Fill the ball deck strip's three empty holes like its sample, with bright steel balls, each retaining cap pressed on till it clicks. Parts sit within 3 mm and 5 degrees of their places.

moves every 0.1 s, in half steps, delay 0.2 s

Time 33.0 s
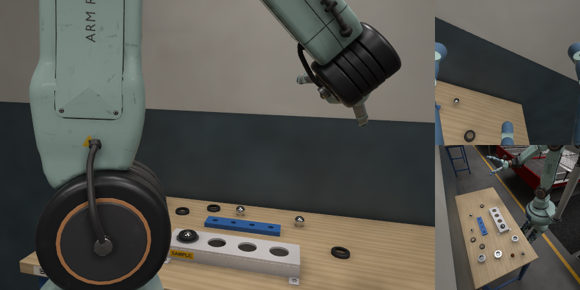C511 R559498406535507593593504464142t500418647i571541647m429541647e468443338

hold
B505503506
B516509520
B529517536
B538522546
B539522546
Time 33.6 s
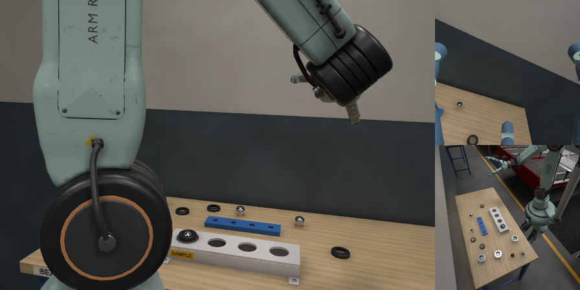C511 R554498417530506595595504470142t500418647i571541647m429541647e466443345

B530517536
B515509519
hold
hold
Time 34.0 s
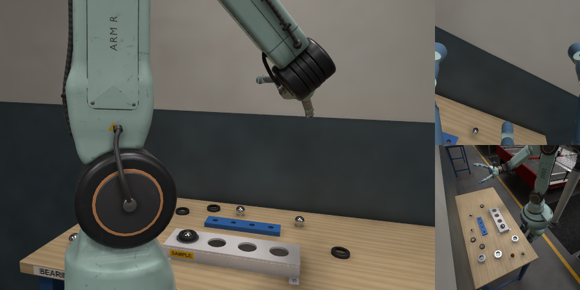C511 R543499443520507598598504480142t500418647i571541647m429541647e464442360

hold
hold
hold
hold
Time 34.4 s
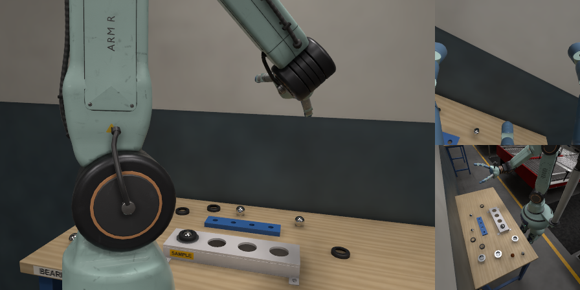C511 R543498441520507598598504480142t500418647i571541647m429541647e464443359

hold
R477516519493488504500t500508500i493496500m507496500
R452532539485476507500t500512500i490494500m510494500
R443538547484470508500t500511500i490495500m510494500
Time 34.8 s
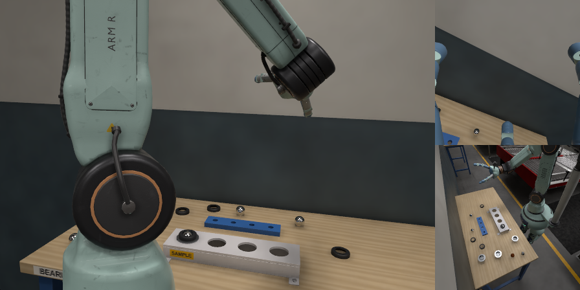C511 R541500442516509598598505483142t500420647i569540647m431540647e464443359

R444538546481468508500t500508499i491495499m509495499
R446538544479466506500t500506500i491495500m509495500
R446538544481466505500t500505500i491494500m510495500
R447536543480468504500t500506500i490494500m510494500
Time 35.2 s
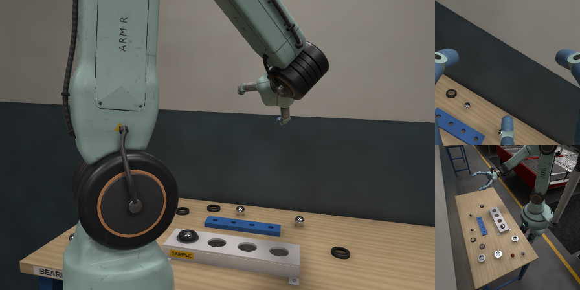C511 R528508452493523597599509505115t500433647i556533647m444532647e469443361

R449534542478468502500t500507500i490494500m510494500
R449534542479468499500t500508500i490494500m510494500
R450534541479468496500t500508500i496498500m504498500
R450532541479466496500t500508500i496498500m504498500
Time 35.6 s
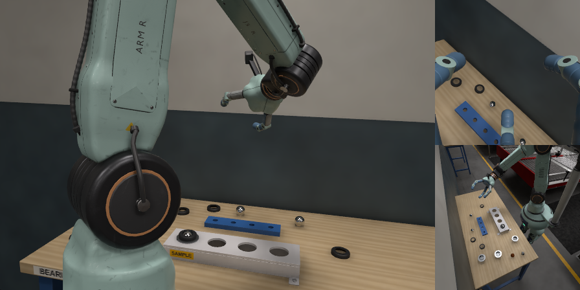C511 R516516461471537588596513526092t500441647i545526647m456525647e475444366

R453532541479468494500t500508500i496498500m503498500
R453532541481468492500t500509500
R450532541481470490500t500505500i490494499m510494499
R450532541480470488500t500503500i499499500m501499500
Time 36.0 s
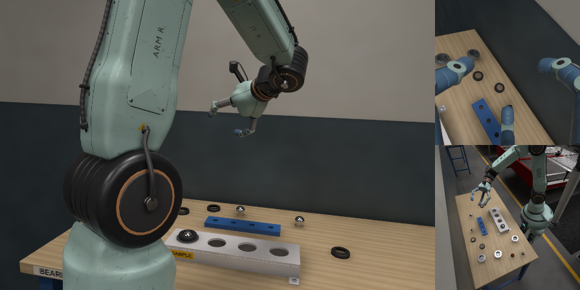C511 R505524470453552572587514547078t500452647i540523647m460523647e481446374

R450532541481470487500t500501500
R452532542483470486500
R449532542485470484500
R447534543485472481500i501501500
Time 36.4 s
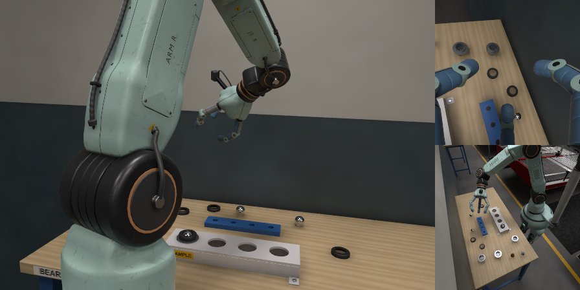C511 R494532478445566552576514563073t500454647i538522647m462522647e484449383

R446534544485472479500
R444534546487472477500
R445536543488474476500
R443536544490476475500
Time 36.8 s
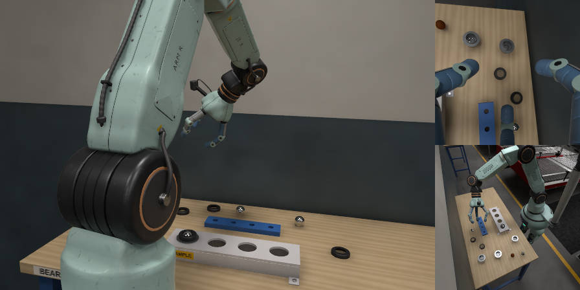C511 R482540487447579532563511577074t500455647i539522647m461522647e483454395

R441538545493476475500
R438542548494476474500
R438548548493476472500
R437558546493478469500
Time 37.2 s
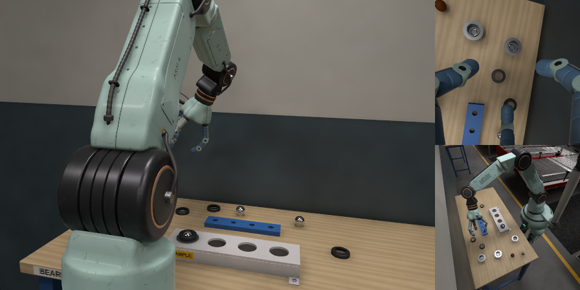C511 R470548497459590517549505587074t500455647i539522647m461522647e478460407

R439568545495480468500
R445578540496482470500
R453588534494482471500
R466596525493486472500
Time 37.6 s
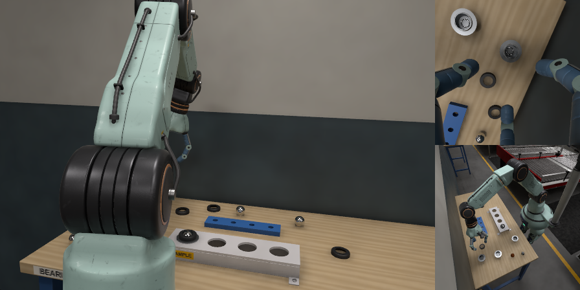C511 R457563506479598507535500594074t500455647i539523647m461522647e469471420

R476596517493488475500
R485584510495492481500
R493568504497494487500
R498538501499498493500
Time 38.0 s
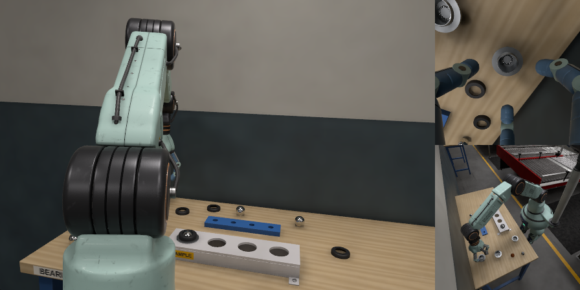C511 R452583510497600500526500596074t500455647i539523647m461522647e462484431

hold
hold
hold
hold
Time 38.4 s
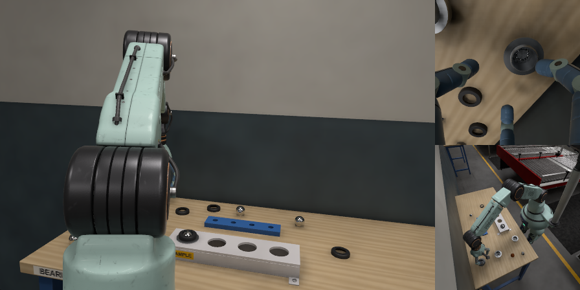C511 R452588510500600500526500597074t500455647i539523647m461522647e460487432

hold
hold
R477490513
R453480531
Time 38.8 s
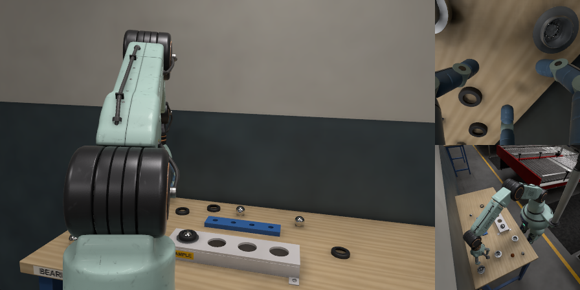C511 R452588510500600500526500597074t500455647i539523647m461522647e460487432

R438484541500498500500
R435494540
R445512534
R463522525
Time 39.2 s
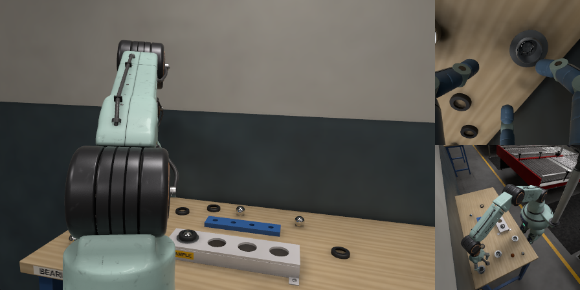C511 R440585518500600500525500597074t500455647i539523647m461522647e454495436

R482518512
hold
R500500500
hold
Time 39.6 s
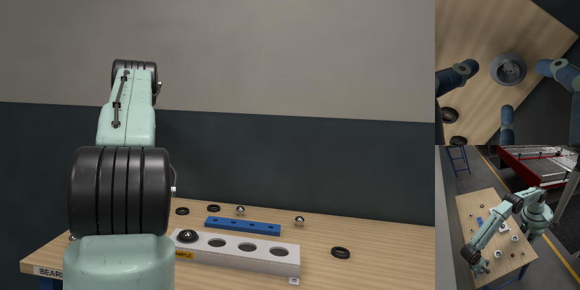C511 R435588521500600500525500597074t500455647i539523647m461522647e451502439

R500506503t500506500i495497500m505497500
R500538503t500512500i490494500m511494500
R501566502499502498500t500512500i490494500m511494500
R501558502t500513500i489494500m511494500
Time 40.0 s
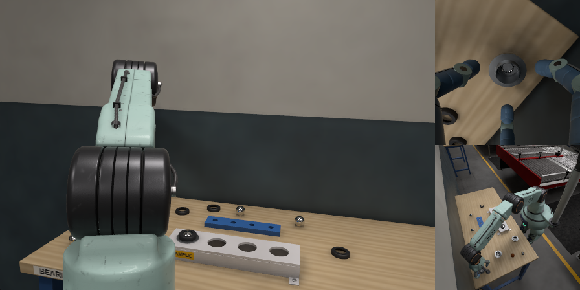C511 R435591521500600500525500597065t500460647i535520647m465520647e451504439

R500530500502500499500t500513500i489494500m511494500
R500510500t500502499i498499499m503498499
Rt500502498i495497497m505497497
Rt500502497i494496496m507496496
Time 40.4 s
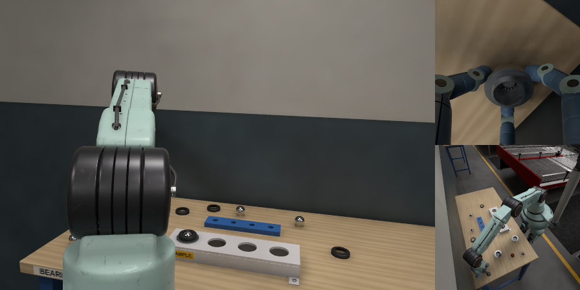C511 R435600521501600500525500597043t500472647i526515647m475515648e451508441

R500498500t500504498i493496497
R500484500t500505498i493496497m507497497
R500470500t500505498i492496497m508496497
R500452500i491496497m509496497
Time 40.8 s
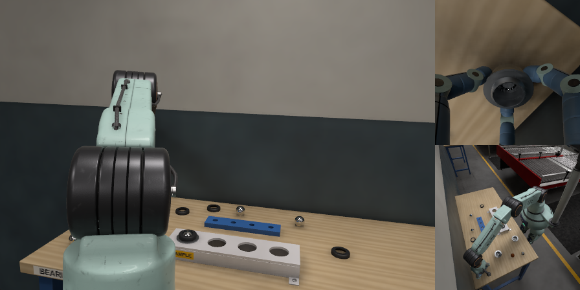C511 R435599521501600500525500597041t500472645i525514646m475514646e451507441

R500444500
R500458500t500505499
hold
hold
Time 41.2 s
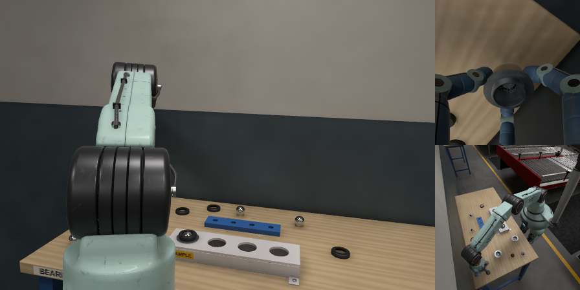C511 R435589521501600500525499597041t500472645i525514645m476514646e451503439

hold
R508468491
R516436479
R534428459
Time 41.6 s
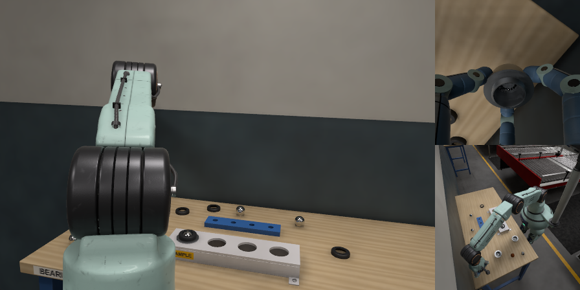C511 R435587521501600500525500597041t500472645i525514646m476514646e451501438

R551444443
R562460431
R566474426
R566486423
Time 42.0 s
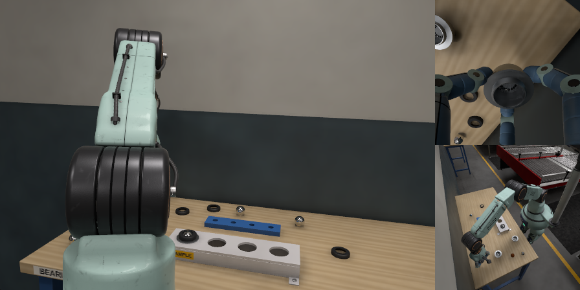C511 R445575510501600501525499597040t500473645i525514646m476514646e457482429

R569490423
R569494423
R569494423
R567494424
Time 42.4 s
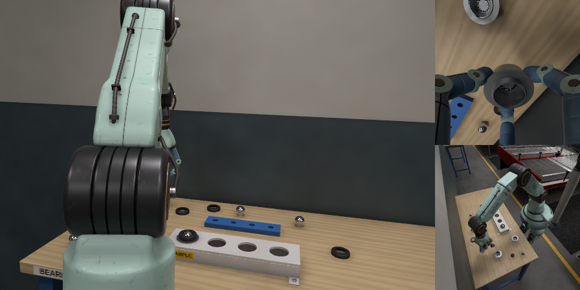C511 R460573493500600501525499597040t500473645i525514646m476514646e465468417

R566494423i491496497m510496497
R566494423
R569494423
R567494424498500501500m510496496
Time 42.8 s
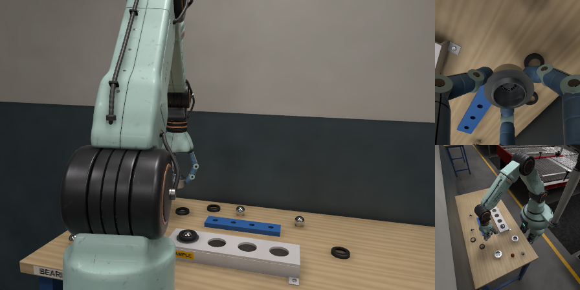C511 R475572476500600501525499597040t500473645i525514646m476514646e471459405

R569494423
R569494423
R567496424
R567496424
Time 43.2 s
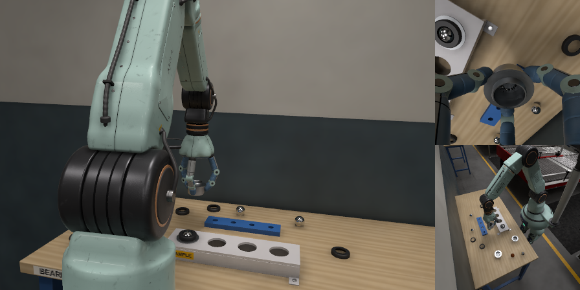C511 R490571459499600501525499597040t500473645i525514646m476514646e476453394

R567496424
R569498423
R567504424
R564512430
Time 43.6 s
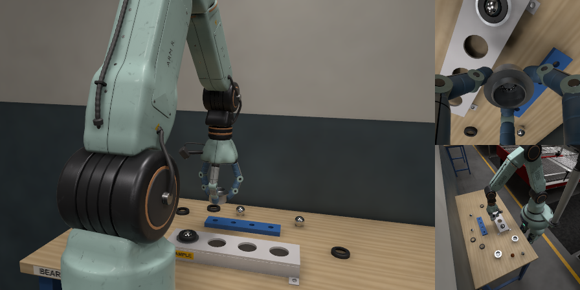C511 R505571443499600501525500597040t500473645i525514646m476514646e479449385

R557524437
R543536455
R526540471
R511528488
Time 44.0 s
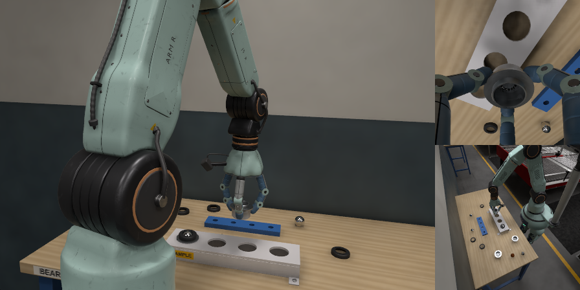C511 R517576430499600501525500597040t500473645i525514646m476514646e483449382

hold
hold
R500498500
R502502499
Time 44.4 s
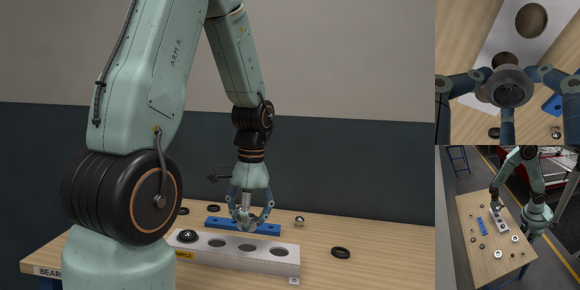C511 R518580428500600500525500597040t500473645i525514646m476514646e485450384

R502520496
R502540493499500498500
R502546496t500504499i490497497
R502540499
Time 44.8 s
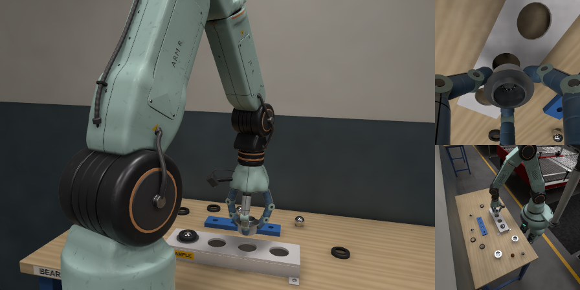C511 R519585427500600500525500597040t500473645i525514646m476514646e487451387

R502528499m510497497
R499520498m510497496
R499510498
hold
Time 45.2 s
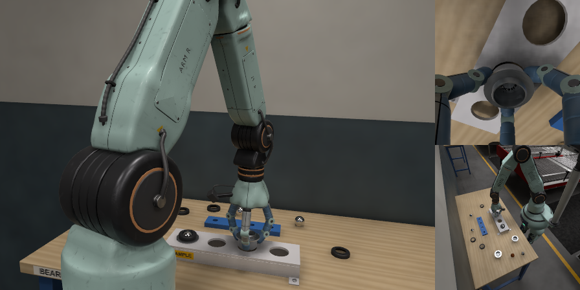C511 R519592427501600499525500597040t500473645i525515646m476514646e491455392

R500498500
hold
Rt500503499i492497498m507497498
Rt500501499i497499499m503499499
R500496500t500499500i501501500m499501500
Rt500497500i503502500m497502500
Rt500495500i504502500m496502500
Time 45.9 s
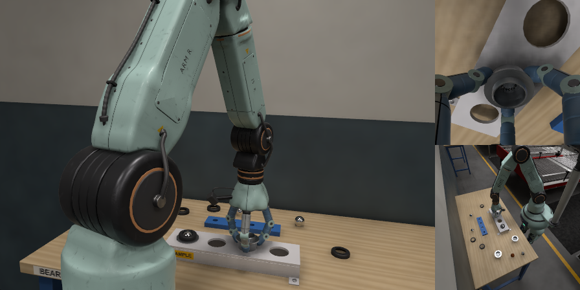C511 R519592427501600500525500597042t500472645i525515646m475515646e491455392

Rt500483501i513507500m486507500
R500496500t500482501i515508500m485508500
R498474501i511506500
R494454505t500497500i503502500m496502500
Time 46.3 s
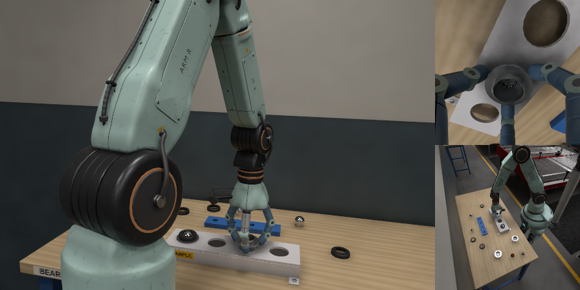C511 R519592427501600500525500597062t500461646i534520646m467519646e491454392

R472448520t500502500m501500500
R448454535i498499500
R433468547
R423480555t500501500
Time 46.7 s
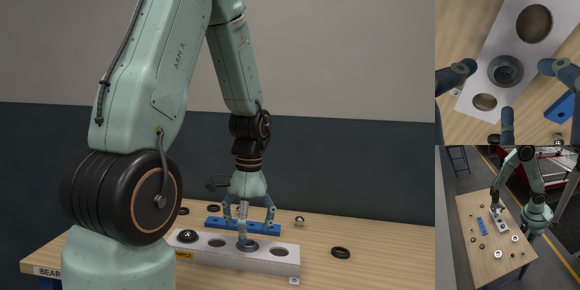C511 R515583430501600500525500597077t500454647i540523646m460523646e484450386

R418490557
R416496558
R416500558
R416502558
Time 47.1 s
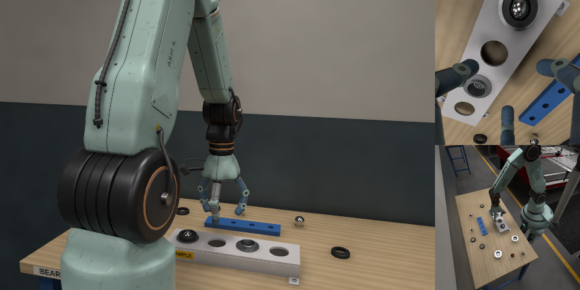C511 R498579441501600499525500597075t500455647i539523646m461523646e477450389

R415502557
R416502558
R416502558
R416502558
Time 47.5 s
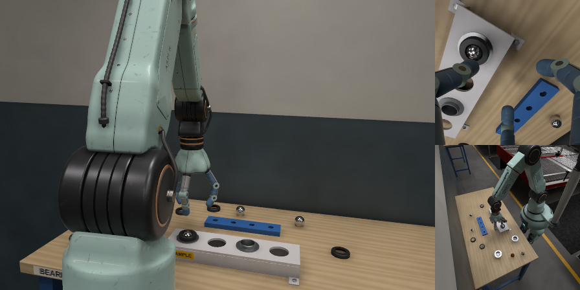C511 R480579454501600499525500597075t500455647i539523646m461523646e472453396

R416502558
R418502557
R418506557
R418510557
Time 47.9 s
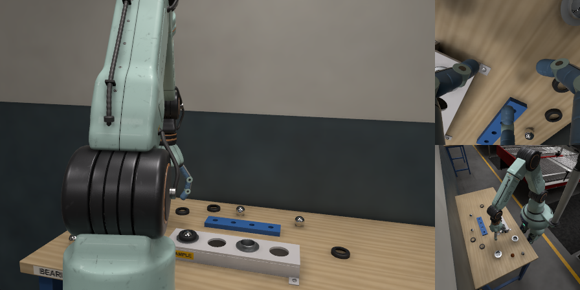C511 R461579466501600499525500597075t500455647i539523646m461523646e465458404

R423518555
R431526549
R450538533
R468542521
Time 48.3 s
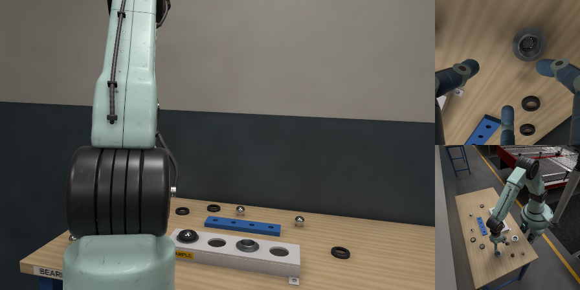C511 R444582478501600499525501597075t500455647i539523646m461523646e457465414

R486528511
hold
hold
hold
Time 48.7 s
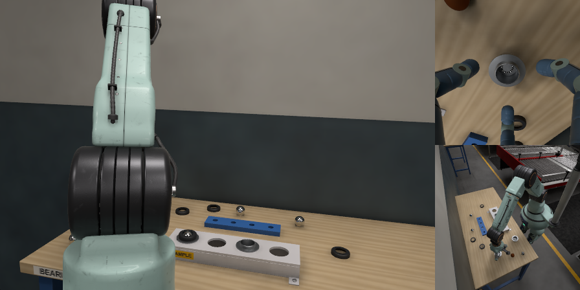C511 R438588482501600499525501597075t500455647i539523646m461523646e454470418

R504538499501500502500t500506500i495497500m505497500
R506570498t500512500i490494500m510494500
R506560498t500512500i490494500m510494500
R503528500501500502500t500512500i490494500m510494500
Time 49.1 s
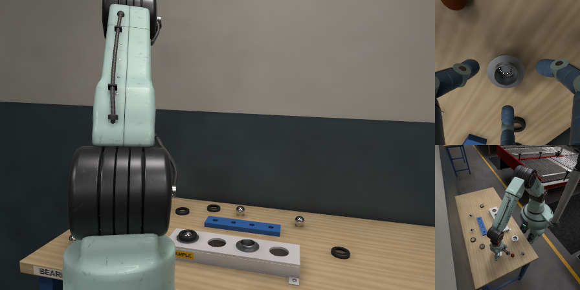C511 R438594482500600500525500597070t500458647i537522646m463522646e454473421

R502510499t500512500i490494500m510494500
Rt500499500i490495500m510494500
Rt500501499i498499499m502499499
R499498498t500505497i494497497m505497497
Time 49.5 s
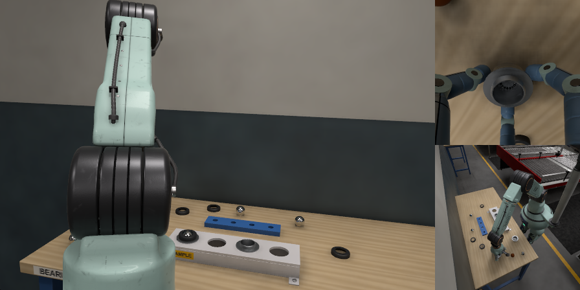C511 R439600482499600500525500597043t500472647i526515647m475515647e454475423

R499486498t500509497i492495496m508496496
R500470500t500508497i490494495m509495495
R500452500m509495496
R500444500i490495496
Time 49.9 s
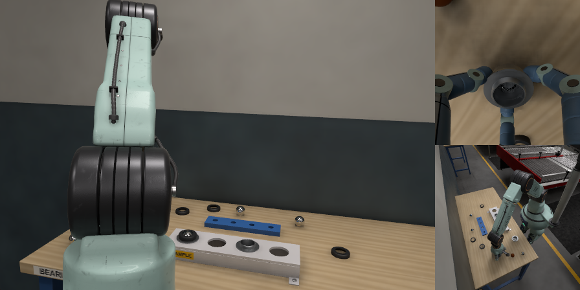C511 R439598482499600500525500597041t500472646i525514646m475514646e454473421

R500460500
hold
hold
hold
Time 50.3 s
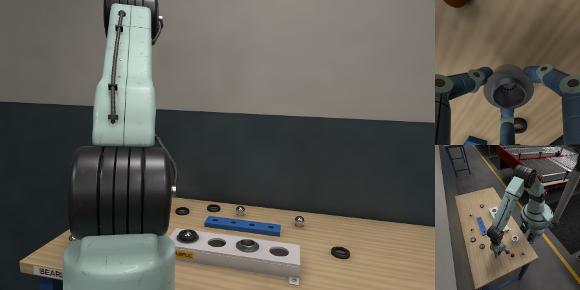C511 R439589482499600500525500597040t500473645i525514646m475514645e455470418

R509468492
R522440482
R542436466
R560450451
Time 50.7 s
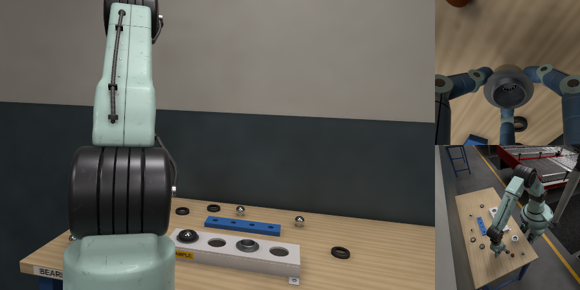C511 R440585481499600500525500597040t500473645i524514646m475514645e457466414

R571464442
R574476439499500498500i491496497m510496497
R576486438
R576492438
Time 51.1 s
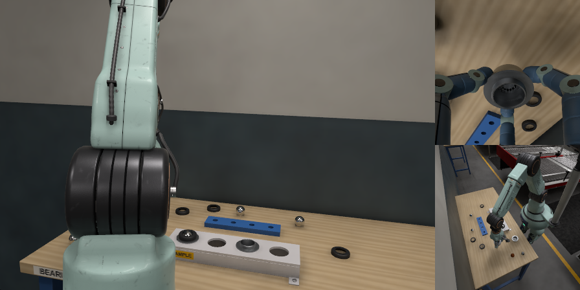C511 R453575470499600501525499597040t500473645i524514646m475514645e464456402

R577494437
R577494437
R577494437
R576496438i490496496m510496496
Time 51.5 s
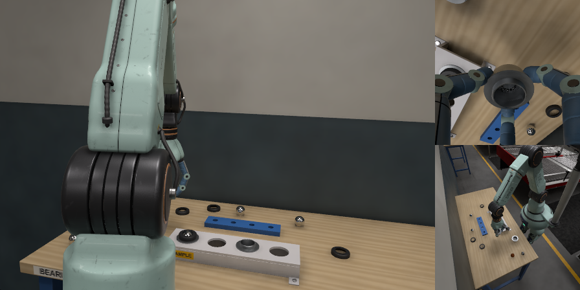C511 R470574457499600501525500597040t500473645i525515646m476514646e470451392

R577498437
R574502439
R571508442
R566514448
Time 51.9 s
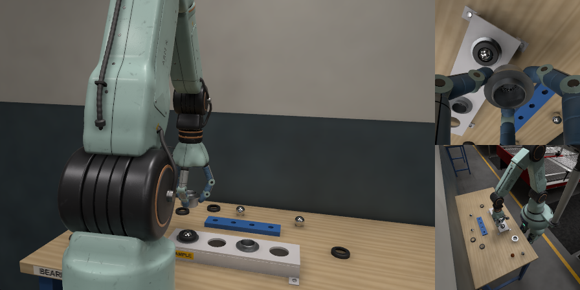C511 R487574443499600501525500597040t500473645i525515646m476515646e474448383

R550526459
R532534473
R517524486
Ri490497496
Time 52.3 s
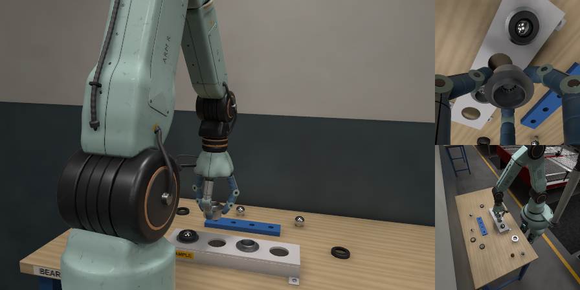C511 R499578433499600500525500597040t500473645i524515646m476515645e478448383

hold
hold
R501520502500500497500
R501542502
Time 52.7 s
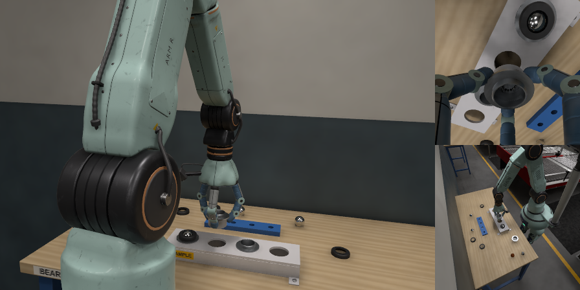C511 R501580432500600500525500597040t500473645i524515645m476515645e479448384

R500546500
R500538500
R499530498
R499520498
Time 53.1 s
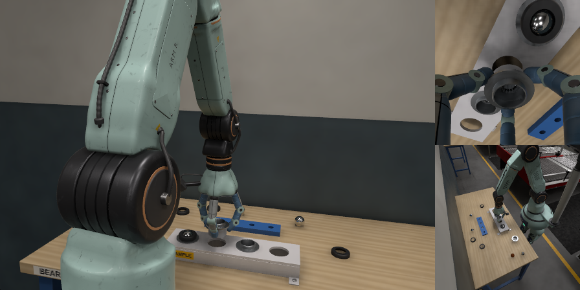C511 R501588432501600500525500597040t500473645i524515645m476515646e482452391

R500510500
hold
Rt500505499i490497497m511497496
hold
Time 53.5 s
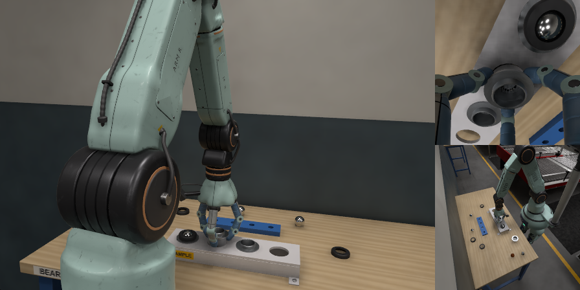C511 R501592432501600500525500597040t500473645i524515645m476515645e483453394

R500500500t500504499i492498498m508498497
R500498500t500501499i497499499m503499499
R501496502t500499500i501500500m499500500
Rt500497500i503501500m497501500
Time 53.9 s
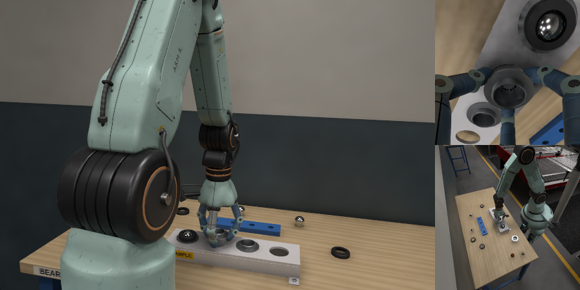C511 R501593432501600500525500597041t500473646i524515645m476515645e483453394

R500498500t500495500i504503500m496502500
Rt500484500i513508500m486508500
R500494500t500482500i515508500m485508500
R497474500t500485500
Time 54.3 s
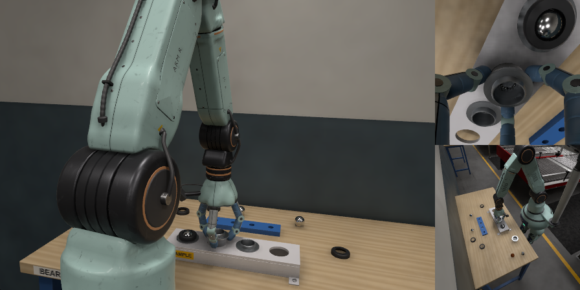C511 R501592432501600500525500597051t500467646i529517646m471517646e483453394

R488456502t500496501i504501501m496502501
R458454506t500502501i499499501m501500501
R429464511
R409478515m502499500
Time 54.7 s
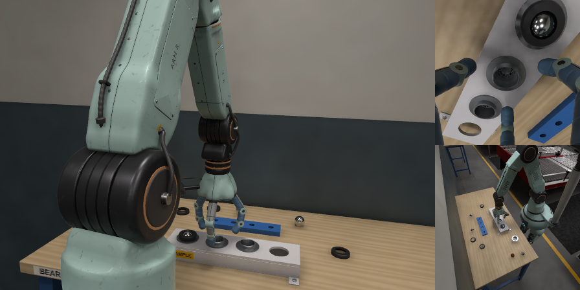C511 R499586432501600501525499597079t500452646i541524646m459524646e478450387

R402488516
R398496511
R395500508
R394504504
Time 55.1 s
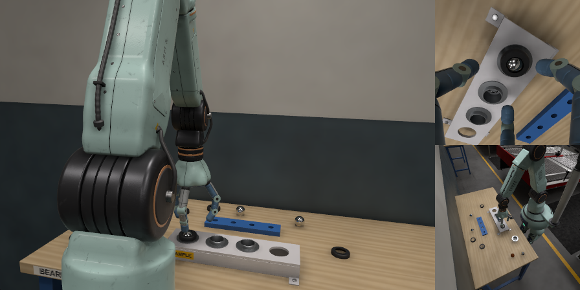C511 R479581435502600500525499597075t500455647i539523647m461523647e471448384

R396506500
R401512496
R408520495
R428530494
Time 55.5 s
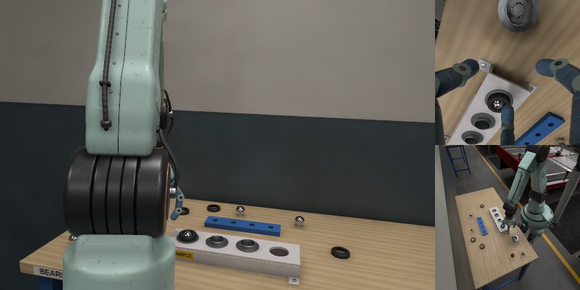C511 R457582435502600500525499597075t500455647i539522647m461523647e464449386

R452534495
R476524499
hold
hold
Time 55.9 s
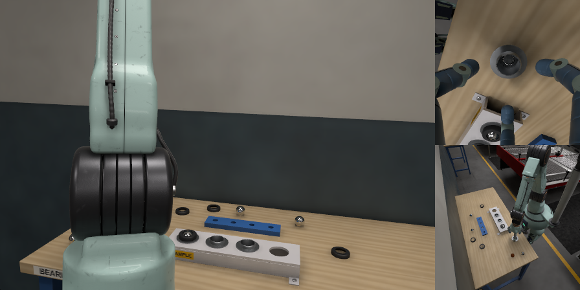C511 R443588434502600500525499597075t500455647i539522647m461523647e459451392

hold
R499538498498500501500t500512500i489494500m510494500
R499570498500500503500
R500560500500500503500t500512500i489494500m510494500
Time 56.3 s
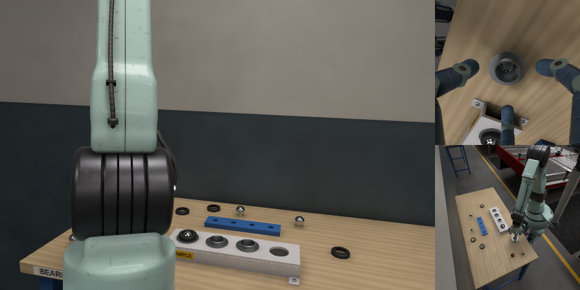C511 R443589434501600500525499597074t500455647i539522647m461523647e458453395

R502530499t500513500i489493500m511494500
R502510499t500501500i500500499m511494500
Rt500502498i497498498m503498498
Rt500504497i492496496m505497497
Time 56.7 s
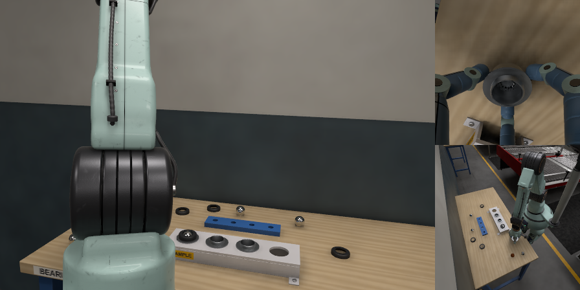C511 R443600434499600500525501597044t500471647i526515647m474515647e456457403

R498498501i491495497m505497497
R499486498t500506498i491495497m507497497
R499470498t500506498i491495496m509496496
R502452499t500506498i490494496
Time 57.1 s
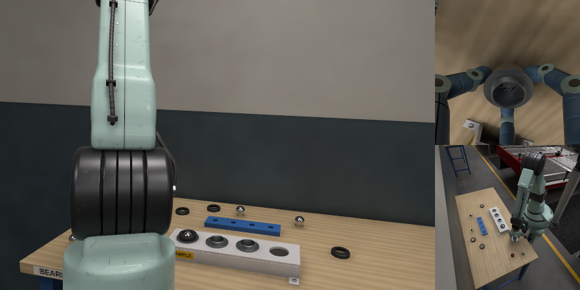C511 R443600434499600500525500597042t500471646i526515646m475514646e456457402

R500444500
R500460500
Ri490495497
hold
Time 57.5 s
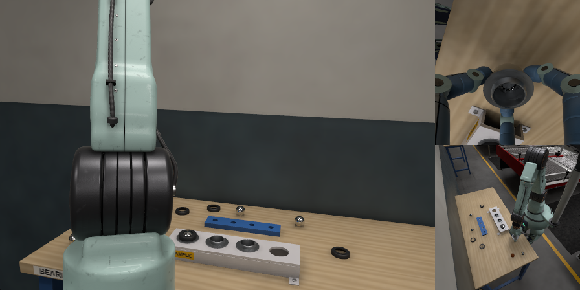C511 R443590434499600500525500597041t500471645i526514646m476513645e459452393

hold
R514466501
R530436502
R557432500
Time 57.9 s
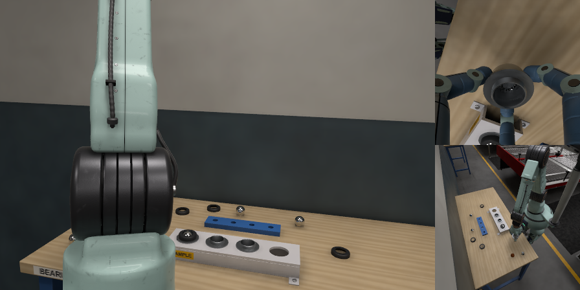C511 R443589434500600500525501597041t500471645i526514646m476513645e460451391

R581448501
R595466502
R602478502
R605488499i489495496m509497497
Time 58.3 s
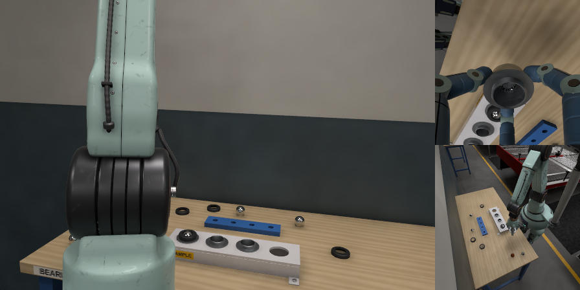C511 R457576434499600500525500597041t500472645i526515646m476513645e467446379

R606494496
R606496493
R605496492
R605496486
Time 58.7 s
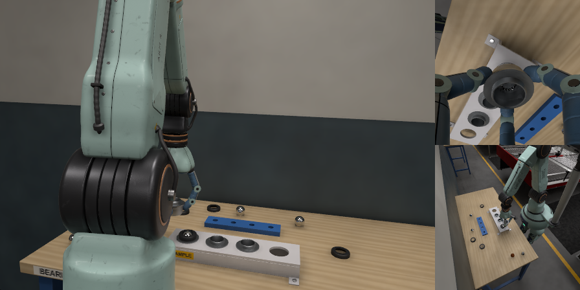C511 R480574434498600500525500597041t500472645i525515646m476513645e472446377

R605496483
R604496482
R603496480
R603500475
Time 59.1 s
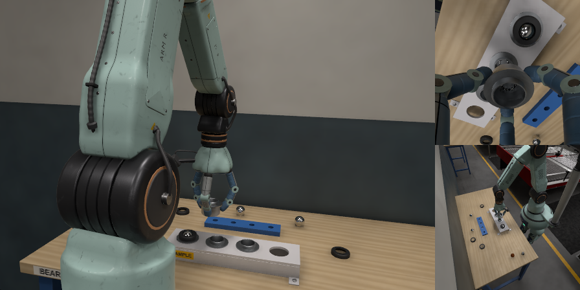C511 R502573431498600500525500597041t500472645i525515646m476513645e478447378

R602504473
R599512473i488495496m509498498
R588520475
R567532481500500497500
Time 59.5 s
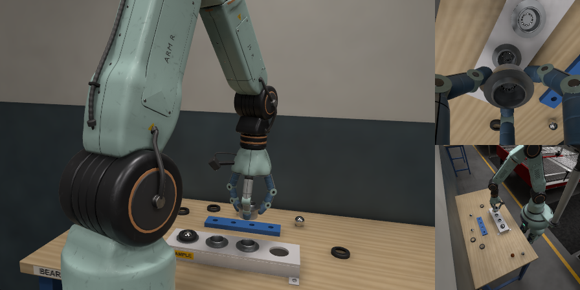C511 R524573426499600500525500597041t500472645i525515646m476513645e486449381

R544538487m510498497
R521526494
Rm510497496
hold
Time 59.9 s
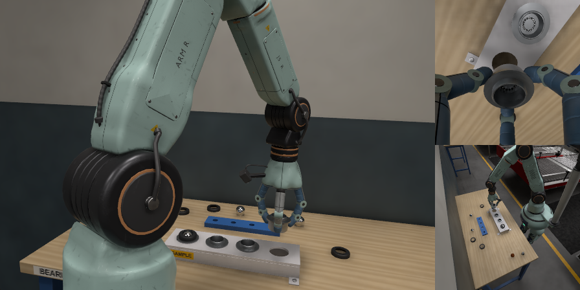C511 R537580423499600500525500597041t500472645i525515646m476514646e494452385

hold
R499522498500500497500
R497542497
R497546497
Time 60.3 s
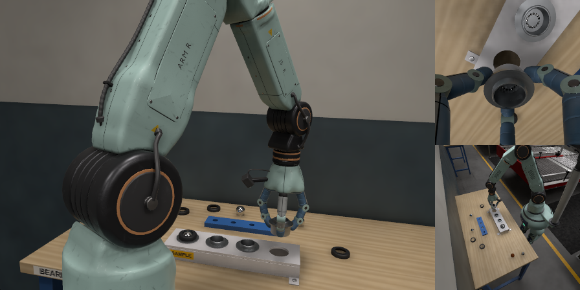C511 R537581423500600500525500597041t500472645i525515646m476514646e495453386

R500538500
R500528500
R499520498
R499510498
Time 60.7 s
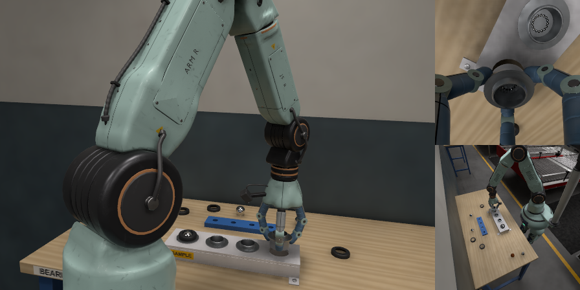C511 R537590422501600500525500597041t500472645i525515646m476514646e499457390

R500502500t499504499i488495495m510497496
hold
hold
Rt500503500i491496497m508498498
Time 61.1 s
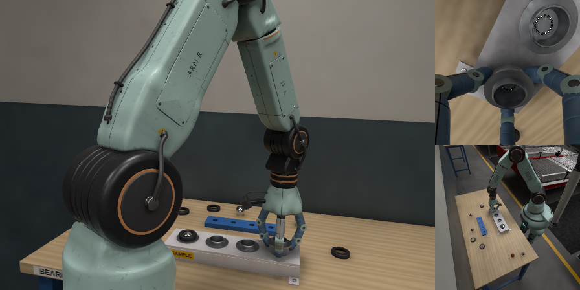C511 R537592422501600500525499597041t500472645i525515646m476514645e500457391

Rt500501499i497499499m503499499
Rt500499500i501501500m499501500
Rt500497500i503502500m497502500
Rt500495500i504502500m496503500
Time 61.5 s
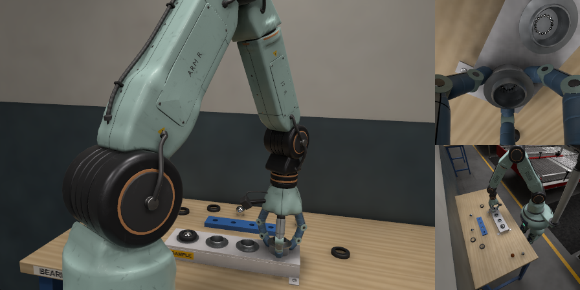C511 R537592422501600500525499597042t500471645i526515646m475514646e500457391

R500492500500502500500t500484500i513507500m487508500
R500472503502506499500t500483500i514507500m485508500
R504454507505510496500i510505500
R512456524508520494500t500497500i503501500m496502500
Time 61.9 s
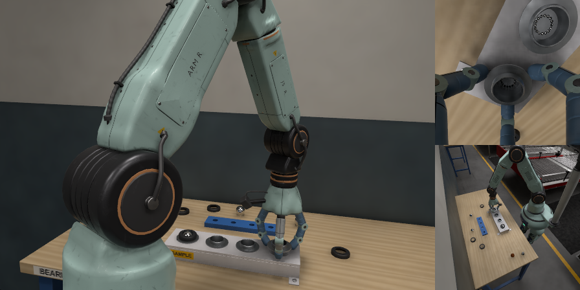C511 R537591422501600500526499596063t500460646i534520646m467520646e498456389

R521468542512528493500t500502501m501500501
R526480551513532494500
R526488551513534497500
R525494549512534498500m501499500
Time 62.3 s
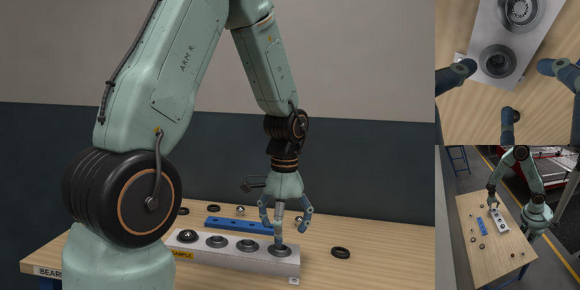C511 R540583429506600507541491591077t500454646i540523646m460523647e495454387

R522496546512534498500
R521498545513534500500
R524498545513534500500
R524500545513534500500
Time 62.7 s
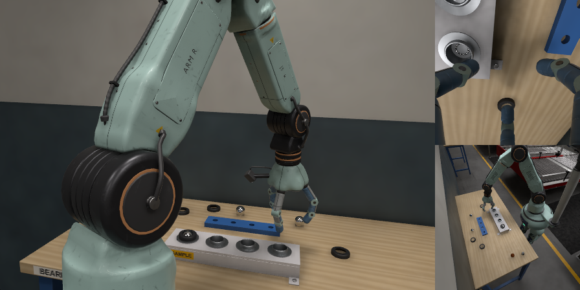C511 R546581440510599513563484576075t500455647i540523646m461523647e497456391

R523500543513534503500
R523500543513534503500
R523500543513534503500
R521502545514532504500
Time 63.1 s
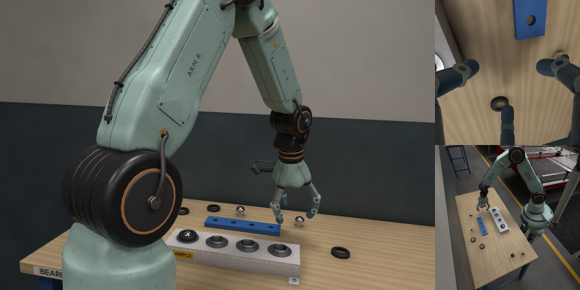C511 R551581449512597519581479555075t500455647i540523646m461523647e500459394

R522506546514532504500
R525508547514534504500
R525510547514534504500
R525516549512532505500
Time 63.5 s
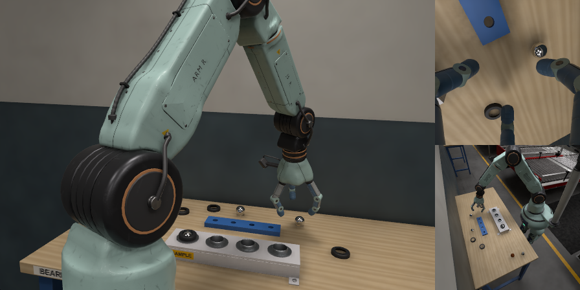C511 R556582459515596525592478531075t500455647i540523646m461523647e503463399

R526524551512530505500
R524534545509526505500
R518540534507518505500
R510526518504508502500
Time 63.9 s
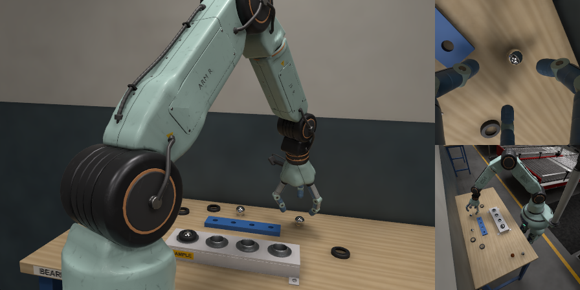C511 R561586470517594529598480506075t500455647i540523646m461523647e508470405

R502508506
hold
hold
R502526506501500502500t500506500i495497501m505497500
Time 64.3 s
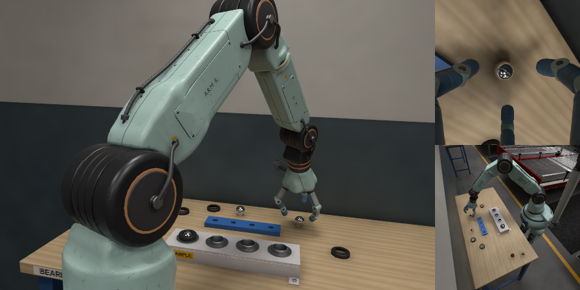C511 R563591474517594530598482500075t500455647i540523646m461523647e509473408

R506550511t500512500i490494501m511494500
R506546511501500502500t500512500i490494500
R502528506t500513500i489494500m511494500
R500512500t500513500i489494500m511494500
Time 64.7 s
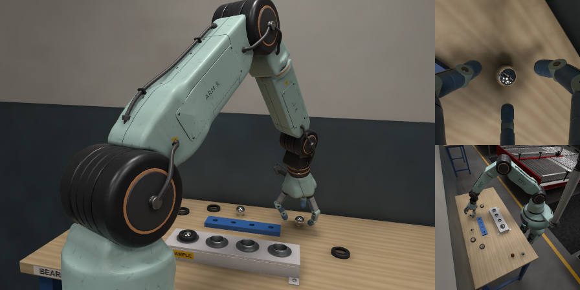C511 R564597475516594530598483500060t500463647i534519647m467519647e512478411

Rt500513500i489494500m511494500
Ri489494500m511494500
Rt500506500i495497500m505497500
Rt500502499i498499499m502499499
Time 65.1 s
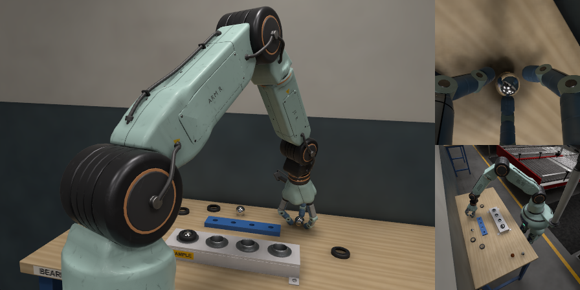C511 R564600476516594531599483500031t500478647i522512647m480512647e513479411

R500498500t500511495i487493493m513492493
R500488500t500518490i477487485m523486485
R500472500t500522488i473485482m527484481
R500452500t500523487i472484481m529483480
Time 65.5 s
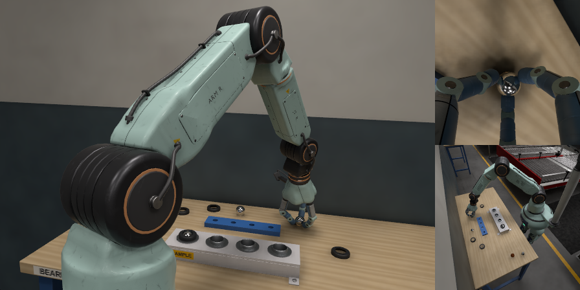C511 R564599476516594531599483500025t500481647i519511646m482511647e512478411

R500444500t500524486i470483479m531482478
R500462500t500525486
Ri469482479
hold
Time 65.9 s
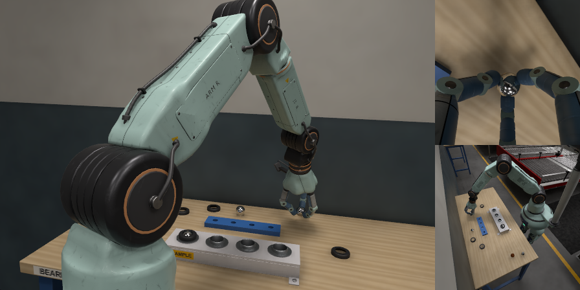C511 R564590476516594531598483500024t500482646i518510646m482510646e510473408

Rm532482477
R497496497
R489478480497496500500
R479462458494494499500
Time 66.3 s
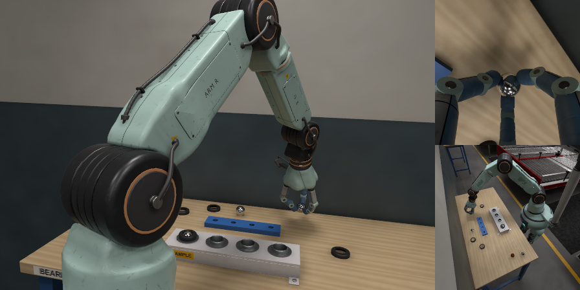C511 R564589476516594531599483500024t500482646i518510646m483510646e509473407

R466462437490492500500
R459472422487490503500
R456484417484488506500
R456490415481486505500
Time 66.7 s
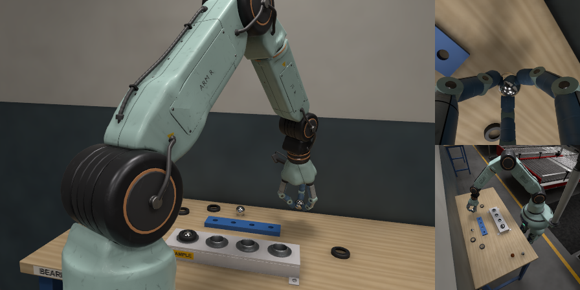C511 R558583465515595527598483506023t500482646i518510646m483511646e504464400

R455494413481486505500
R455496413482488507500
R456498415481488508500
R456502415481490508500
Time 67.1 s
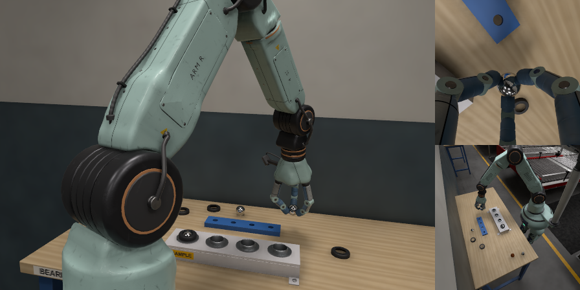C511 R549581446510598516598488517023t500482646i518510646m483511646e498457392

R458508423482492510500
R463516432485494510500
R475526451488496507500
R485532469
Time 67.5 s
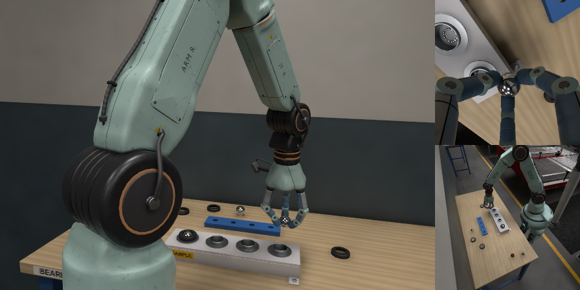C511 R539582429503600504597496525023t500482646i518510646m483511646e495454387

R493524485497500503500
R496508495498500501500
hold
hold
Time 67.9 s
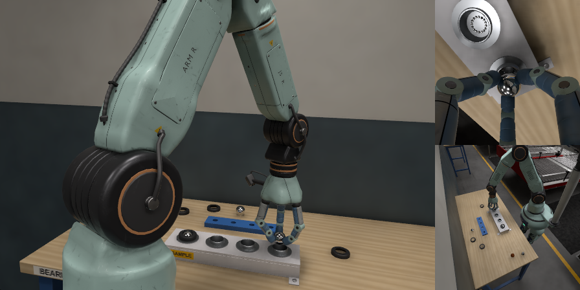C511 R536587423500600500596500526023t500482646i518510646m483511646e497455388

R501512502t500519490i475487485m525486484
R503522500t500507497i491495496m509495496
R502516499t500499500i501500500m499500500
Rt500497500i503501500m498501500
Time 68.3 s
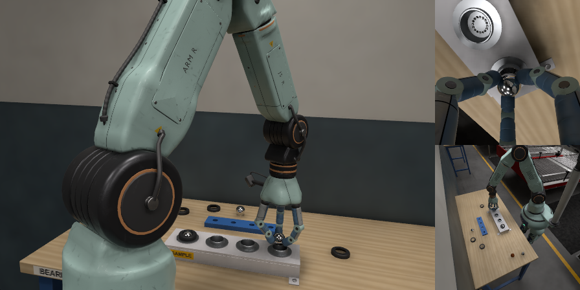C511 R536589423500600500596500527024t500482646i518510646m482511646e498456390

Rt500495500i504502500m496502500
R498498501t500482500i514509500m485508500
R499478508503500497500t500481500i514509500m484509500
R495456519508500494500t500486500m488507500
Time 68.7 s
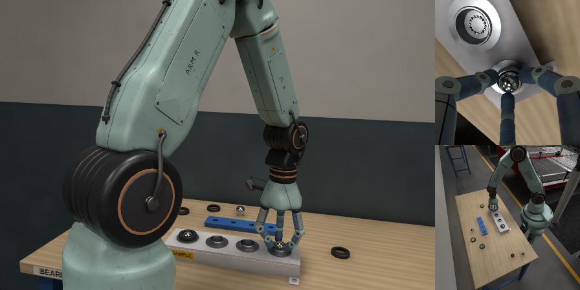C511 R536590423500600500596500526032t500477646i522512646m479512646e498456390

R487454544511500491500m495503500
R480466573512498490500i501501500
R478482593512498493500
R477490601513500494500
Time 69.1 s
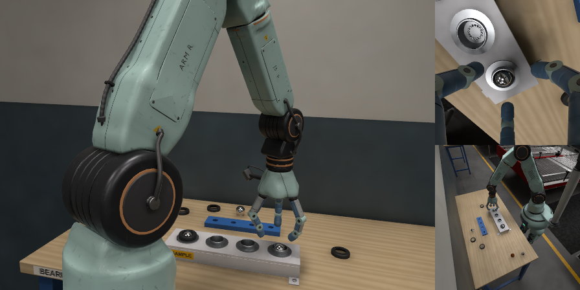C511 R535582430505600506596493526064t500460646i535520646m466520647e491452387

R476496603515502496500
R476498603515504496500
R474500604516506497500
R474504604517506499500
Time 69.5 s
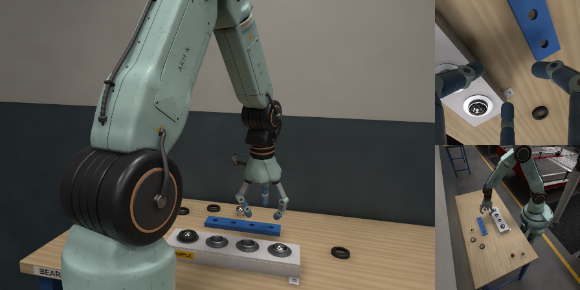C511 R529580452510598515596487525064t500460646i534520646m466520647e489455394

R476508603517506499500
R479512600516506500500
R481524596514506501500
R484536588511508501500
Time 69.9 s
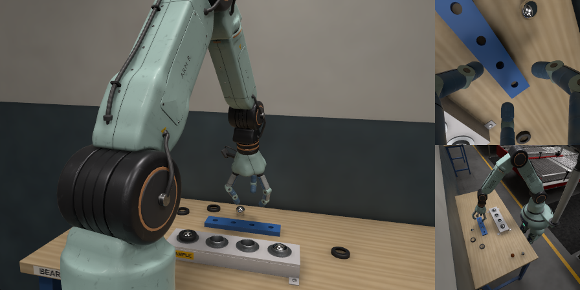C511 R524581474512596525597483519064t500460646i534520646m466520647e489461404

R491544564507506502500
R497546541
R500532518
R501512504503500500500
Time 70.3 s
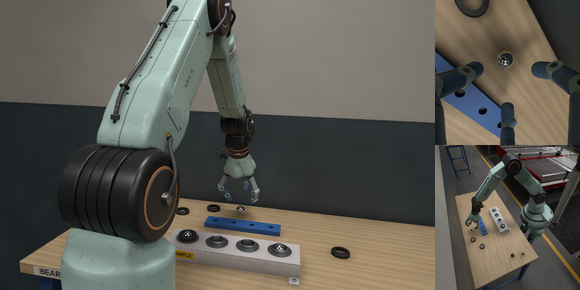C511 R521588491512595530598483513064t500460646i534520646m466520647e490470415

hold
hold
hold
hold
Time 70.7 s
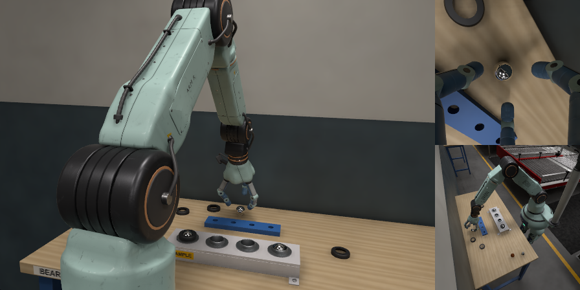C511 R521591492512594531598483513064t500460646i534520646m466520647e490471416

R501524504500502500500t500512500i490494500m510494500
R500546510
R500544510t500512500i490494500m511494500
R501526504t500512500i490494500m511494500
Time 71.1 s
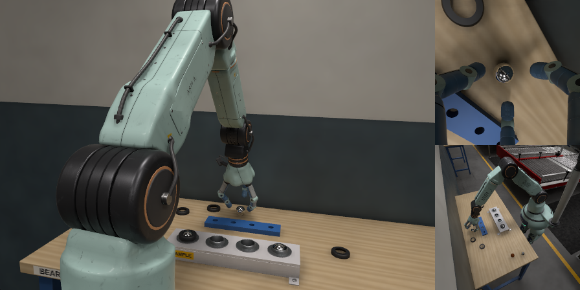C511 R521596493512594531598483512048t500469647i528516647m472516647e491474418

R501510502t500511500i490494500m511494500
R500504500t500503499i496497498m504497498
Rt500510495i486492493m514491492
Rt500519490i476486485m525485484
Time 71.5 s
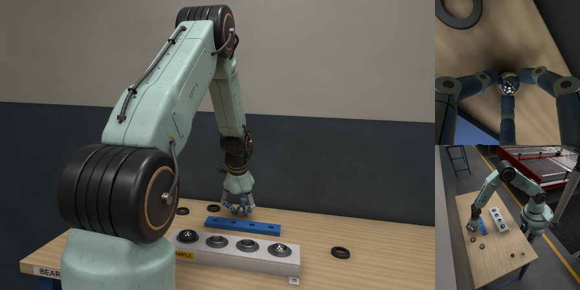C511 R521600494512594531598483512027t500480647i519511647m481511647e492476420

Rt500525486i470483480m531483479
R500496500
R500484500
R500470500
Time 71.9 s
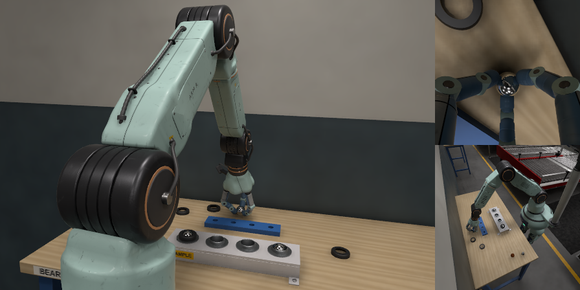C511 R521600494512594531598483512024t500481645i518510645m483510645e492476420

R500454500
R500446500
R500462500
hold
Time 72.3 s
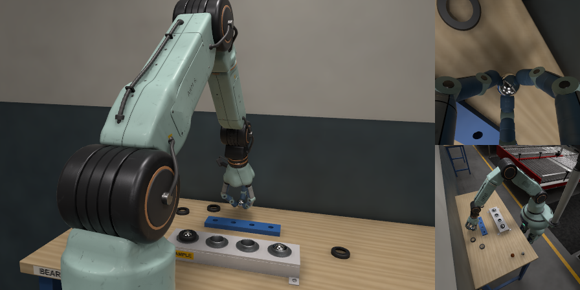C511 R521591494512594531598483512024t500481645i518510645m483510645e490471416

hold
hold
R498476473499498498500
R498456444496494498500
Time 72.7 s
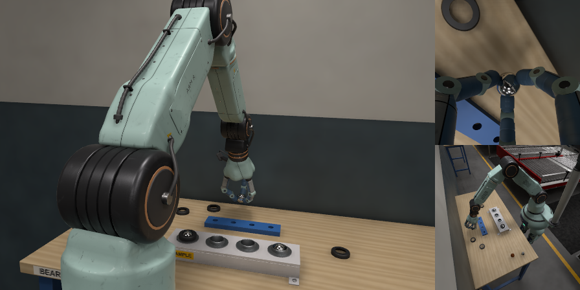C511 R521589494512594531598483512024t500481645i518510645m483510645e490471416

R497458417492492499500
R495474403486492501500
R496484394484492503500
R497490392483492504500
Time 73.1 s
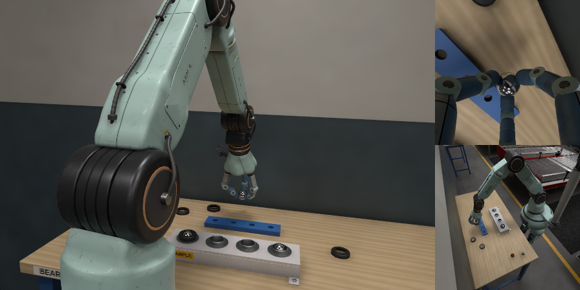C511 R520582478511596526597484518023t500481645i518510645m483510645e488461405

R497494392483492504500
R496496394483494504500
R496498394481496505500
R495502393482496507500
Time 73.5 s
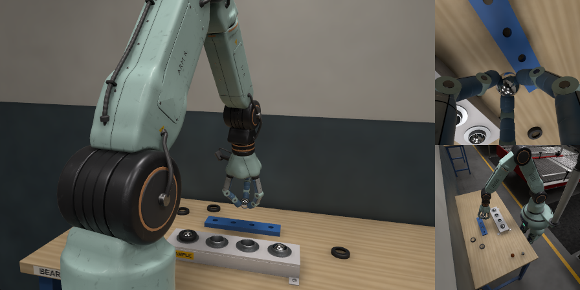C511 R520580455508598516596488525023t500481645i518510645m483510645e486454394

R496508397484498508500
R498516409484500508500
R500530433485502507500
R500538459
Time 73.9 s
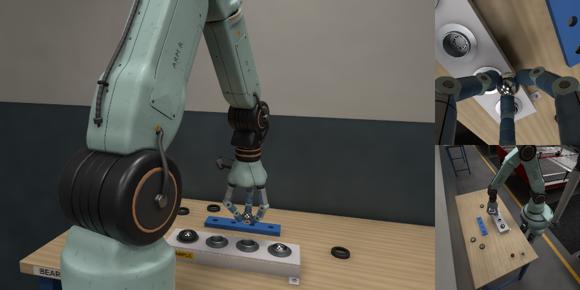C511 R519582433502600505596497528023t500481645i518510645m483510645e486451386

R500526482494502502500
hold
hold
hold
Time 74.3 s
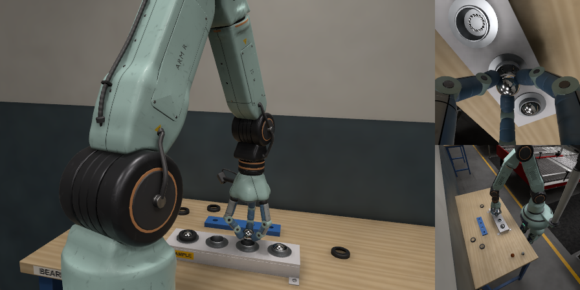C511 R519587427500600500596500526023t500481645i518510645m483510645e489452389

R498512501500498500500t500512494i484491492m516491492
R498522501t500501500i499500500m501500500
R498516501t500498500i502501500m498501500
Rt500496500i503502500m497502500
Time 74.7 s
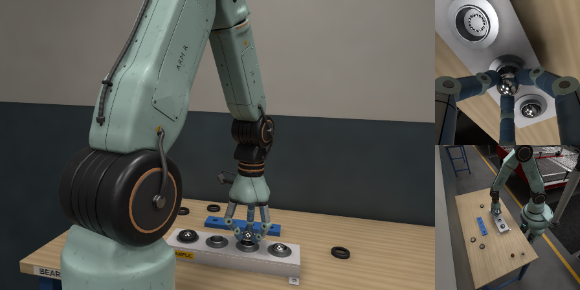C511 R519589427500600500596500527025t500480645i518510646m482510646e490453390

Rt500489500i509505500m491505500
R499494498t500482501i515509501m485509501
R496474501
R488454505502496499500i508505500
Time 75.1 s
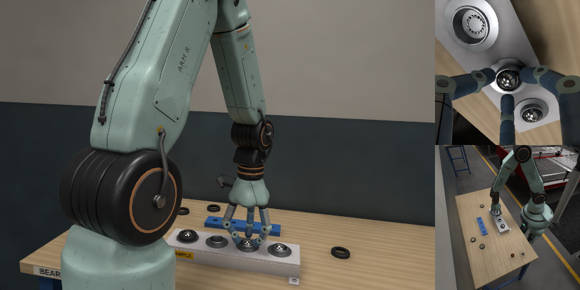C511 R519590427500600500596500527045t500469646i526515646m474515646e490453391

R462450513503492500500i503502500
R434458523503490500500
R415470528504488502500t500499500
R406482530504484502500
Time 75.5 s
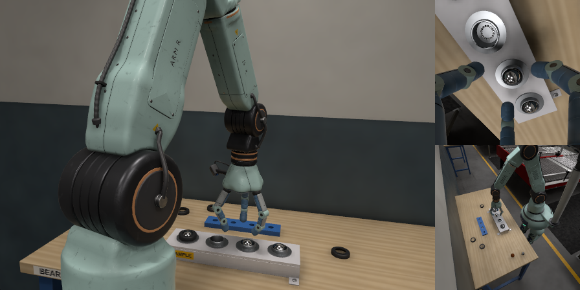C511 R511580430501600502595499532063t500461646i534520646m466520647e482449383

R402492531504484502500
R400498530506484501500
R401500527507482502500
R398500524507482502500
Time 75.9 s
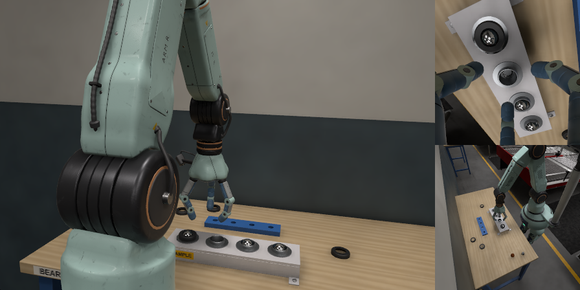C511 R490577437501600505590497543063t500460646i534520646m466520647e474447381

R397500520505482503500
R396502518505480503500
R396502515507480502500
R396500512507482502500
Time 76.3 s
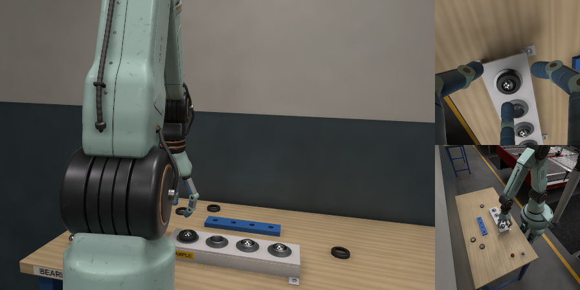C511 R467577441499600509584496555063t500460646i534520646m466520647e469447381

R395500508505482503500
R394502504505482503500
R395504501505482503500
R396504500505482503500
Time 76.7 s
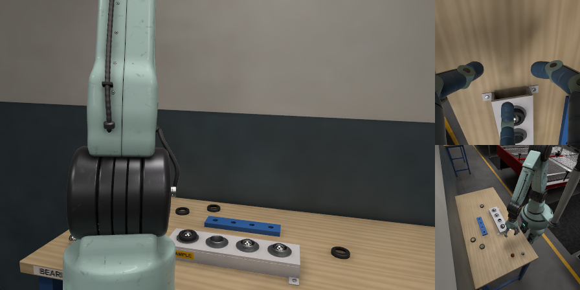C511 R445577443498599513576493565063t500460646i534520646m466520647e463447383

R395510498505482503500
R397518497505484503500
R407534496504486502500
R419546499504488502500
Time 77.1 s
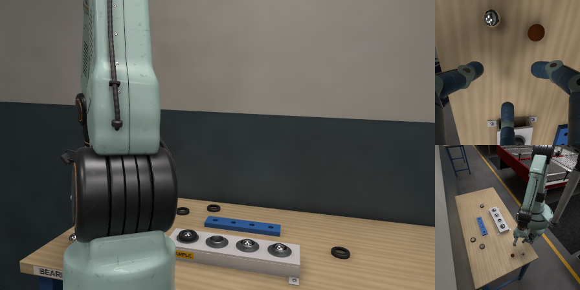C511 R422579442495598517567491574063t500460646i534520646m466520647e455449386

R446554500503492503500
R470554501501494502500
R488534502
R496512501
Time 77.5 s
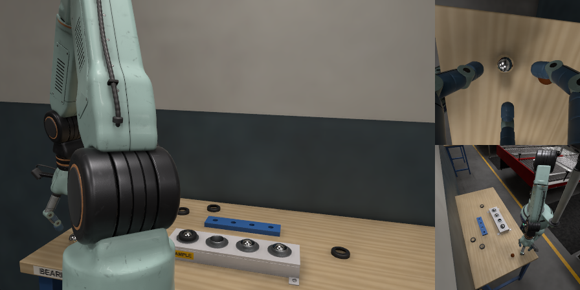C511 R410590442494598518562490578063t500460646i534520646m466520647e444455395

hold
hold
R502526506500500503500t500506500i495497500m505497500
R502548509t500512500i490494500m511494500
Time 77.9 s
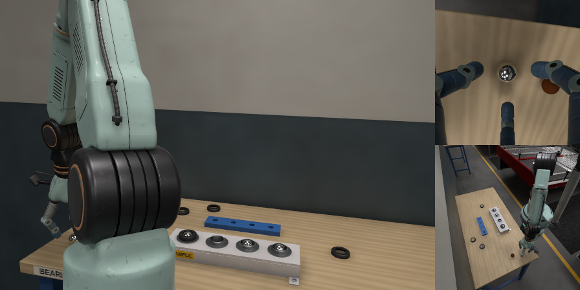C511 R409591442493598518561490578063t500460646i534520646m466520647e444456396

R501544507t500512500i490494500m511494500
R500526503t500512500i490494500m511494500
R500512500t500512500i490494500m511493500
Rt500504500i497498500m502498499
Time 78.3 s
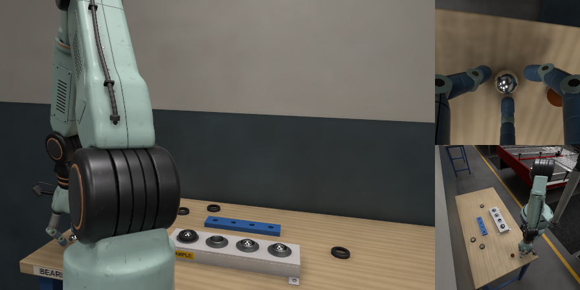C511 R409600444492598518561491578039t500473646i524514647m477514647e440461402

Rt500507497i490494496m510494495
Rt500515493i480489489m520488488
Rt500524487i470483480m530483480
R500498500t500524486i470484479m530483479
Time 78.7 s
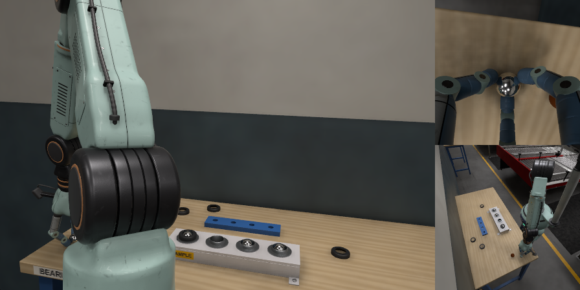C511 R409600444492598518561491578025t500480646i518510646m482510645e440461403

R500486500m529484480
R500472500t500523487
R502454499m529483480
R502446499t500522488i471483479
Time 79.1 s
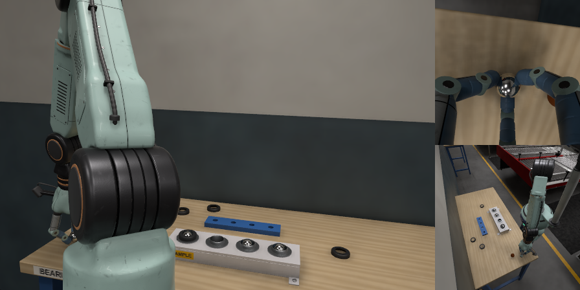C511 R409597444492598518561491578024t500481645i518510646m483510645e441459401

R500462500
hold
hold
hold
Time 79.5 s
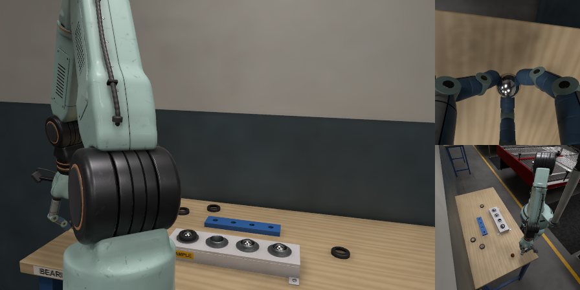C511 R410590443492598518562491578024t500481645i518510646m483510645e445455395

R523476499499498498500
R547454498499494498500
R573456494496492498500
R590472493495490497500
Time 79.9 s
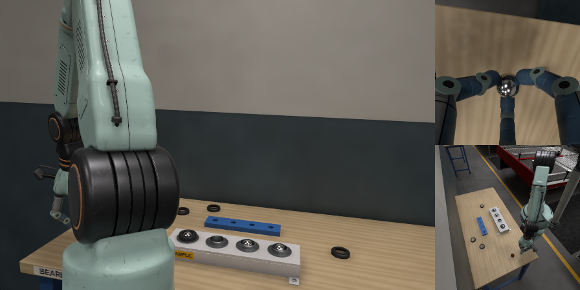C511 R414585444492598517560491580024t500481645i518510646m483510645e449453392

R597484495495488497500
R599490494495486497500
R602494492495486494500
R600496490495488494500
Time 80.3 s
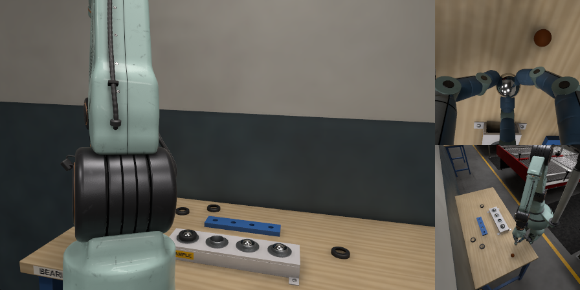C511 R435581442492599513552493585024t500481645i518510646m483510645e460449386

R602496489495488494500
R602496489493486495500
R599496486492486494500
R601498484494486492500
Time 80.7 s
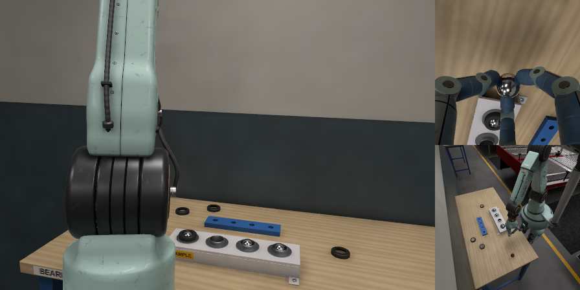C511 R456580440494599509543495590024t500481645i518510646m483510645e467447383

R600498483495486494500
R601498482495486494500
R600502480495488494500
R597508480495490494500
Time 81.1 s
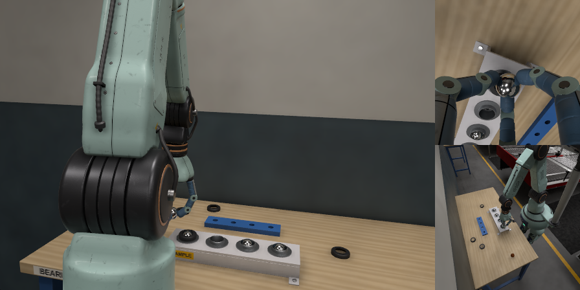C511 R478579436497600504533497594024t500481645i518510646m483510645e472447382

R586514481495492494500
R571522486496492495500
R549532491497494497500
R529538494497498497500
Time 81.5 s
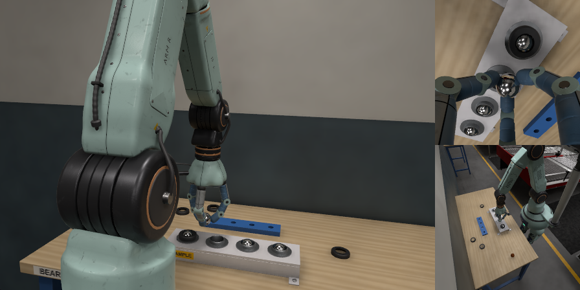C511 R497582432499600501526499596024t500481645i518510646m483510645e478449384

R513536497
R504528499
R500516500m529484481
hold
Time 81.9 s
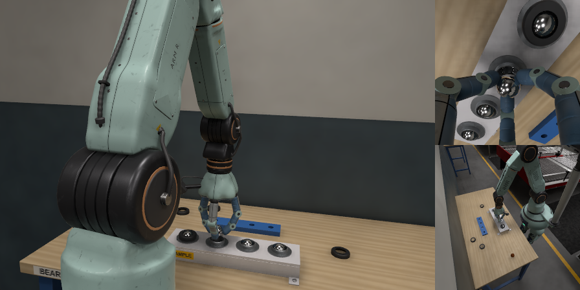C511 R501589432500600500525500597024t500481645i518510646m483510645e482452391

R499500498
hold
hold
hold
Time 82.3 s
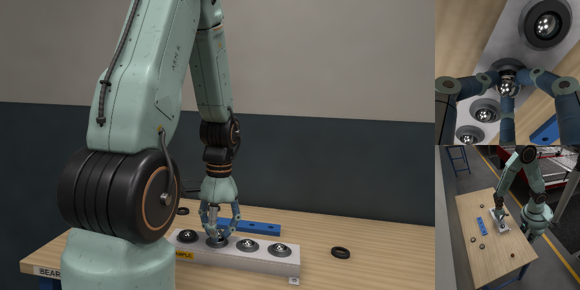C511 R501590431500600500525500597024t500481645i518510646m483510645e482452392

Rt500516491i479488487m521489488
R500500500t500501501i490495497m509496498
Rt500470508i521512507m483510506
Rt500447504i539523506m460523505
Rt500445499i545527502m456526502
Rt500468496i536521495m466519497
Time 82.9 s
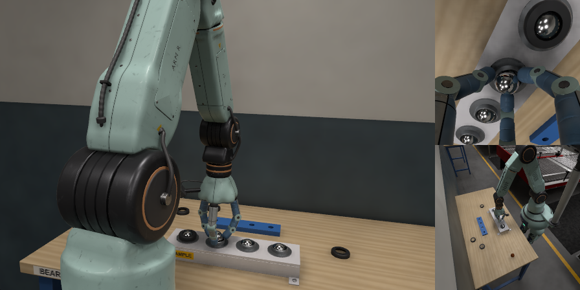C511 R501590431500600500526500597065t500454653i534519652m469518651e482452392

Rt500485496i521512493m478513494
Rt500494498
Rt500495498
R500490503t500510500i492496499m508495499
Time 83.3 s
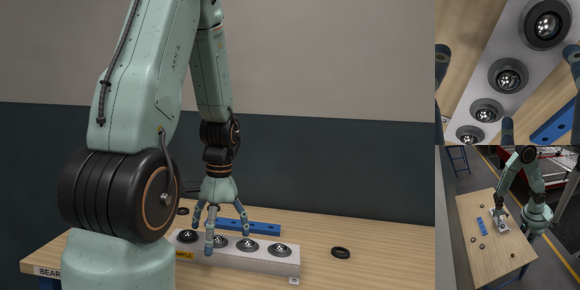C511 R501590431500600500526500597142t500420648i569540647m432539648e482452392

R496466511t500516500i489494500
R488454530t500513500i490494500m509494500
R476460559t500507499i490494500m509495500
R468472583t500504499i490494500m510495500
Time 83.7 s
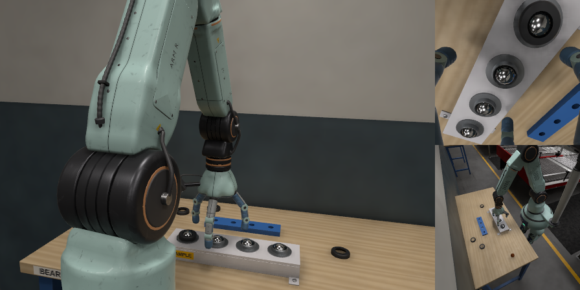C511 R500584434500600500526500597122t500433647i560535647m440534647e480450388

R463484597t500504500i490494500m510495500
R462494601t500505500i490494500m509495500
R459498601t500507500i490494500m510494500
R460500600t500508500i490494500m510494500
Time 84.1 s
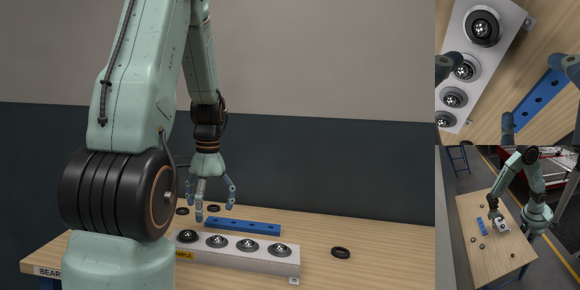C511 R492580454500600500526500597101t500438647i549528647m451529647e477454396

R462502601t500509500i490494496m510494498
R462506601t500508500i489494492m510494493
R460510600t500508500i491495491m510494489
R461520597t500509498i496498494m504497494
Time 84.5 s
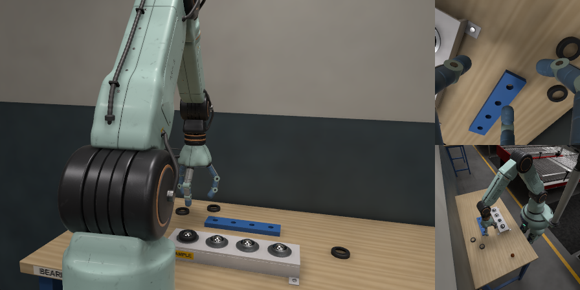C511 R483580476500600499526501597074t500448647i535520643m463521645e475462410

R464536589t500512492i497499495m503498494
R475550570t500512489
R483558542t500508496i496498497m505498497
R492548519t500507502i489494495m511494495
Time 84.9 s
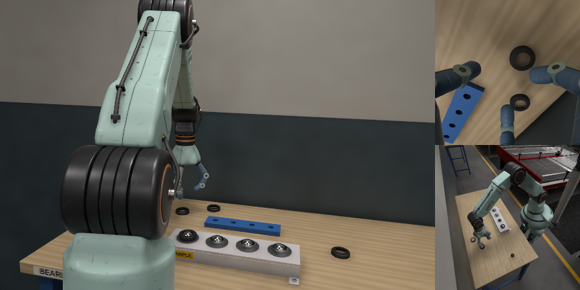C511 R475587495500600499526501597055t500462640i530517635m470517636e472475424

R498526507t500498502i501500500m500501500
Rt500501495i502501501m498501501
Rt500499495i506503502m494503502
R502500499500498500500
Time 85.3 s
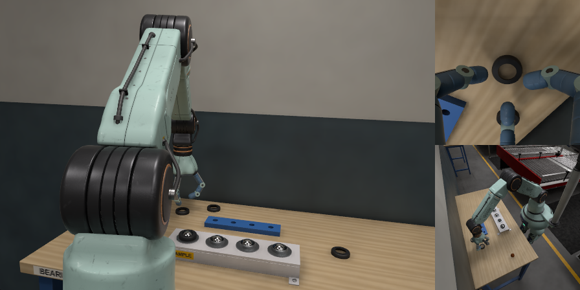C511 R474594497500600500526500597048t500465639i527516634m474516634e471480427

R500500500t500500498
R500500500500500500500t500500499
R500510500
R500532500
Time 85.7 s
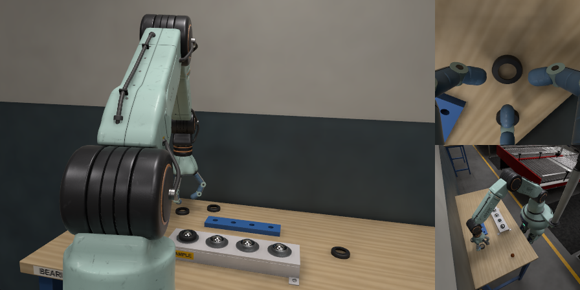C511 R474594497500600500525500597052t500466635i529517635m471517635e471479427

R500546500
R500544500
R500530500
R500514500
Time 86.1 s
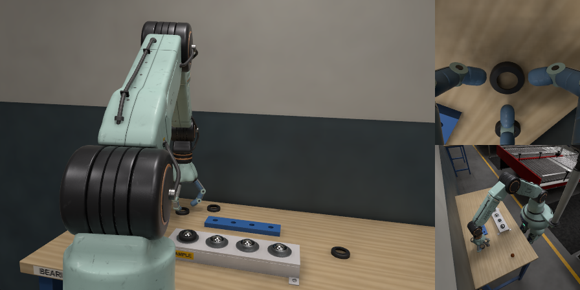C511 R474602497500600500525500597052t500466635i529517635m471517635e471484430

R500504500
hold
hold
Rt500511498i491495498m509495498
R500502500t500512498i489494498m510494498
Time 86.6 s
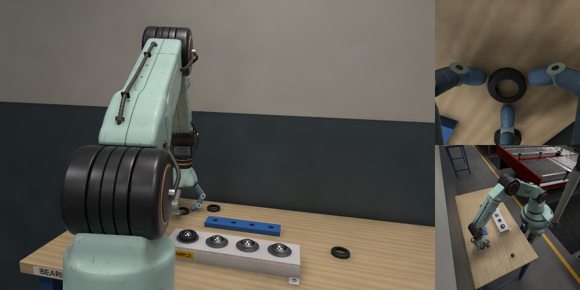C511 R474604497500600500525500597052t500466635i529517635m471517635e471485431

Rm509495498
Rt500494500i498499498m502499498
Rt500497499i495497496m506497496
hold
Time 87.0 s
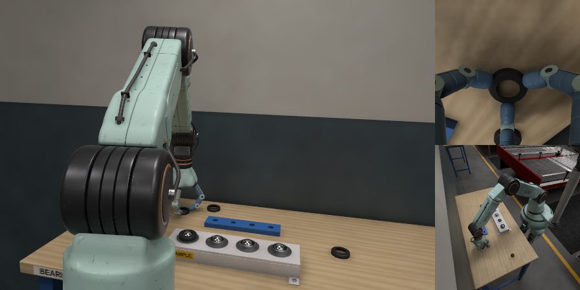C511 R474604497500600500525500597039t500473634i523514634m476514634e471485431

Rt500505497i492496497m508496497
Ri491496497m509495497
Rt500506497
R500500500i490495496m510494496
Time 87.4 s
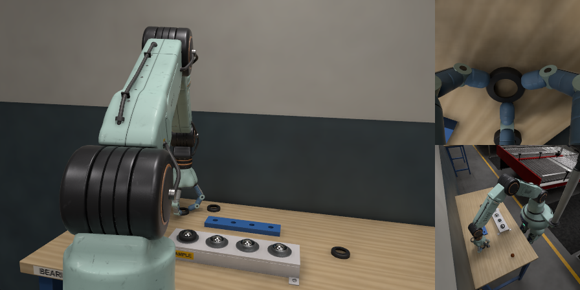C511 R474604497500600500525500597039t500470633i523512633m477513633e471485431

R500490500t500507497i489495495m511494495
R500474500i488495494m511493494
R500454500t500508496i487494493m512493493
R500444500
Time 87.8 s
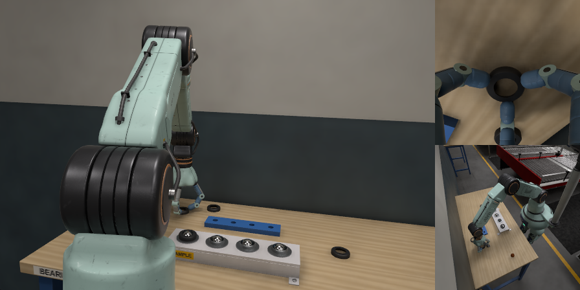C511 R474601497500600500525500597038t500470633i523512633m478513634e471483430

R500462500t500509495i485494492m513492492
R500488500
Rt500510495i484493491m514490491
Ri483492490m515490490
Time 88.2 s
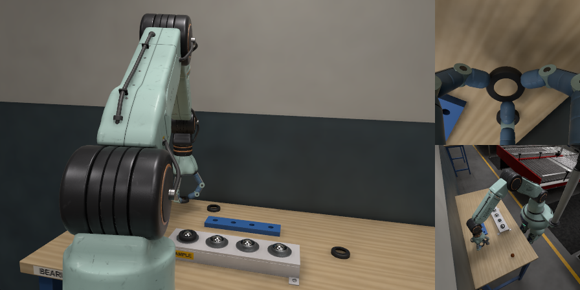C511 R474593497500600500525500597038t500470633i523512634m478513634e471479427

R500494497
R505470488t500512494i481492489m516489489
R511444476
R521440449t500513494i480491488m517488488
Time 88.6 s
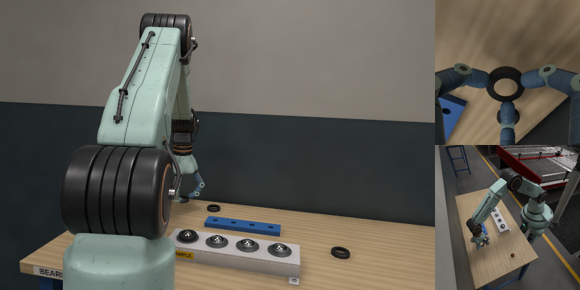C511 R474591496500600500525500597038t500470633i523512633m478513634e471477426

R529450428i479491487
R533464414t500514493i479490486m518487487
R536478408i478490486m519487486
R539488406t500515492i478490485m520486485
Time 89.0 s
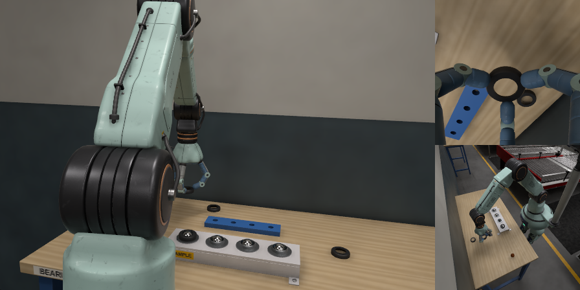C511 R480580482500600501525499597038t500470633i523512634m478513634e474465413

R538494407i477490484
R538496407t500516491i476489483m521485484
R536496406
R536498406t500517491i475489482m522485483
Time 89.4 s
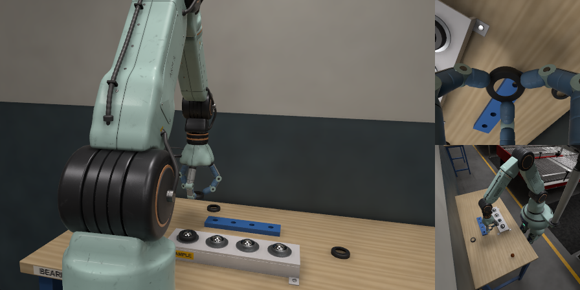C511 R488578462500600501525499597038t500470633i523511634m478513634e476456400

R538500407i474489481m522484482
R537508413t500518490m523484481
R534514418
R525524438
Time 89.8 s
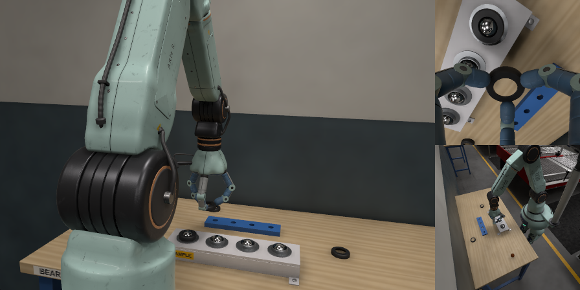C511 R497579442500600501525499597038t500470634i523511633m478513633e478450388

R515532459
R508524481
R502508493
hold
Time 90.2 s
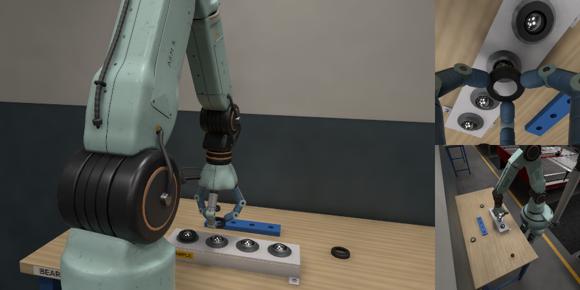C511 R501584432500600500525500597038t500470634i523511633m478513633e480450387

hold
R501520502
R503538503
R503538503i473489480m522483481
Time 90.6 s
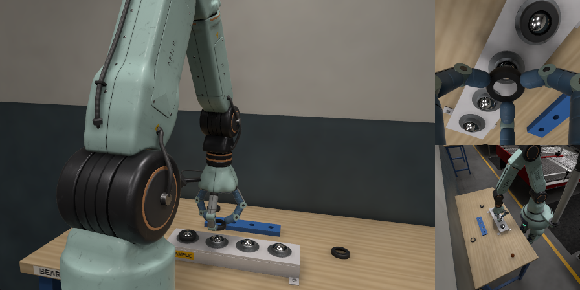C511 R501586432500600500525500597038t500470634i523511633m478513633e481451388

R500530500
R499524498
R500518500
R500516500
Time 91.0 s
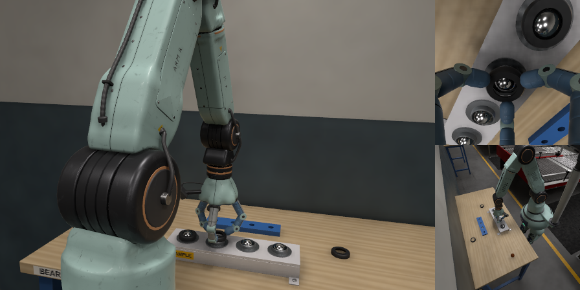C511 R501593432500600500525500597038t500470634i523511633m478512633e483454394

R500514500
R500514500
Rt500519489i475488482m525486482
hold
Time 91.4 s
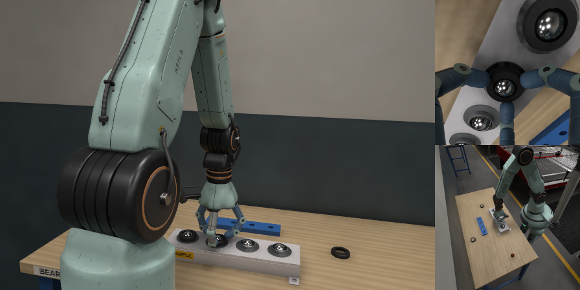C511 R501594432500600500525500597038t500470633i523511633m478512633e484455396

hold
R500504500500500500500
R500496500
R500492500
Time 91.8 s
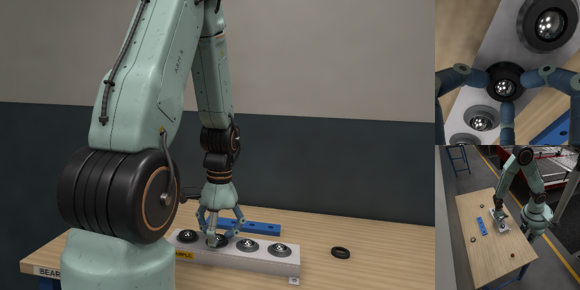C511 R501594432500600500525500597038t500470633i523511633m478513633e484455396

R500488500
R500488500
hold
hold
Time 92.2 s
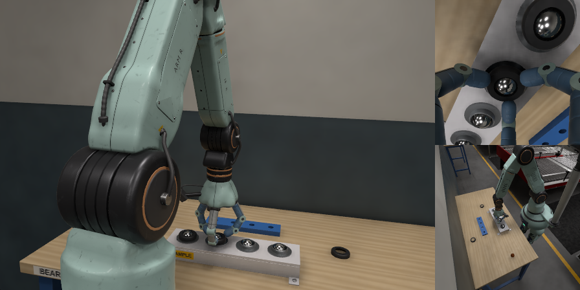C511 R501592432500600500525500597038t500470634i524510634m480513633e483454394

R500504500t500514493i479491487m517488488
R500508500t500505498i492497497m506495497
R500506500t500499500i501500500m499500500
Rt500496500i503502500m497502500
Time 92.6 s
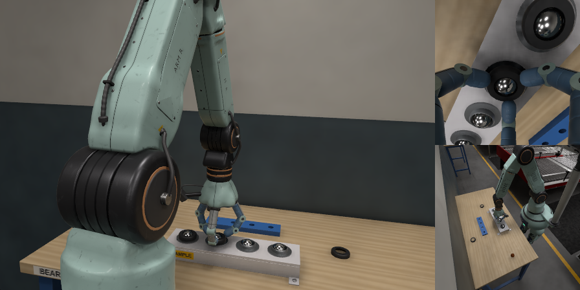C511 R501594432500600500525500597038t500470634i524510634m480513634e484454395

Rt500494500i505503500m495503500
R498496501t500492504i509507503m489506503
R499474506t500497503i506506503m491504503
R500452513i503505502m494502502
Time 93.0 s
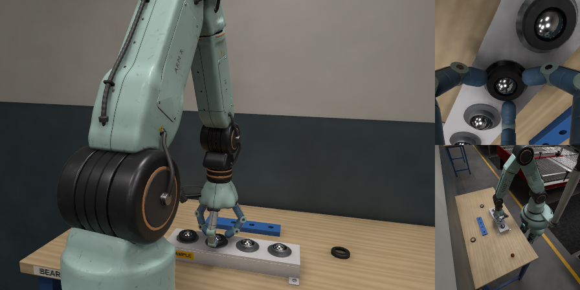C511 R501593433500600500525500597049t500464635i529513635m475516634e483454395

R499450542t500502500i499502501
R499460578i499501500
R500476601
R501488608
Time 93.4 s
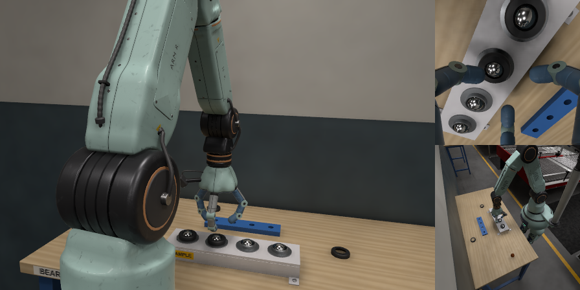C511 R501584442500600500525500597055t500465637i531517637m469518636e481452392

R500496611
R499498609
R499500612
R498502611
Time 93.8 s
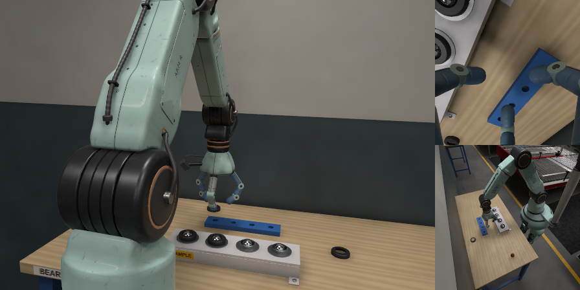C511 R501582468500600499525501597055t500465637i531517637m469518636e482460405

R499506609
R501512608
R501524602
R500536591
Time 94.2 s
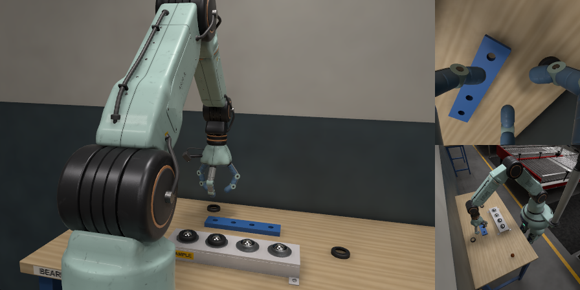C511 R500583489500600499525501597055t500465637i531517637m469518636e483472419

R499548565
R499552537
R501534514
hold
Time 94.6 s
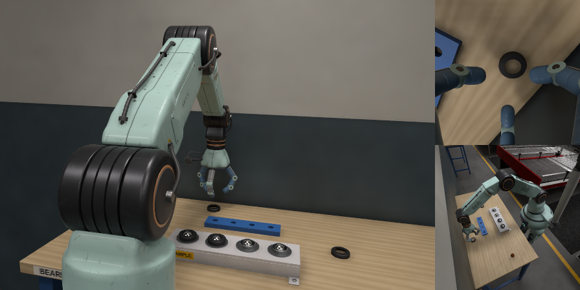C511 R500592504500600499525501597055t500465637i531517637m469518636e484487430

hold
R500500500
R500504500t500501498i498500498m501499498
R497524500t500502499i496498499m504498499
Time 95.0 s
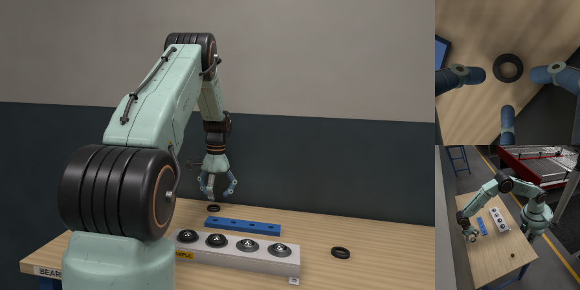C511 R500593504500600500525500597055t500465637i531517637m469518636e484487431

R497544500t500501499i499500499m501499499
R497548500
R500538500
R500520500
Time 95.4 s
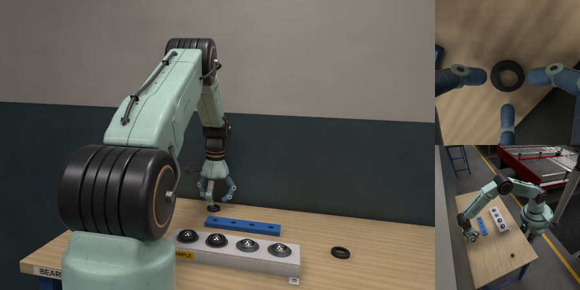C511 R500601504500600500525500597052t500466635i529517636m471517635e484491433

R502506499
hold
R500500500
Rt500505497i495497497m505497497
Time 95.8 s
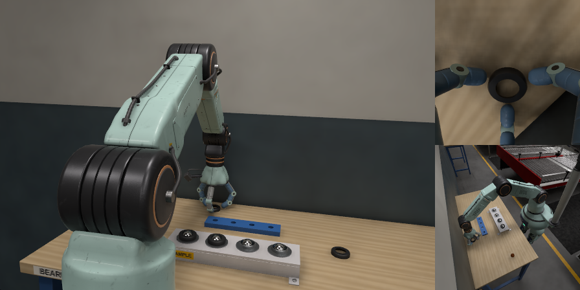C511 R500604504500600500525500597052t500466635i529517636m471517635e484492434

R500502500t500511497i490494497m510494497
R500504500t500510498
Rt500507499i495497499m505497499
Rt500496500i495497497m504498497
Rt500497500m505497497
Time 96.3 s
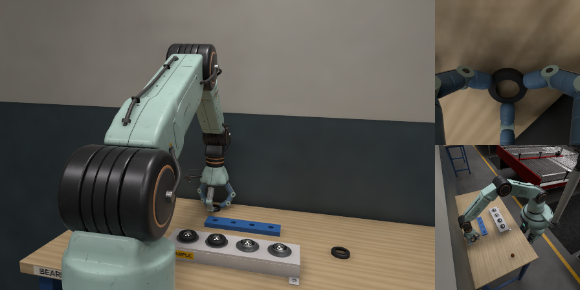C511 R500604504500600500525500597038t500473634i523514634m477513633e484493434

hold
hold
Rt500501500i496499498m504499498
hold
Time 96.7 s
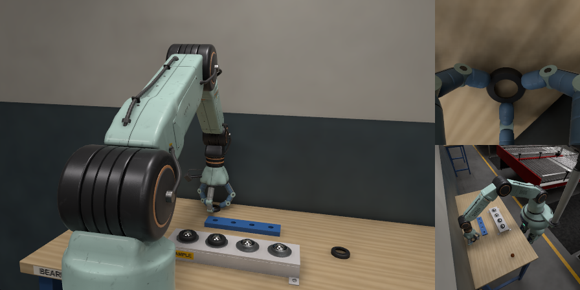C511 R500604504500600500525500597039t500470633i523512632m477512632e484493434

R500500500i495498498m505498498
R500488500
R500472500t500502499
R500454500t500506496i493496497m508496497
R500446500i492495497m509496497
R500464500t500507496m510495496
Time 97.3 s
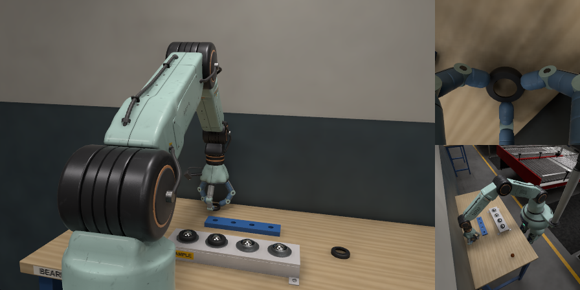C511 R500600504500600500525500597038t500470634i522512632m477512632e484490432

R500486500t500507496i491493496m511495495
Rt500508496m512494494
Ri490492494m512494493
R500496497t500509495i489492493m513493492
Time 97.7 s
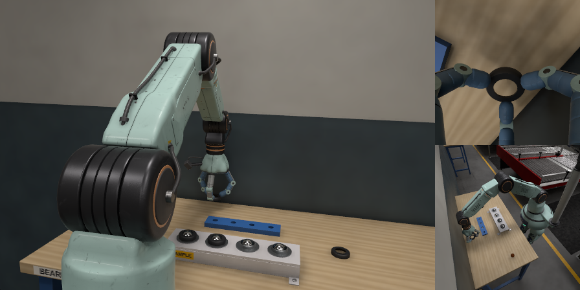C511 R500593504500600500525500597038t500471633i522513633m477512633e484487431

R502470490
R507444476t500510494i488490492m514492491
R512438451
R517448426t500511494i487489491m516491490
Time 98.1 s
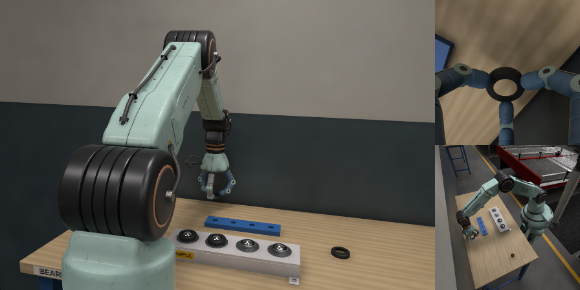C511 R500589503500600500525500597038t500471633i522513633m477511633e483482428

R520462411
R522478407t500512494i486489490m517491489
R522488407t500513493i485488489m518490488
R522492404
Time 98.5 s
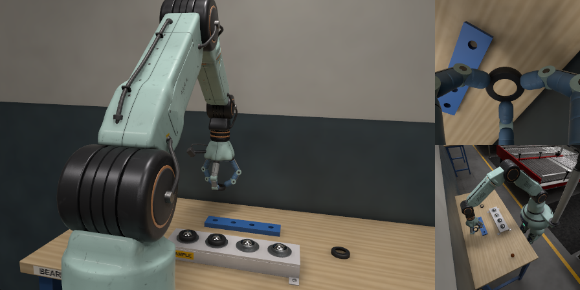C511 R504579487500600501525499597038t500470633i522512633m477511633e484468415

R522494404t500514492i484487488m519490487
R524496403
R524498403t500515492i483486487m520489486
R522498404
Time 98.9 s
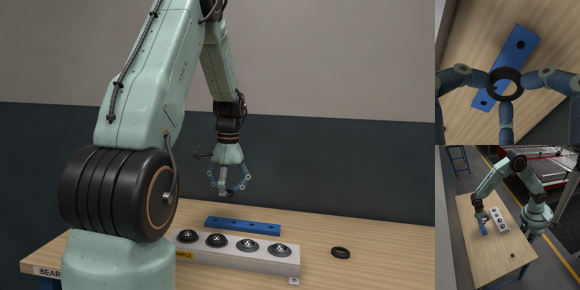C511 R509578466500600501525499597038t500470633i522512633m477511633e485458402

R522498404t500516491i481485486m521488485
R522502404t500517491i481485485m522488484
R522508410
R521516418t500518490i480484484m523487483
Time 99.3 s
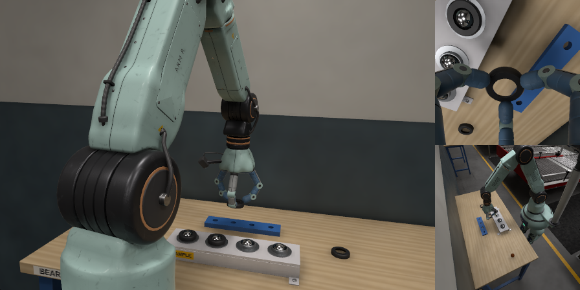C511 R514577445500600501525499597038t500470633i522512633m477511633e485452390

R515528439
R508534460
R505522481
R502508493
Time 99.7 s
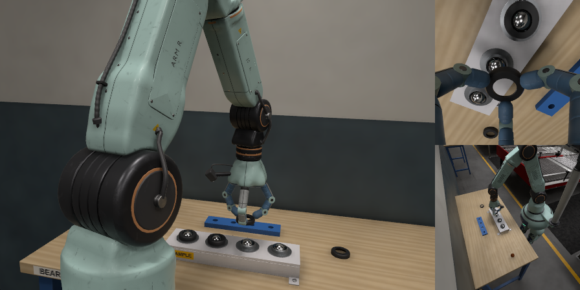C511 R518582429500600501525499597037t500470633i522512633m477511633e487451386

hold
R498500501500502500500
hold
R501502502
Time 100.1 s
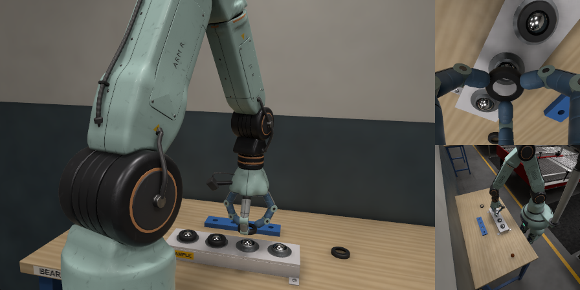C511 R518584428500600500525500597037t500470633i522512633m477511633e487451387

R503518503
R503534503
R503538503
R501532502
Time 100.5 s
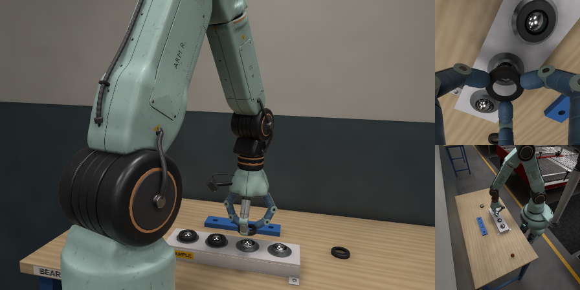C511 R519587428500600500526500597037t500470633i522512633m477511633e489453390

R500524500
R499518498t500519489i481483484
R499516498
R500514500
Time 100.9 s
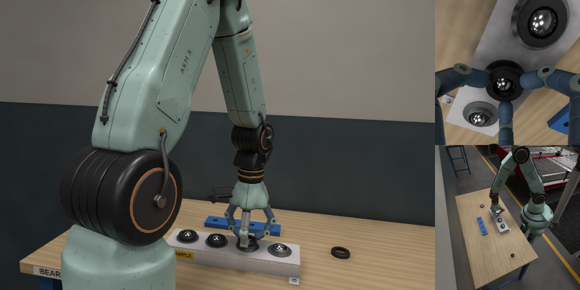C511 R519593428500600500526500597037t500470633i522511633m477510633e492456394

R500512500
hold
hold
R500504500
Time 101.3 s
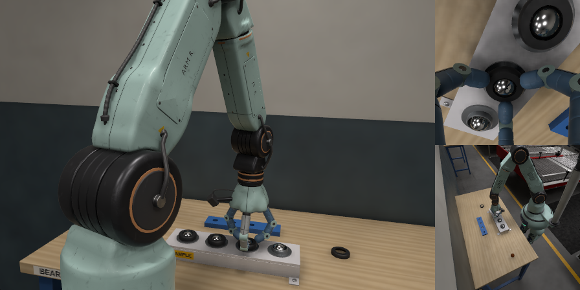C511 R519594428500600500526500597038t500470633i522511633m477510633e492456394

R500496500
R500492500
R500488500
R500488500
hold
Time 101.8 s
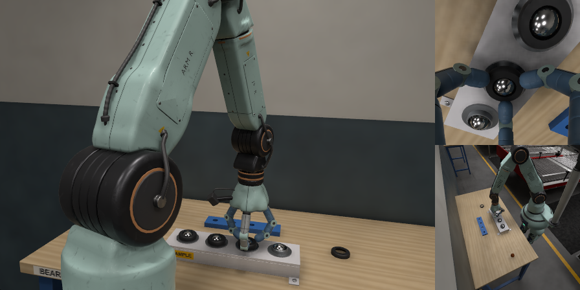C511 R519593428500600500526500597037t500470634i522511633m477510633e492455393

hold
R500502500t500516491i483488488m518489487
R500508500t500506497i494494496m508496496
Rt500499501i501500500m499500500
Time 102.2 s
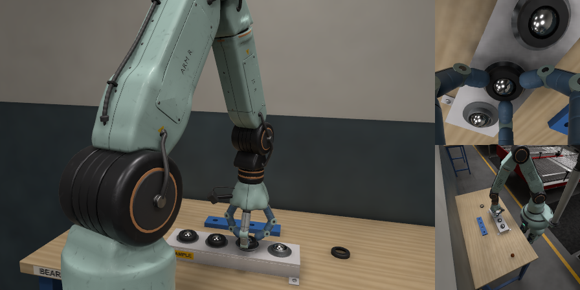C511 R519593428500600500526500597037t500469634i522511634m477510633e492455393

Rt500497504i503502500m497502500
R500500500t500493508i505503500m495503500
R500496500t500492508i510507504m491507504
R504474502t500496502i507506503
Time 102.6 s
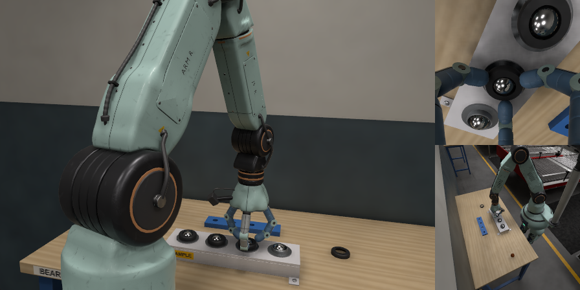C511 R519593428500600500526500597043t500466638i524512634m475511633e492456394

R514452501t500501497m496505502
R545452504t500502496
R579464508t500502497
R601480513t500501498
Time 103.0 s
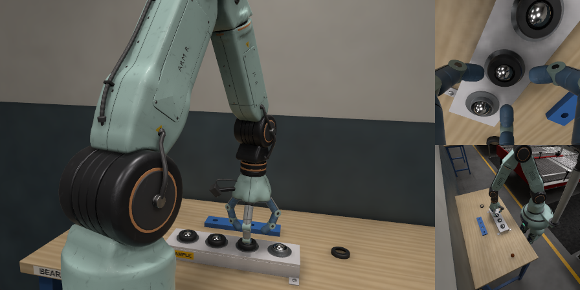C511 R523585429500600500526500597056t500464639i531517637m469517636e490453389

R608490512
R610496511
R610500511
R608506512
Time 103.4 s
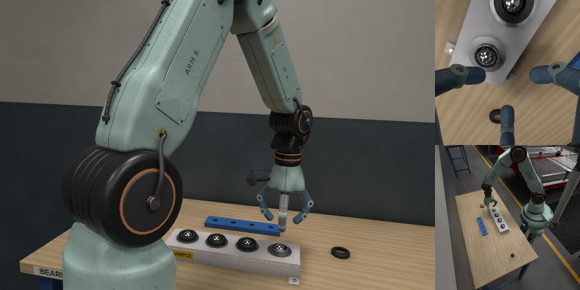C511 R546582432499600500526500597056t500465637i531518637m469518636e501458391

R607510513
R603522512
R593534509
R566544508
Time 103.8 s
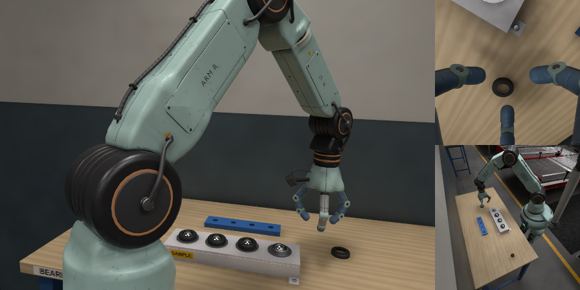C511 R569585434499600500526500597056t500465637i531518637m469518636e515468395

R538550505
R515534503
hold
R500500500
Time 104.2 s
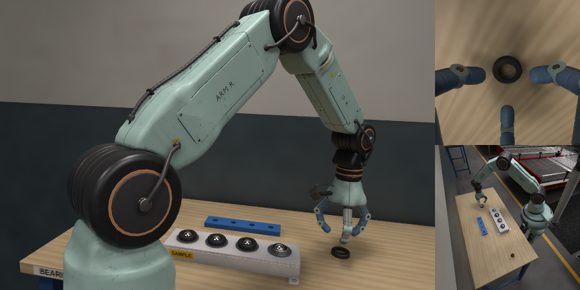C511 R579594435499600500526500597056t500465637i531518637m469518636e523477398

hold
R500504500t500501498i498499498m502499498
R500524500500498500500t500502500i496498499m504498499
R499544498t500501499i499500499m501499499
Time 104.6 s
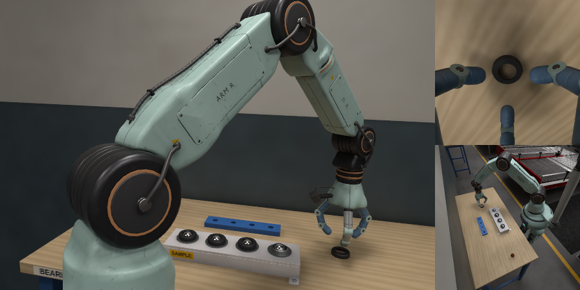C511 R580594435500600500526500597055t500465636i531517636m469518636e523477398

R500546500
R500536500
R500520500
hold
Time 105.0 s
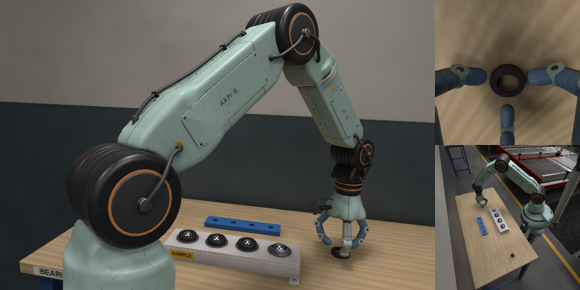C511 R580603435500600500525500597052t500466635i529517635m471517635e526481400

R500502500
hold
R500500500
hold
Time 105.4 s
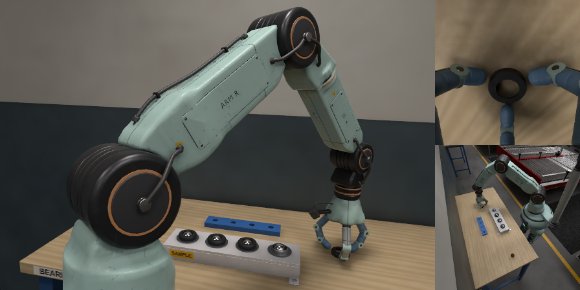C511 R580604435500600500525500597052t500466635i530517635m470517635e526482401

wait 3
Rt500511497i490494497m510494497
R500502500
Rt500509498m509495498
Rt500496501i498499499m502500499
Rt500497500i493496496m507496496
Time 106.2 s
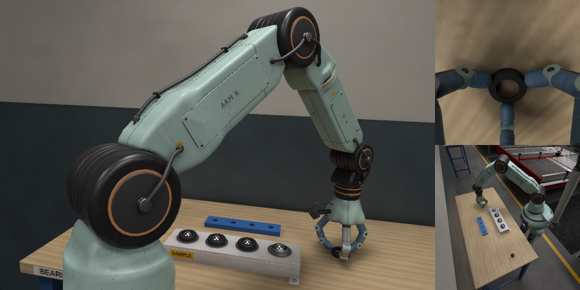C511 R580604435500600500525500597038t500474633i523514634m476513633e526482401

hold
Rt500505497i490495497m509495497
Rt500507496i490496497m509495497
Ri489496496m510495496
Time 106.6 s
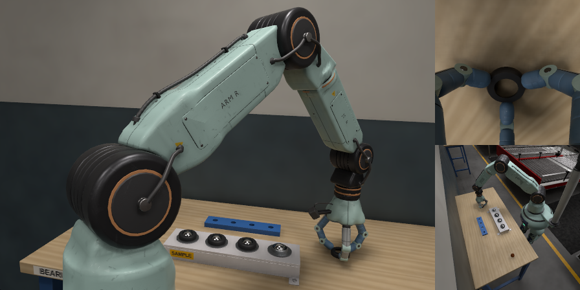C511 R579604435500600500525500597038t500470634i523512633m478512633e526482401

R502500499t500508496i488495495m511494495
R500490500m511493495
R500474500t500508496i487494494m512492494
R500454500t500509496i486493493
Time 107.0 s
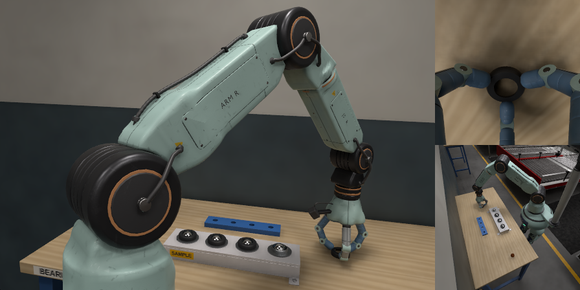C511 R580603435500600500525500597038t500471633i523512634m478512634e526481400

R500444500i485493492m513491492
R499464498t500510495i484493491m513490492
R500488500
Rt500511494i482492489m514489490
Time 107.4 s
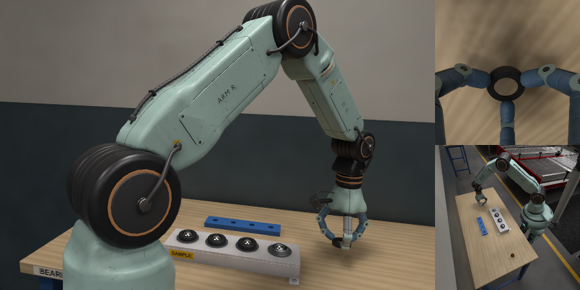C511 R580594435500600500525500597037t500471633i523511635m479512634e523476398

hold
Rt500512494i481491488m515488489
Rt500513494i480491488m516487489
R496484498t500513493i480491487m516486488
R486458496t500514493i479490486m517486487
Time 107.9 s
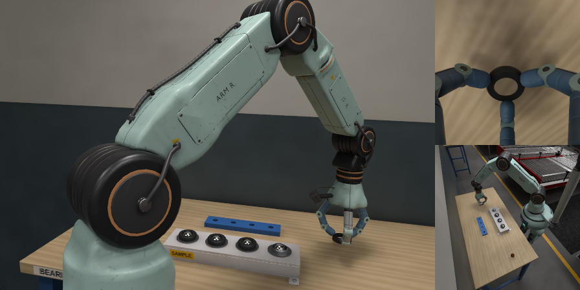C511 R579593435500600500525500597037t500471633i523511635m479512634e523476398

R467442491
R443444484t500515492i478490485m518485486
R425458478t500516491i477489484m518484485
R417474475i476489484m519484484
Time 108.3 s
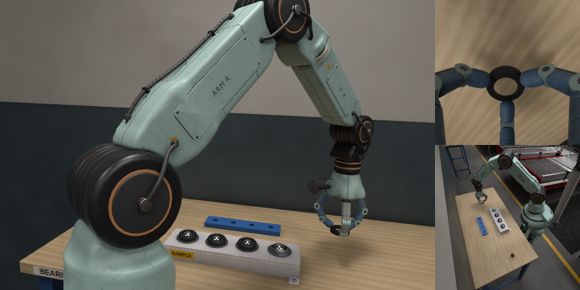C511 R574584434500600500525500597037t500471634i523511635m479512634e515467394

R413486476t500517491i476489483
R413494476
R414500474
R417506475
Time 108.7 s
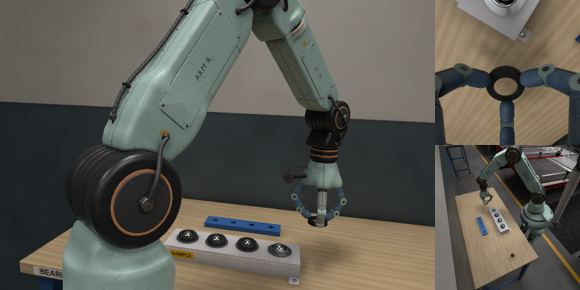C511 R556579429501600500525499597037t500471634i523511635m479512634e503458389

R432514480t500516491m519483484
R452524485
R470524491i476490484
Ri477490484m518483484
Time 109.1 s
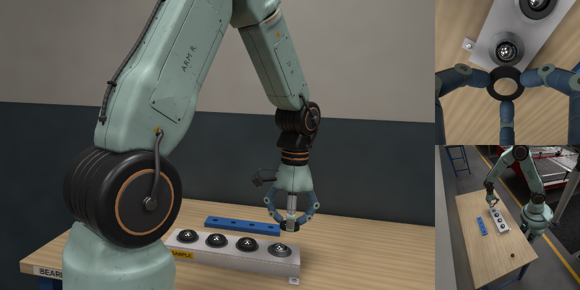C511 R540581424501600500525500597037t500470634i523511635m478512634e496454386

R497502500
Rt500515492
hold
Rt500518490i475489482m520482482
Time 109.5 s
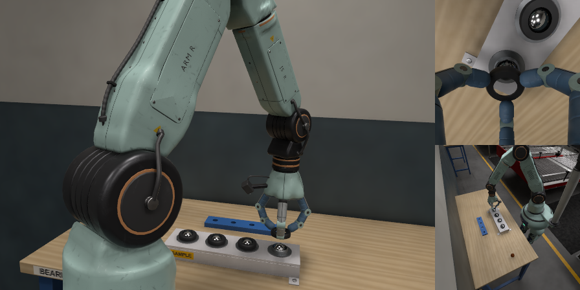C511 R538584423500600500525500597037t500470634i523510635m478511634e496454387

Rt500520489i474488481m522482481
Rt500520488i474488480m522481480
R501502502
hold
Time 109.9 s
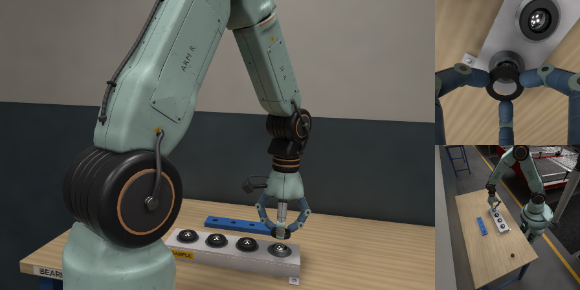C511 R538584423500600500525500597037t500470634i523510634m478511634e496454387

hold
hold
R500518500
R500534500
R500538500
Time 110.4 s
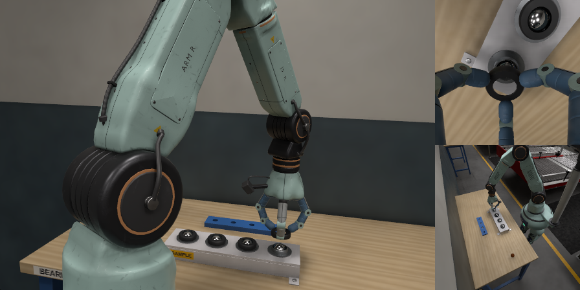C511 R538584423500600500525500597037t500470634i523510634m478511634e497455388

R500530500
R499522498
R499518498
R500518500
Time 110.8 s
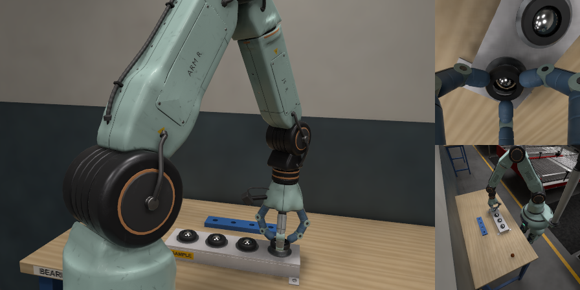C511 R538592423500600500525500597037t500470634i523510634m478511634e500458391

R500514500
R500514500
Rt500520489i474489482m521480481
Ri473488481m526487481
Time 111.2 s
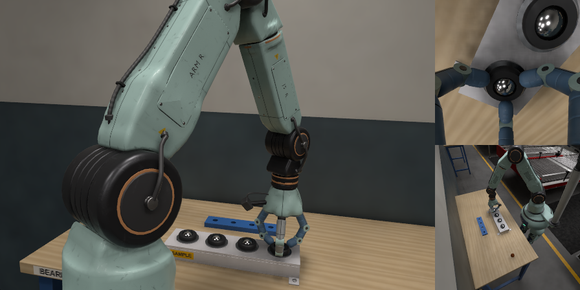C511 R538594423500600500525500597038t500470634i523510634m478510634e501458392

hold
R500512500
R500504500
R500496500
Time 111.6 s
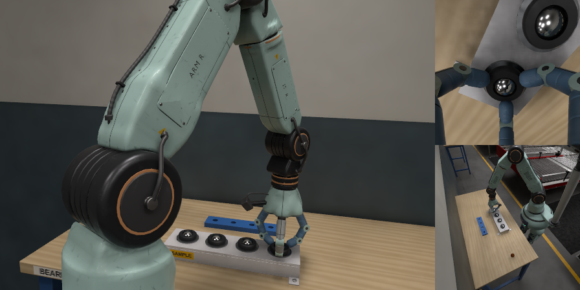C511 R538594423500600500525500597038t500470634i523510634m478511634e501459392

R500490500
R500486500t500519488i472488479
Rt500518489i474488481m524487482
Rt500516490i475489482m522488483
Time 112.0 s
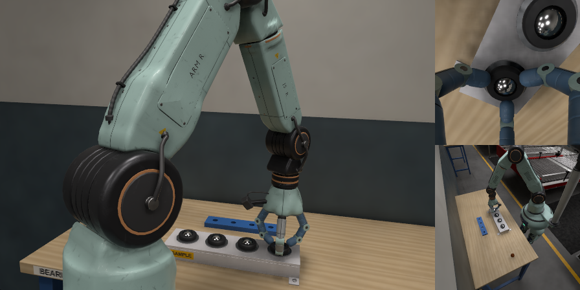C511 R538592423500600500525500597037t500470634i523510635m479511634e500458391

Rt500515491i476490484m521488485
Ri477490484
Rt500511494i482492489m516491490
R500504500t500504498i493497497m506497497
R500508500t500499500i501500500m499501500
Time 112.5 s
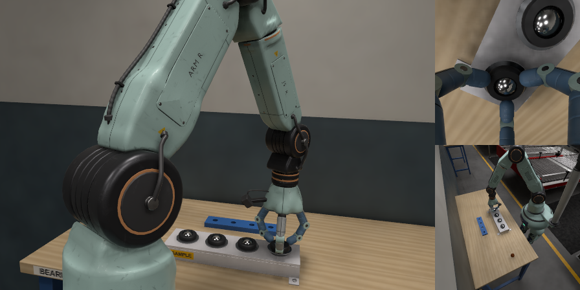C511 R538592423500600500525500597037t500470634i523510635m479511634e500458391

R500506500t500497500i503502500m497502500
Rt500494500i505503500m495503500
Rt500492505i515510509m485509509
R500498500t500482511i517512510m477514512
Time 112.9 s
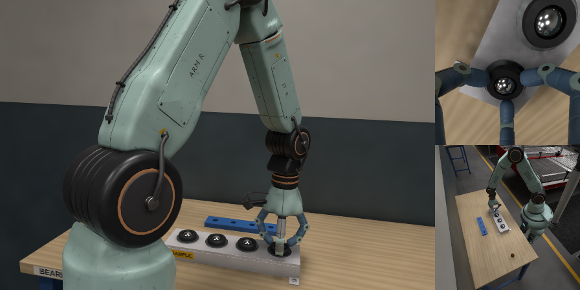C511 R538593423500600500525500597042t500467634i526511635m476513634e501458392

R500480500t500478511i520515510m479513510
R499456498t500485507m486508505
R498432494m494504501
R497416490
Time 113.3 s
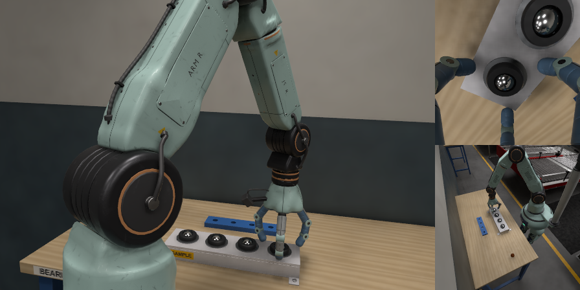C511 R538589423500600500525500597092t500446647i546526647m454527646e498456389

R494412479t500499500
R491420474t500499500
R495452481
hold
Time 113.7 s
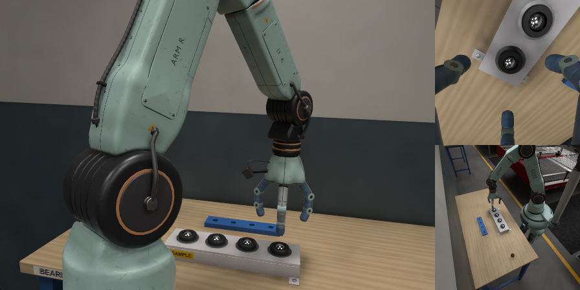C511 R536570419500600501525499597097t500444647i549528647m451528647e488448378

hold
R501500502
hold
hold
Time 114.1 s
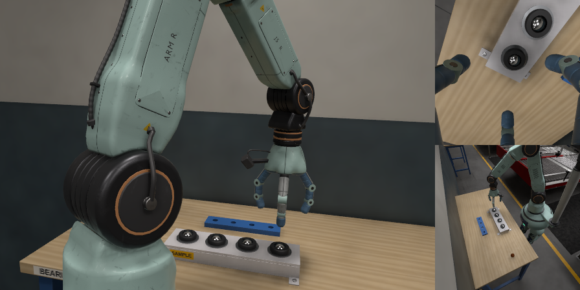C511 R536568418500600500525500597097t500444647i549528647m451528647e486448377

hold
hold
hold
hold
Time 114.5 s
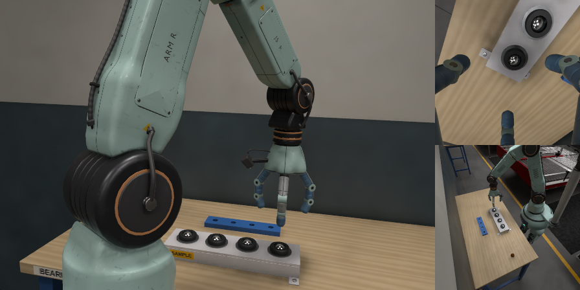C511 R536568418500600500525500597097t500444647i549528647m451528647e486448377

hold
hold
hold
hold
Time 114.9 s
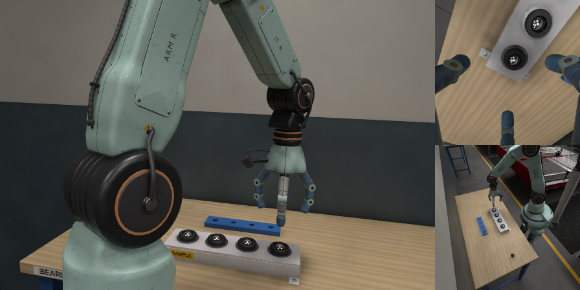C511 R536568418500600500525500597097t500444647i549528647m451528647e486448377

done
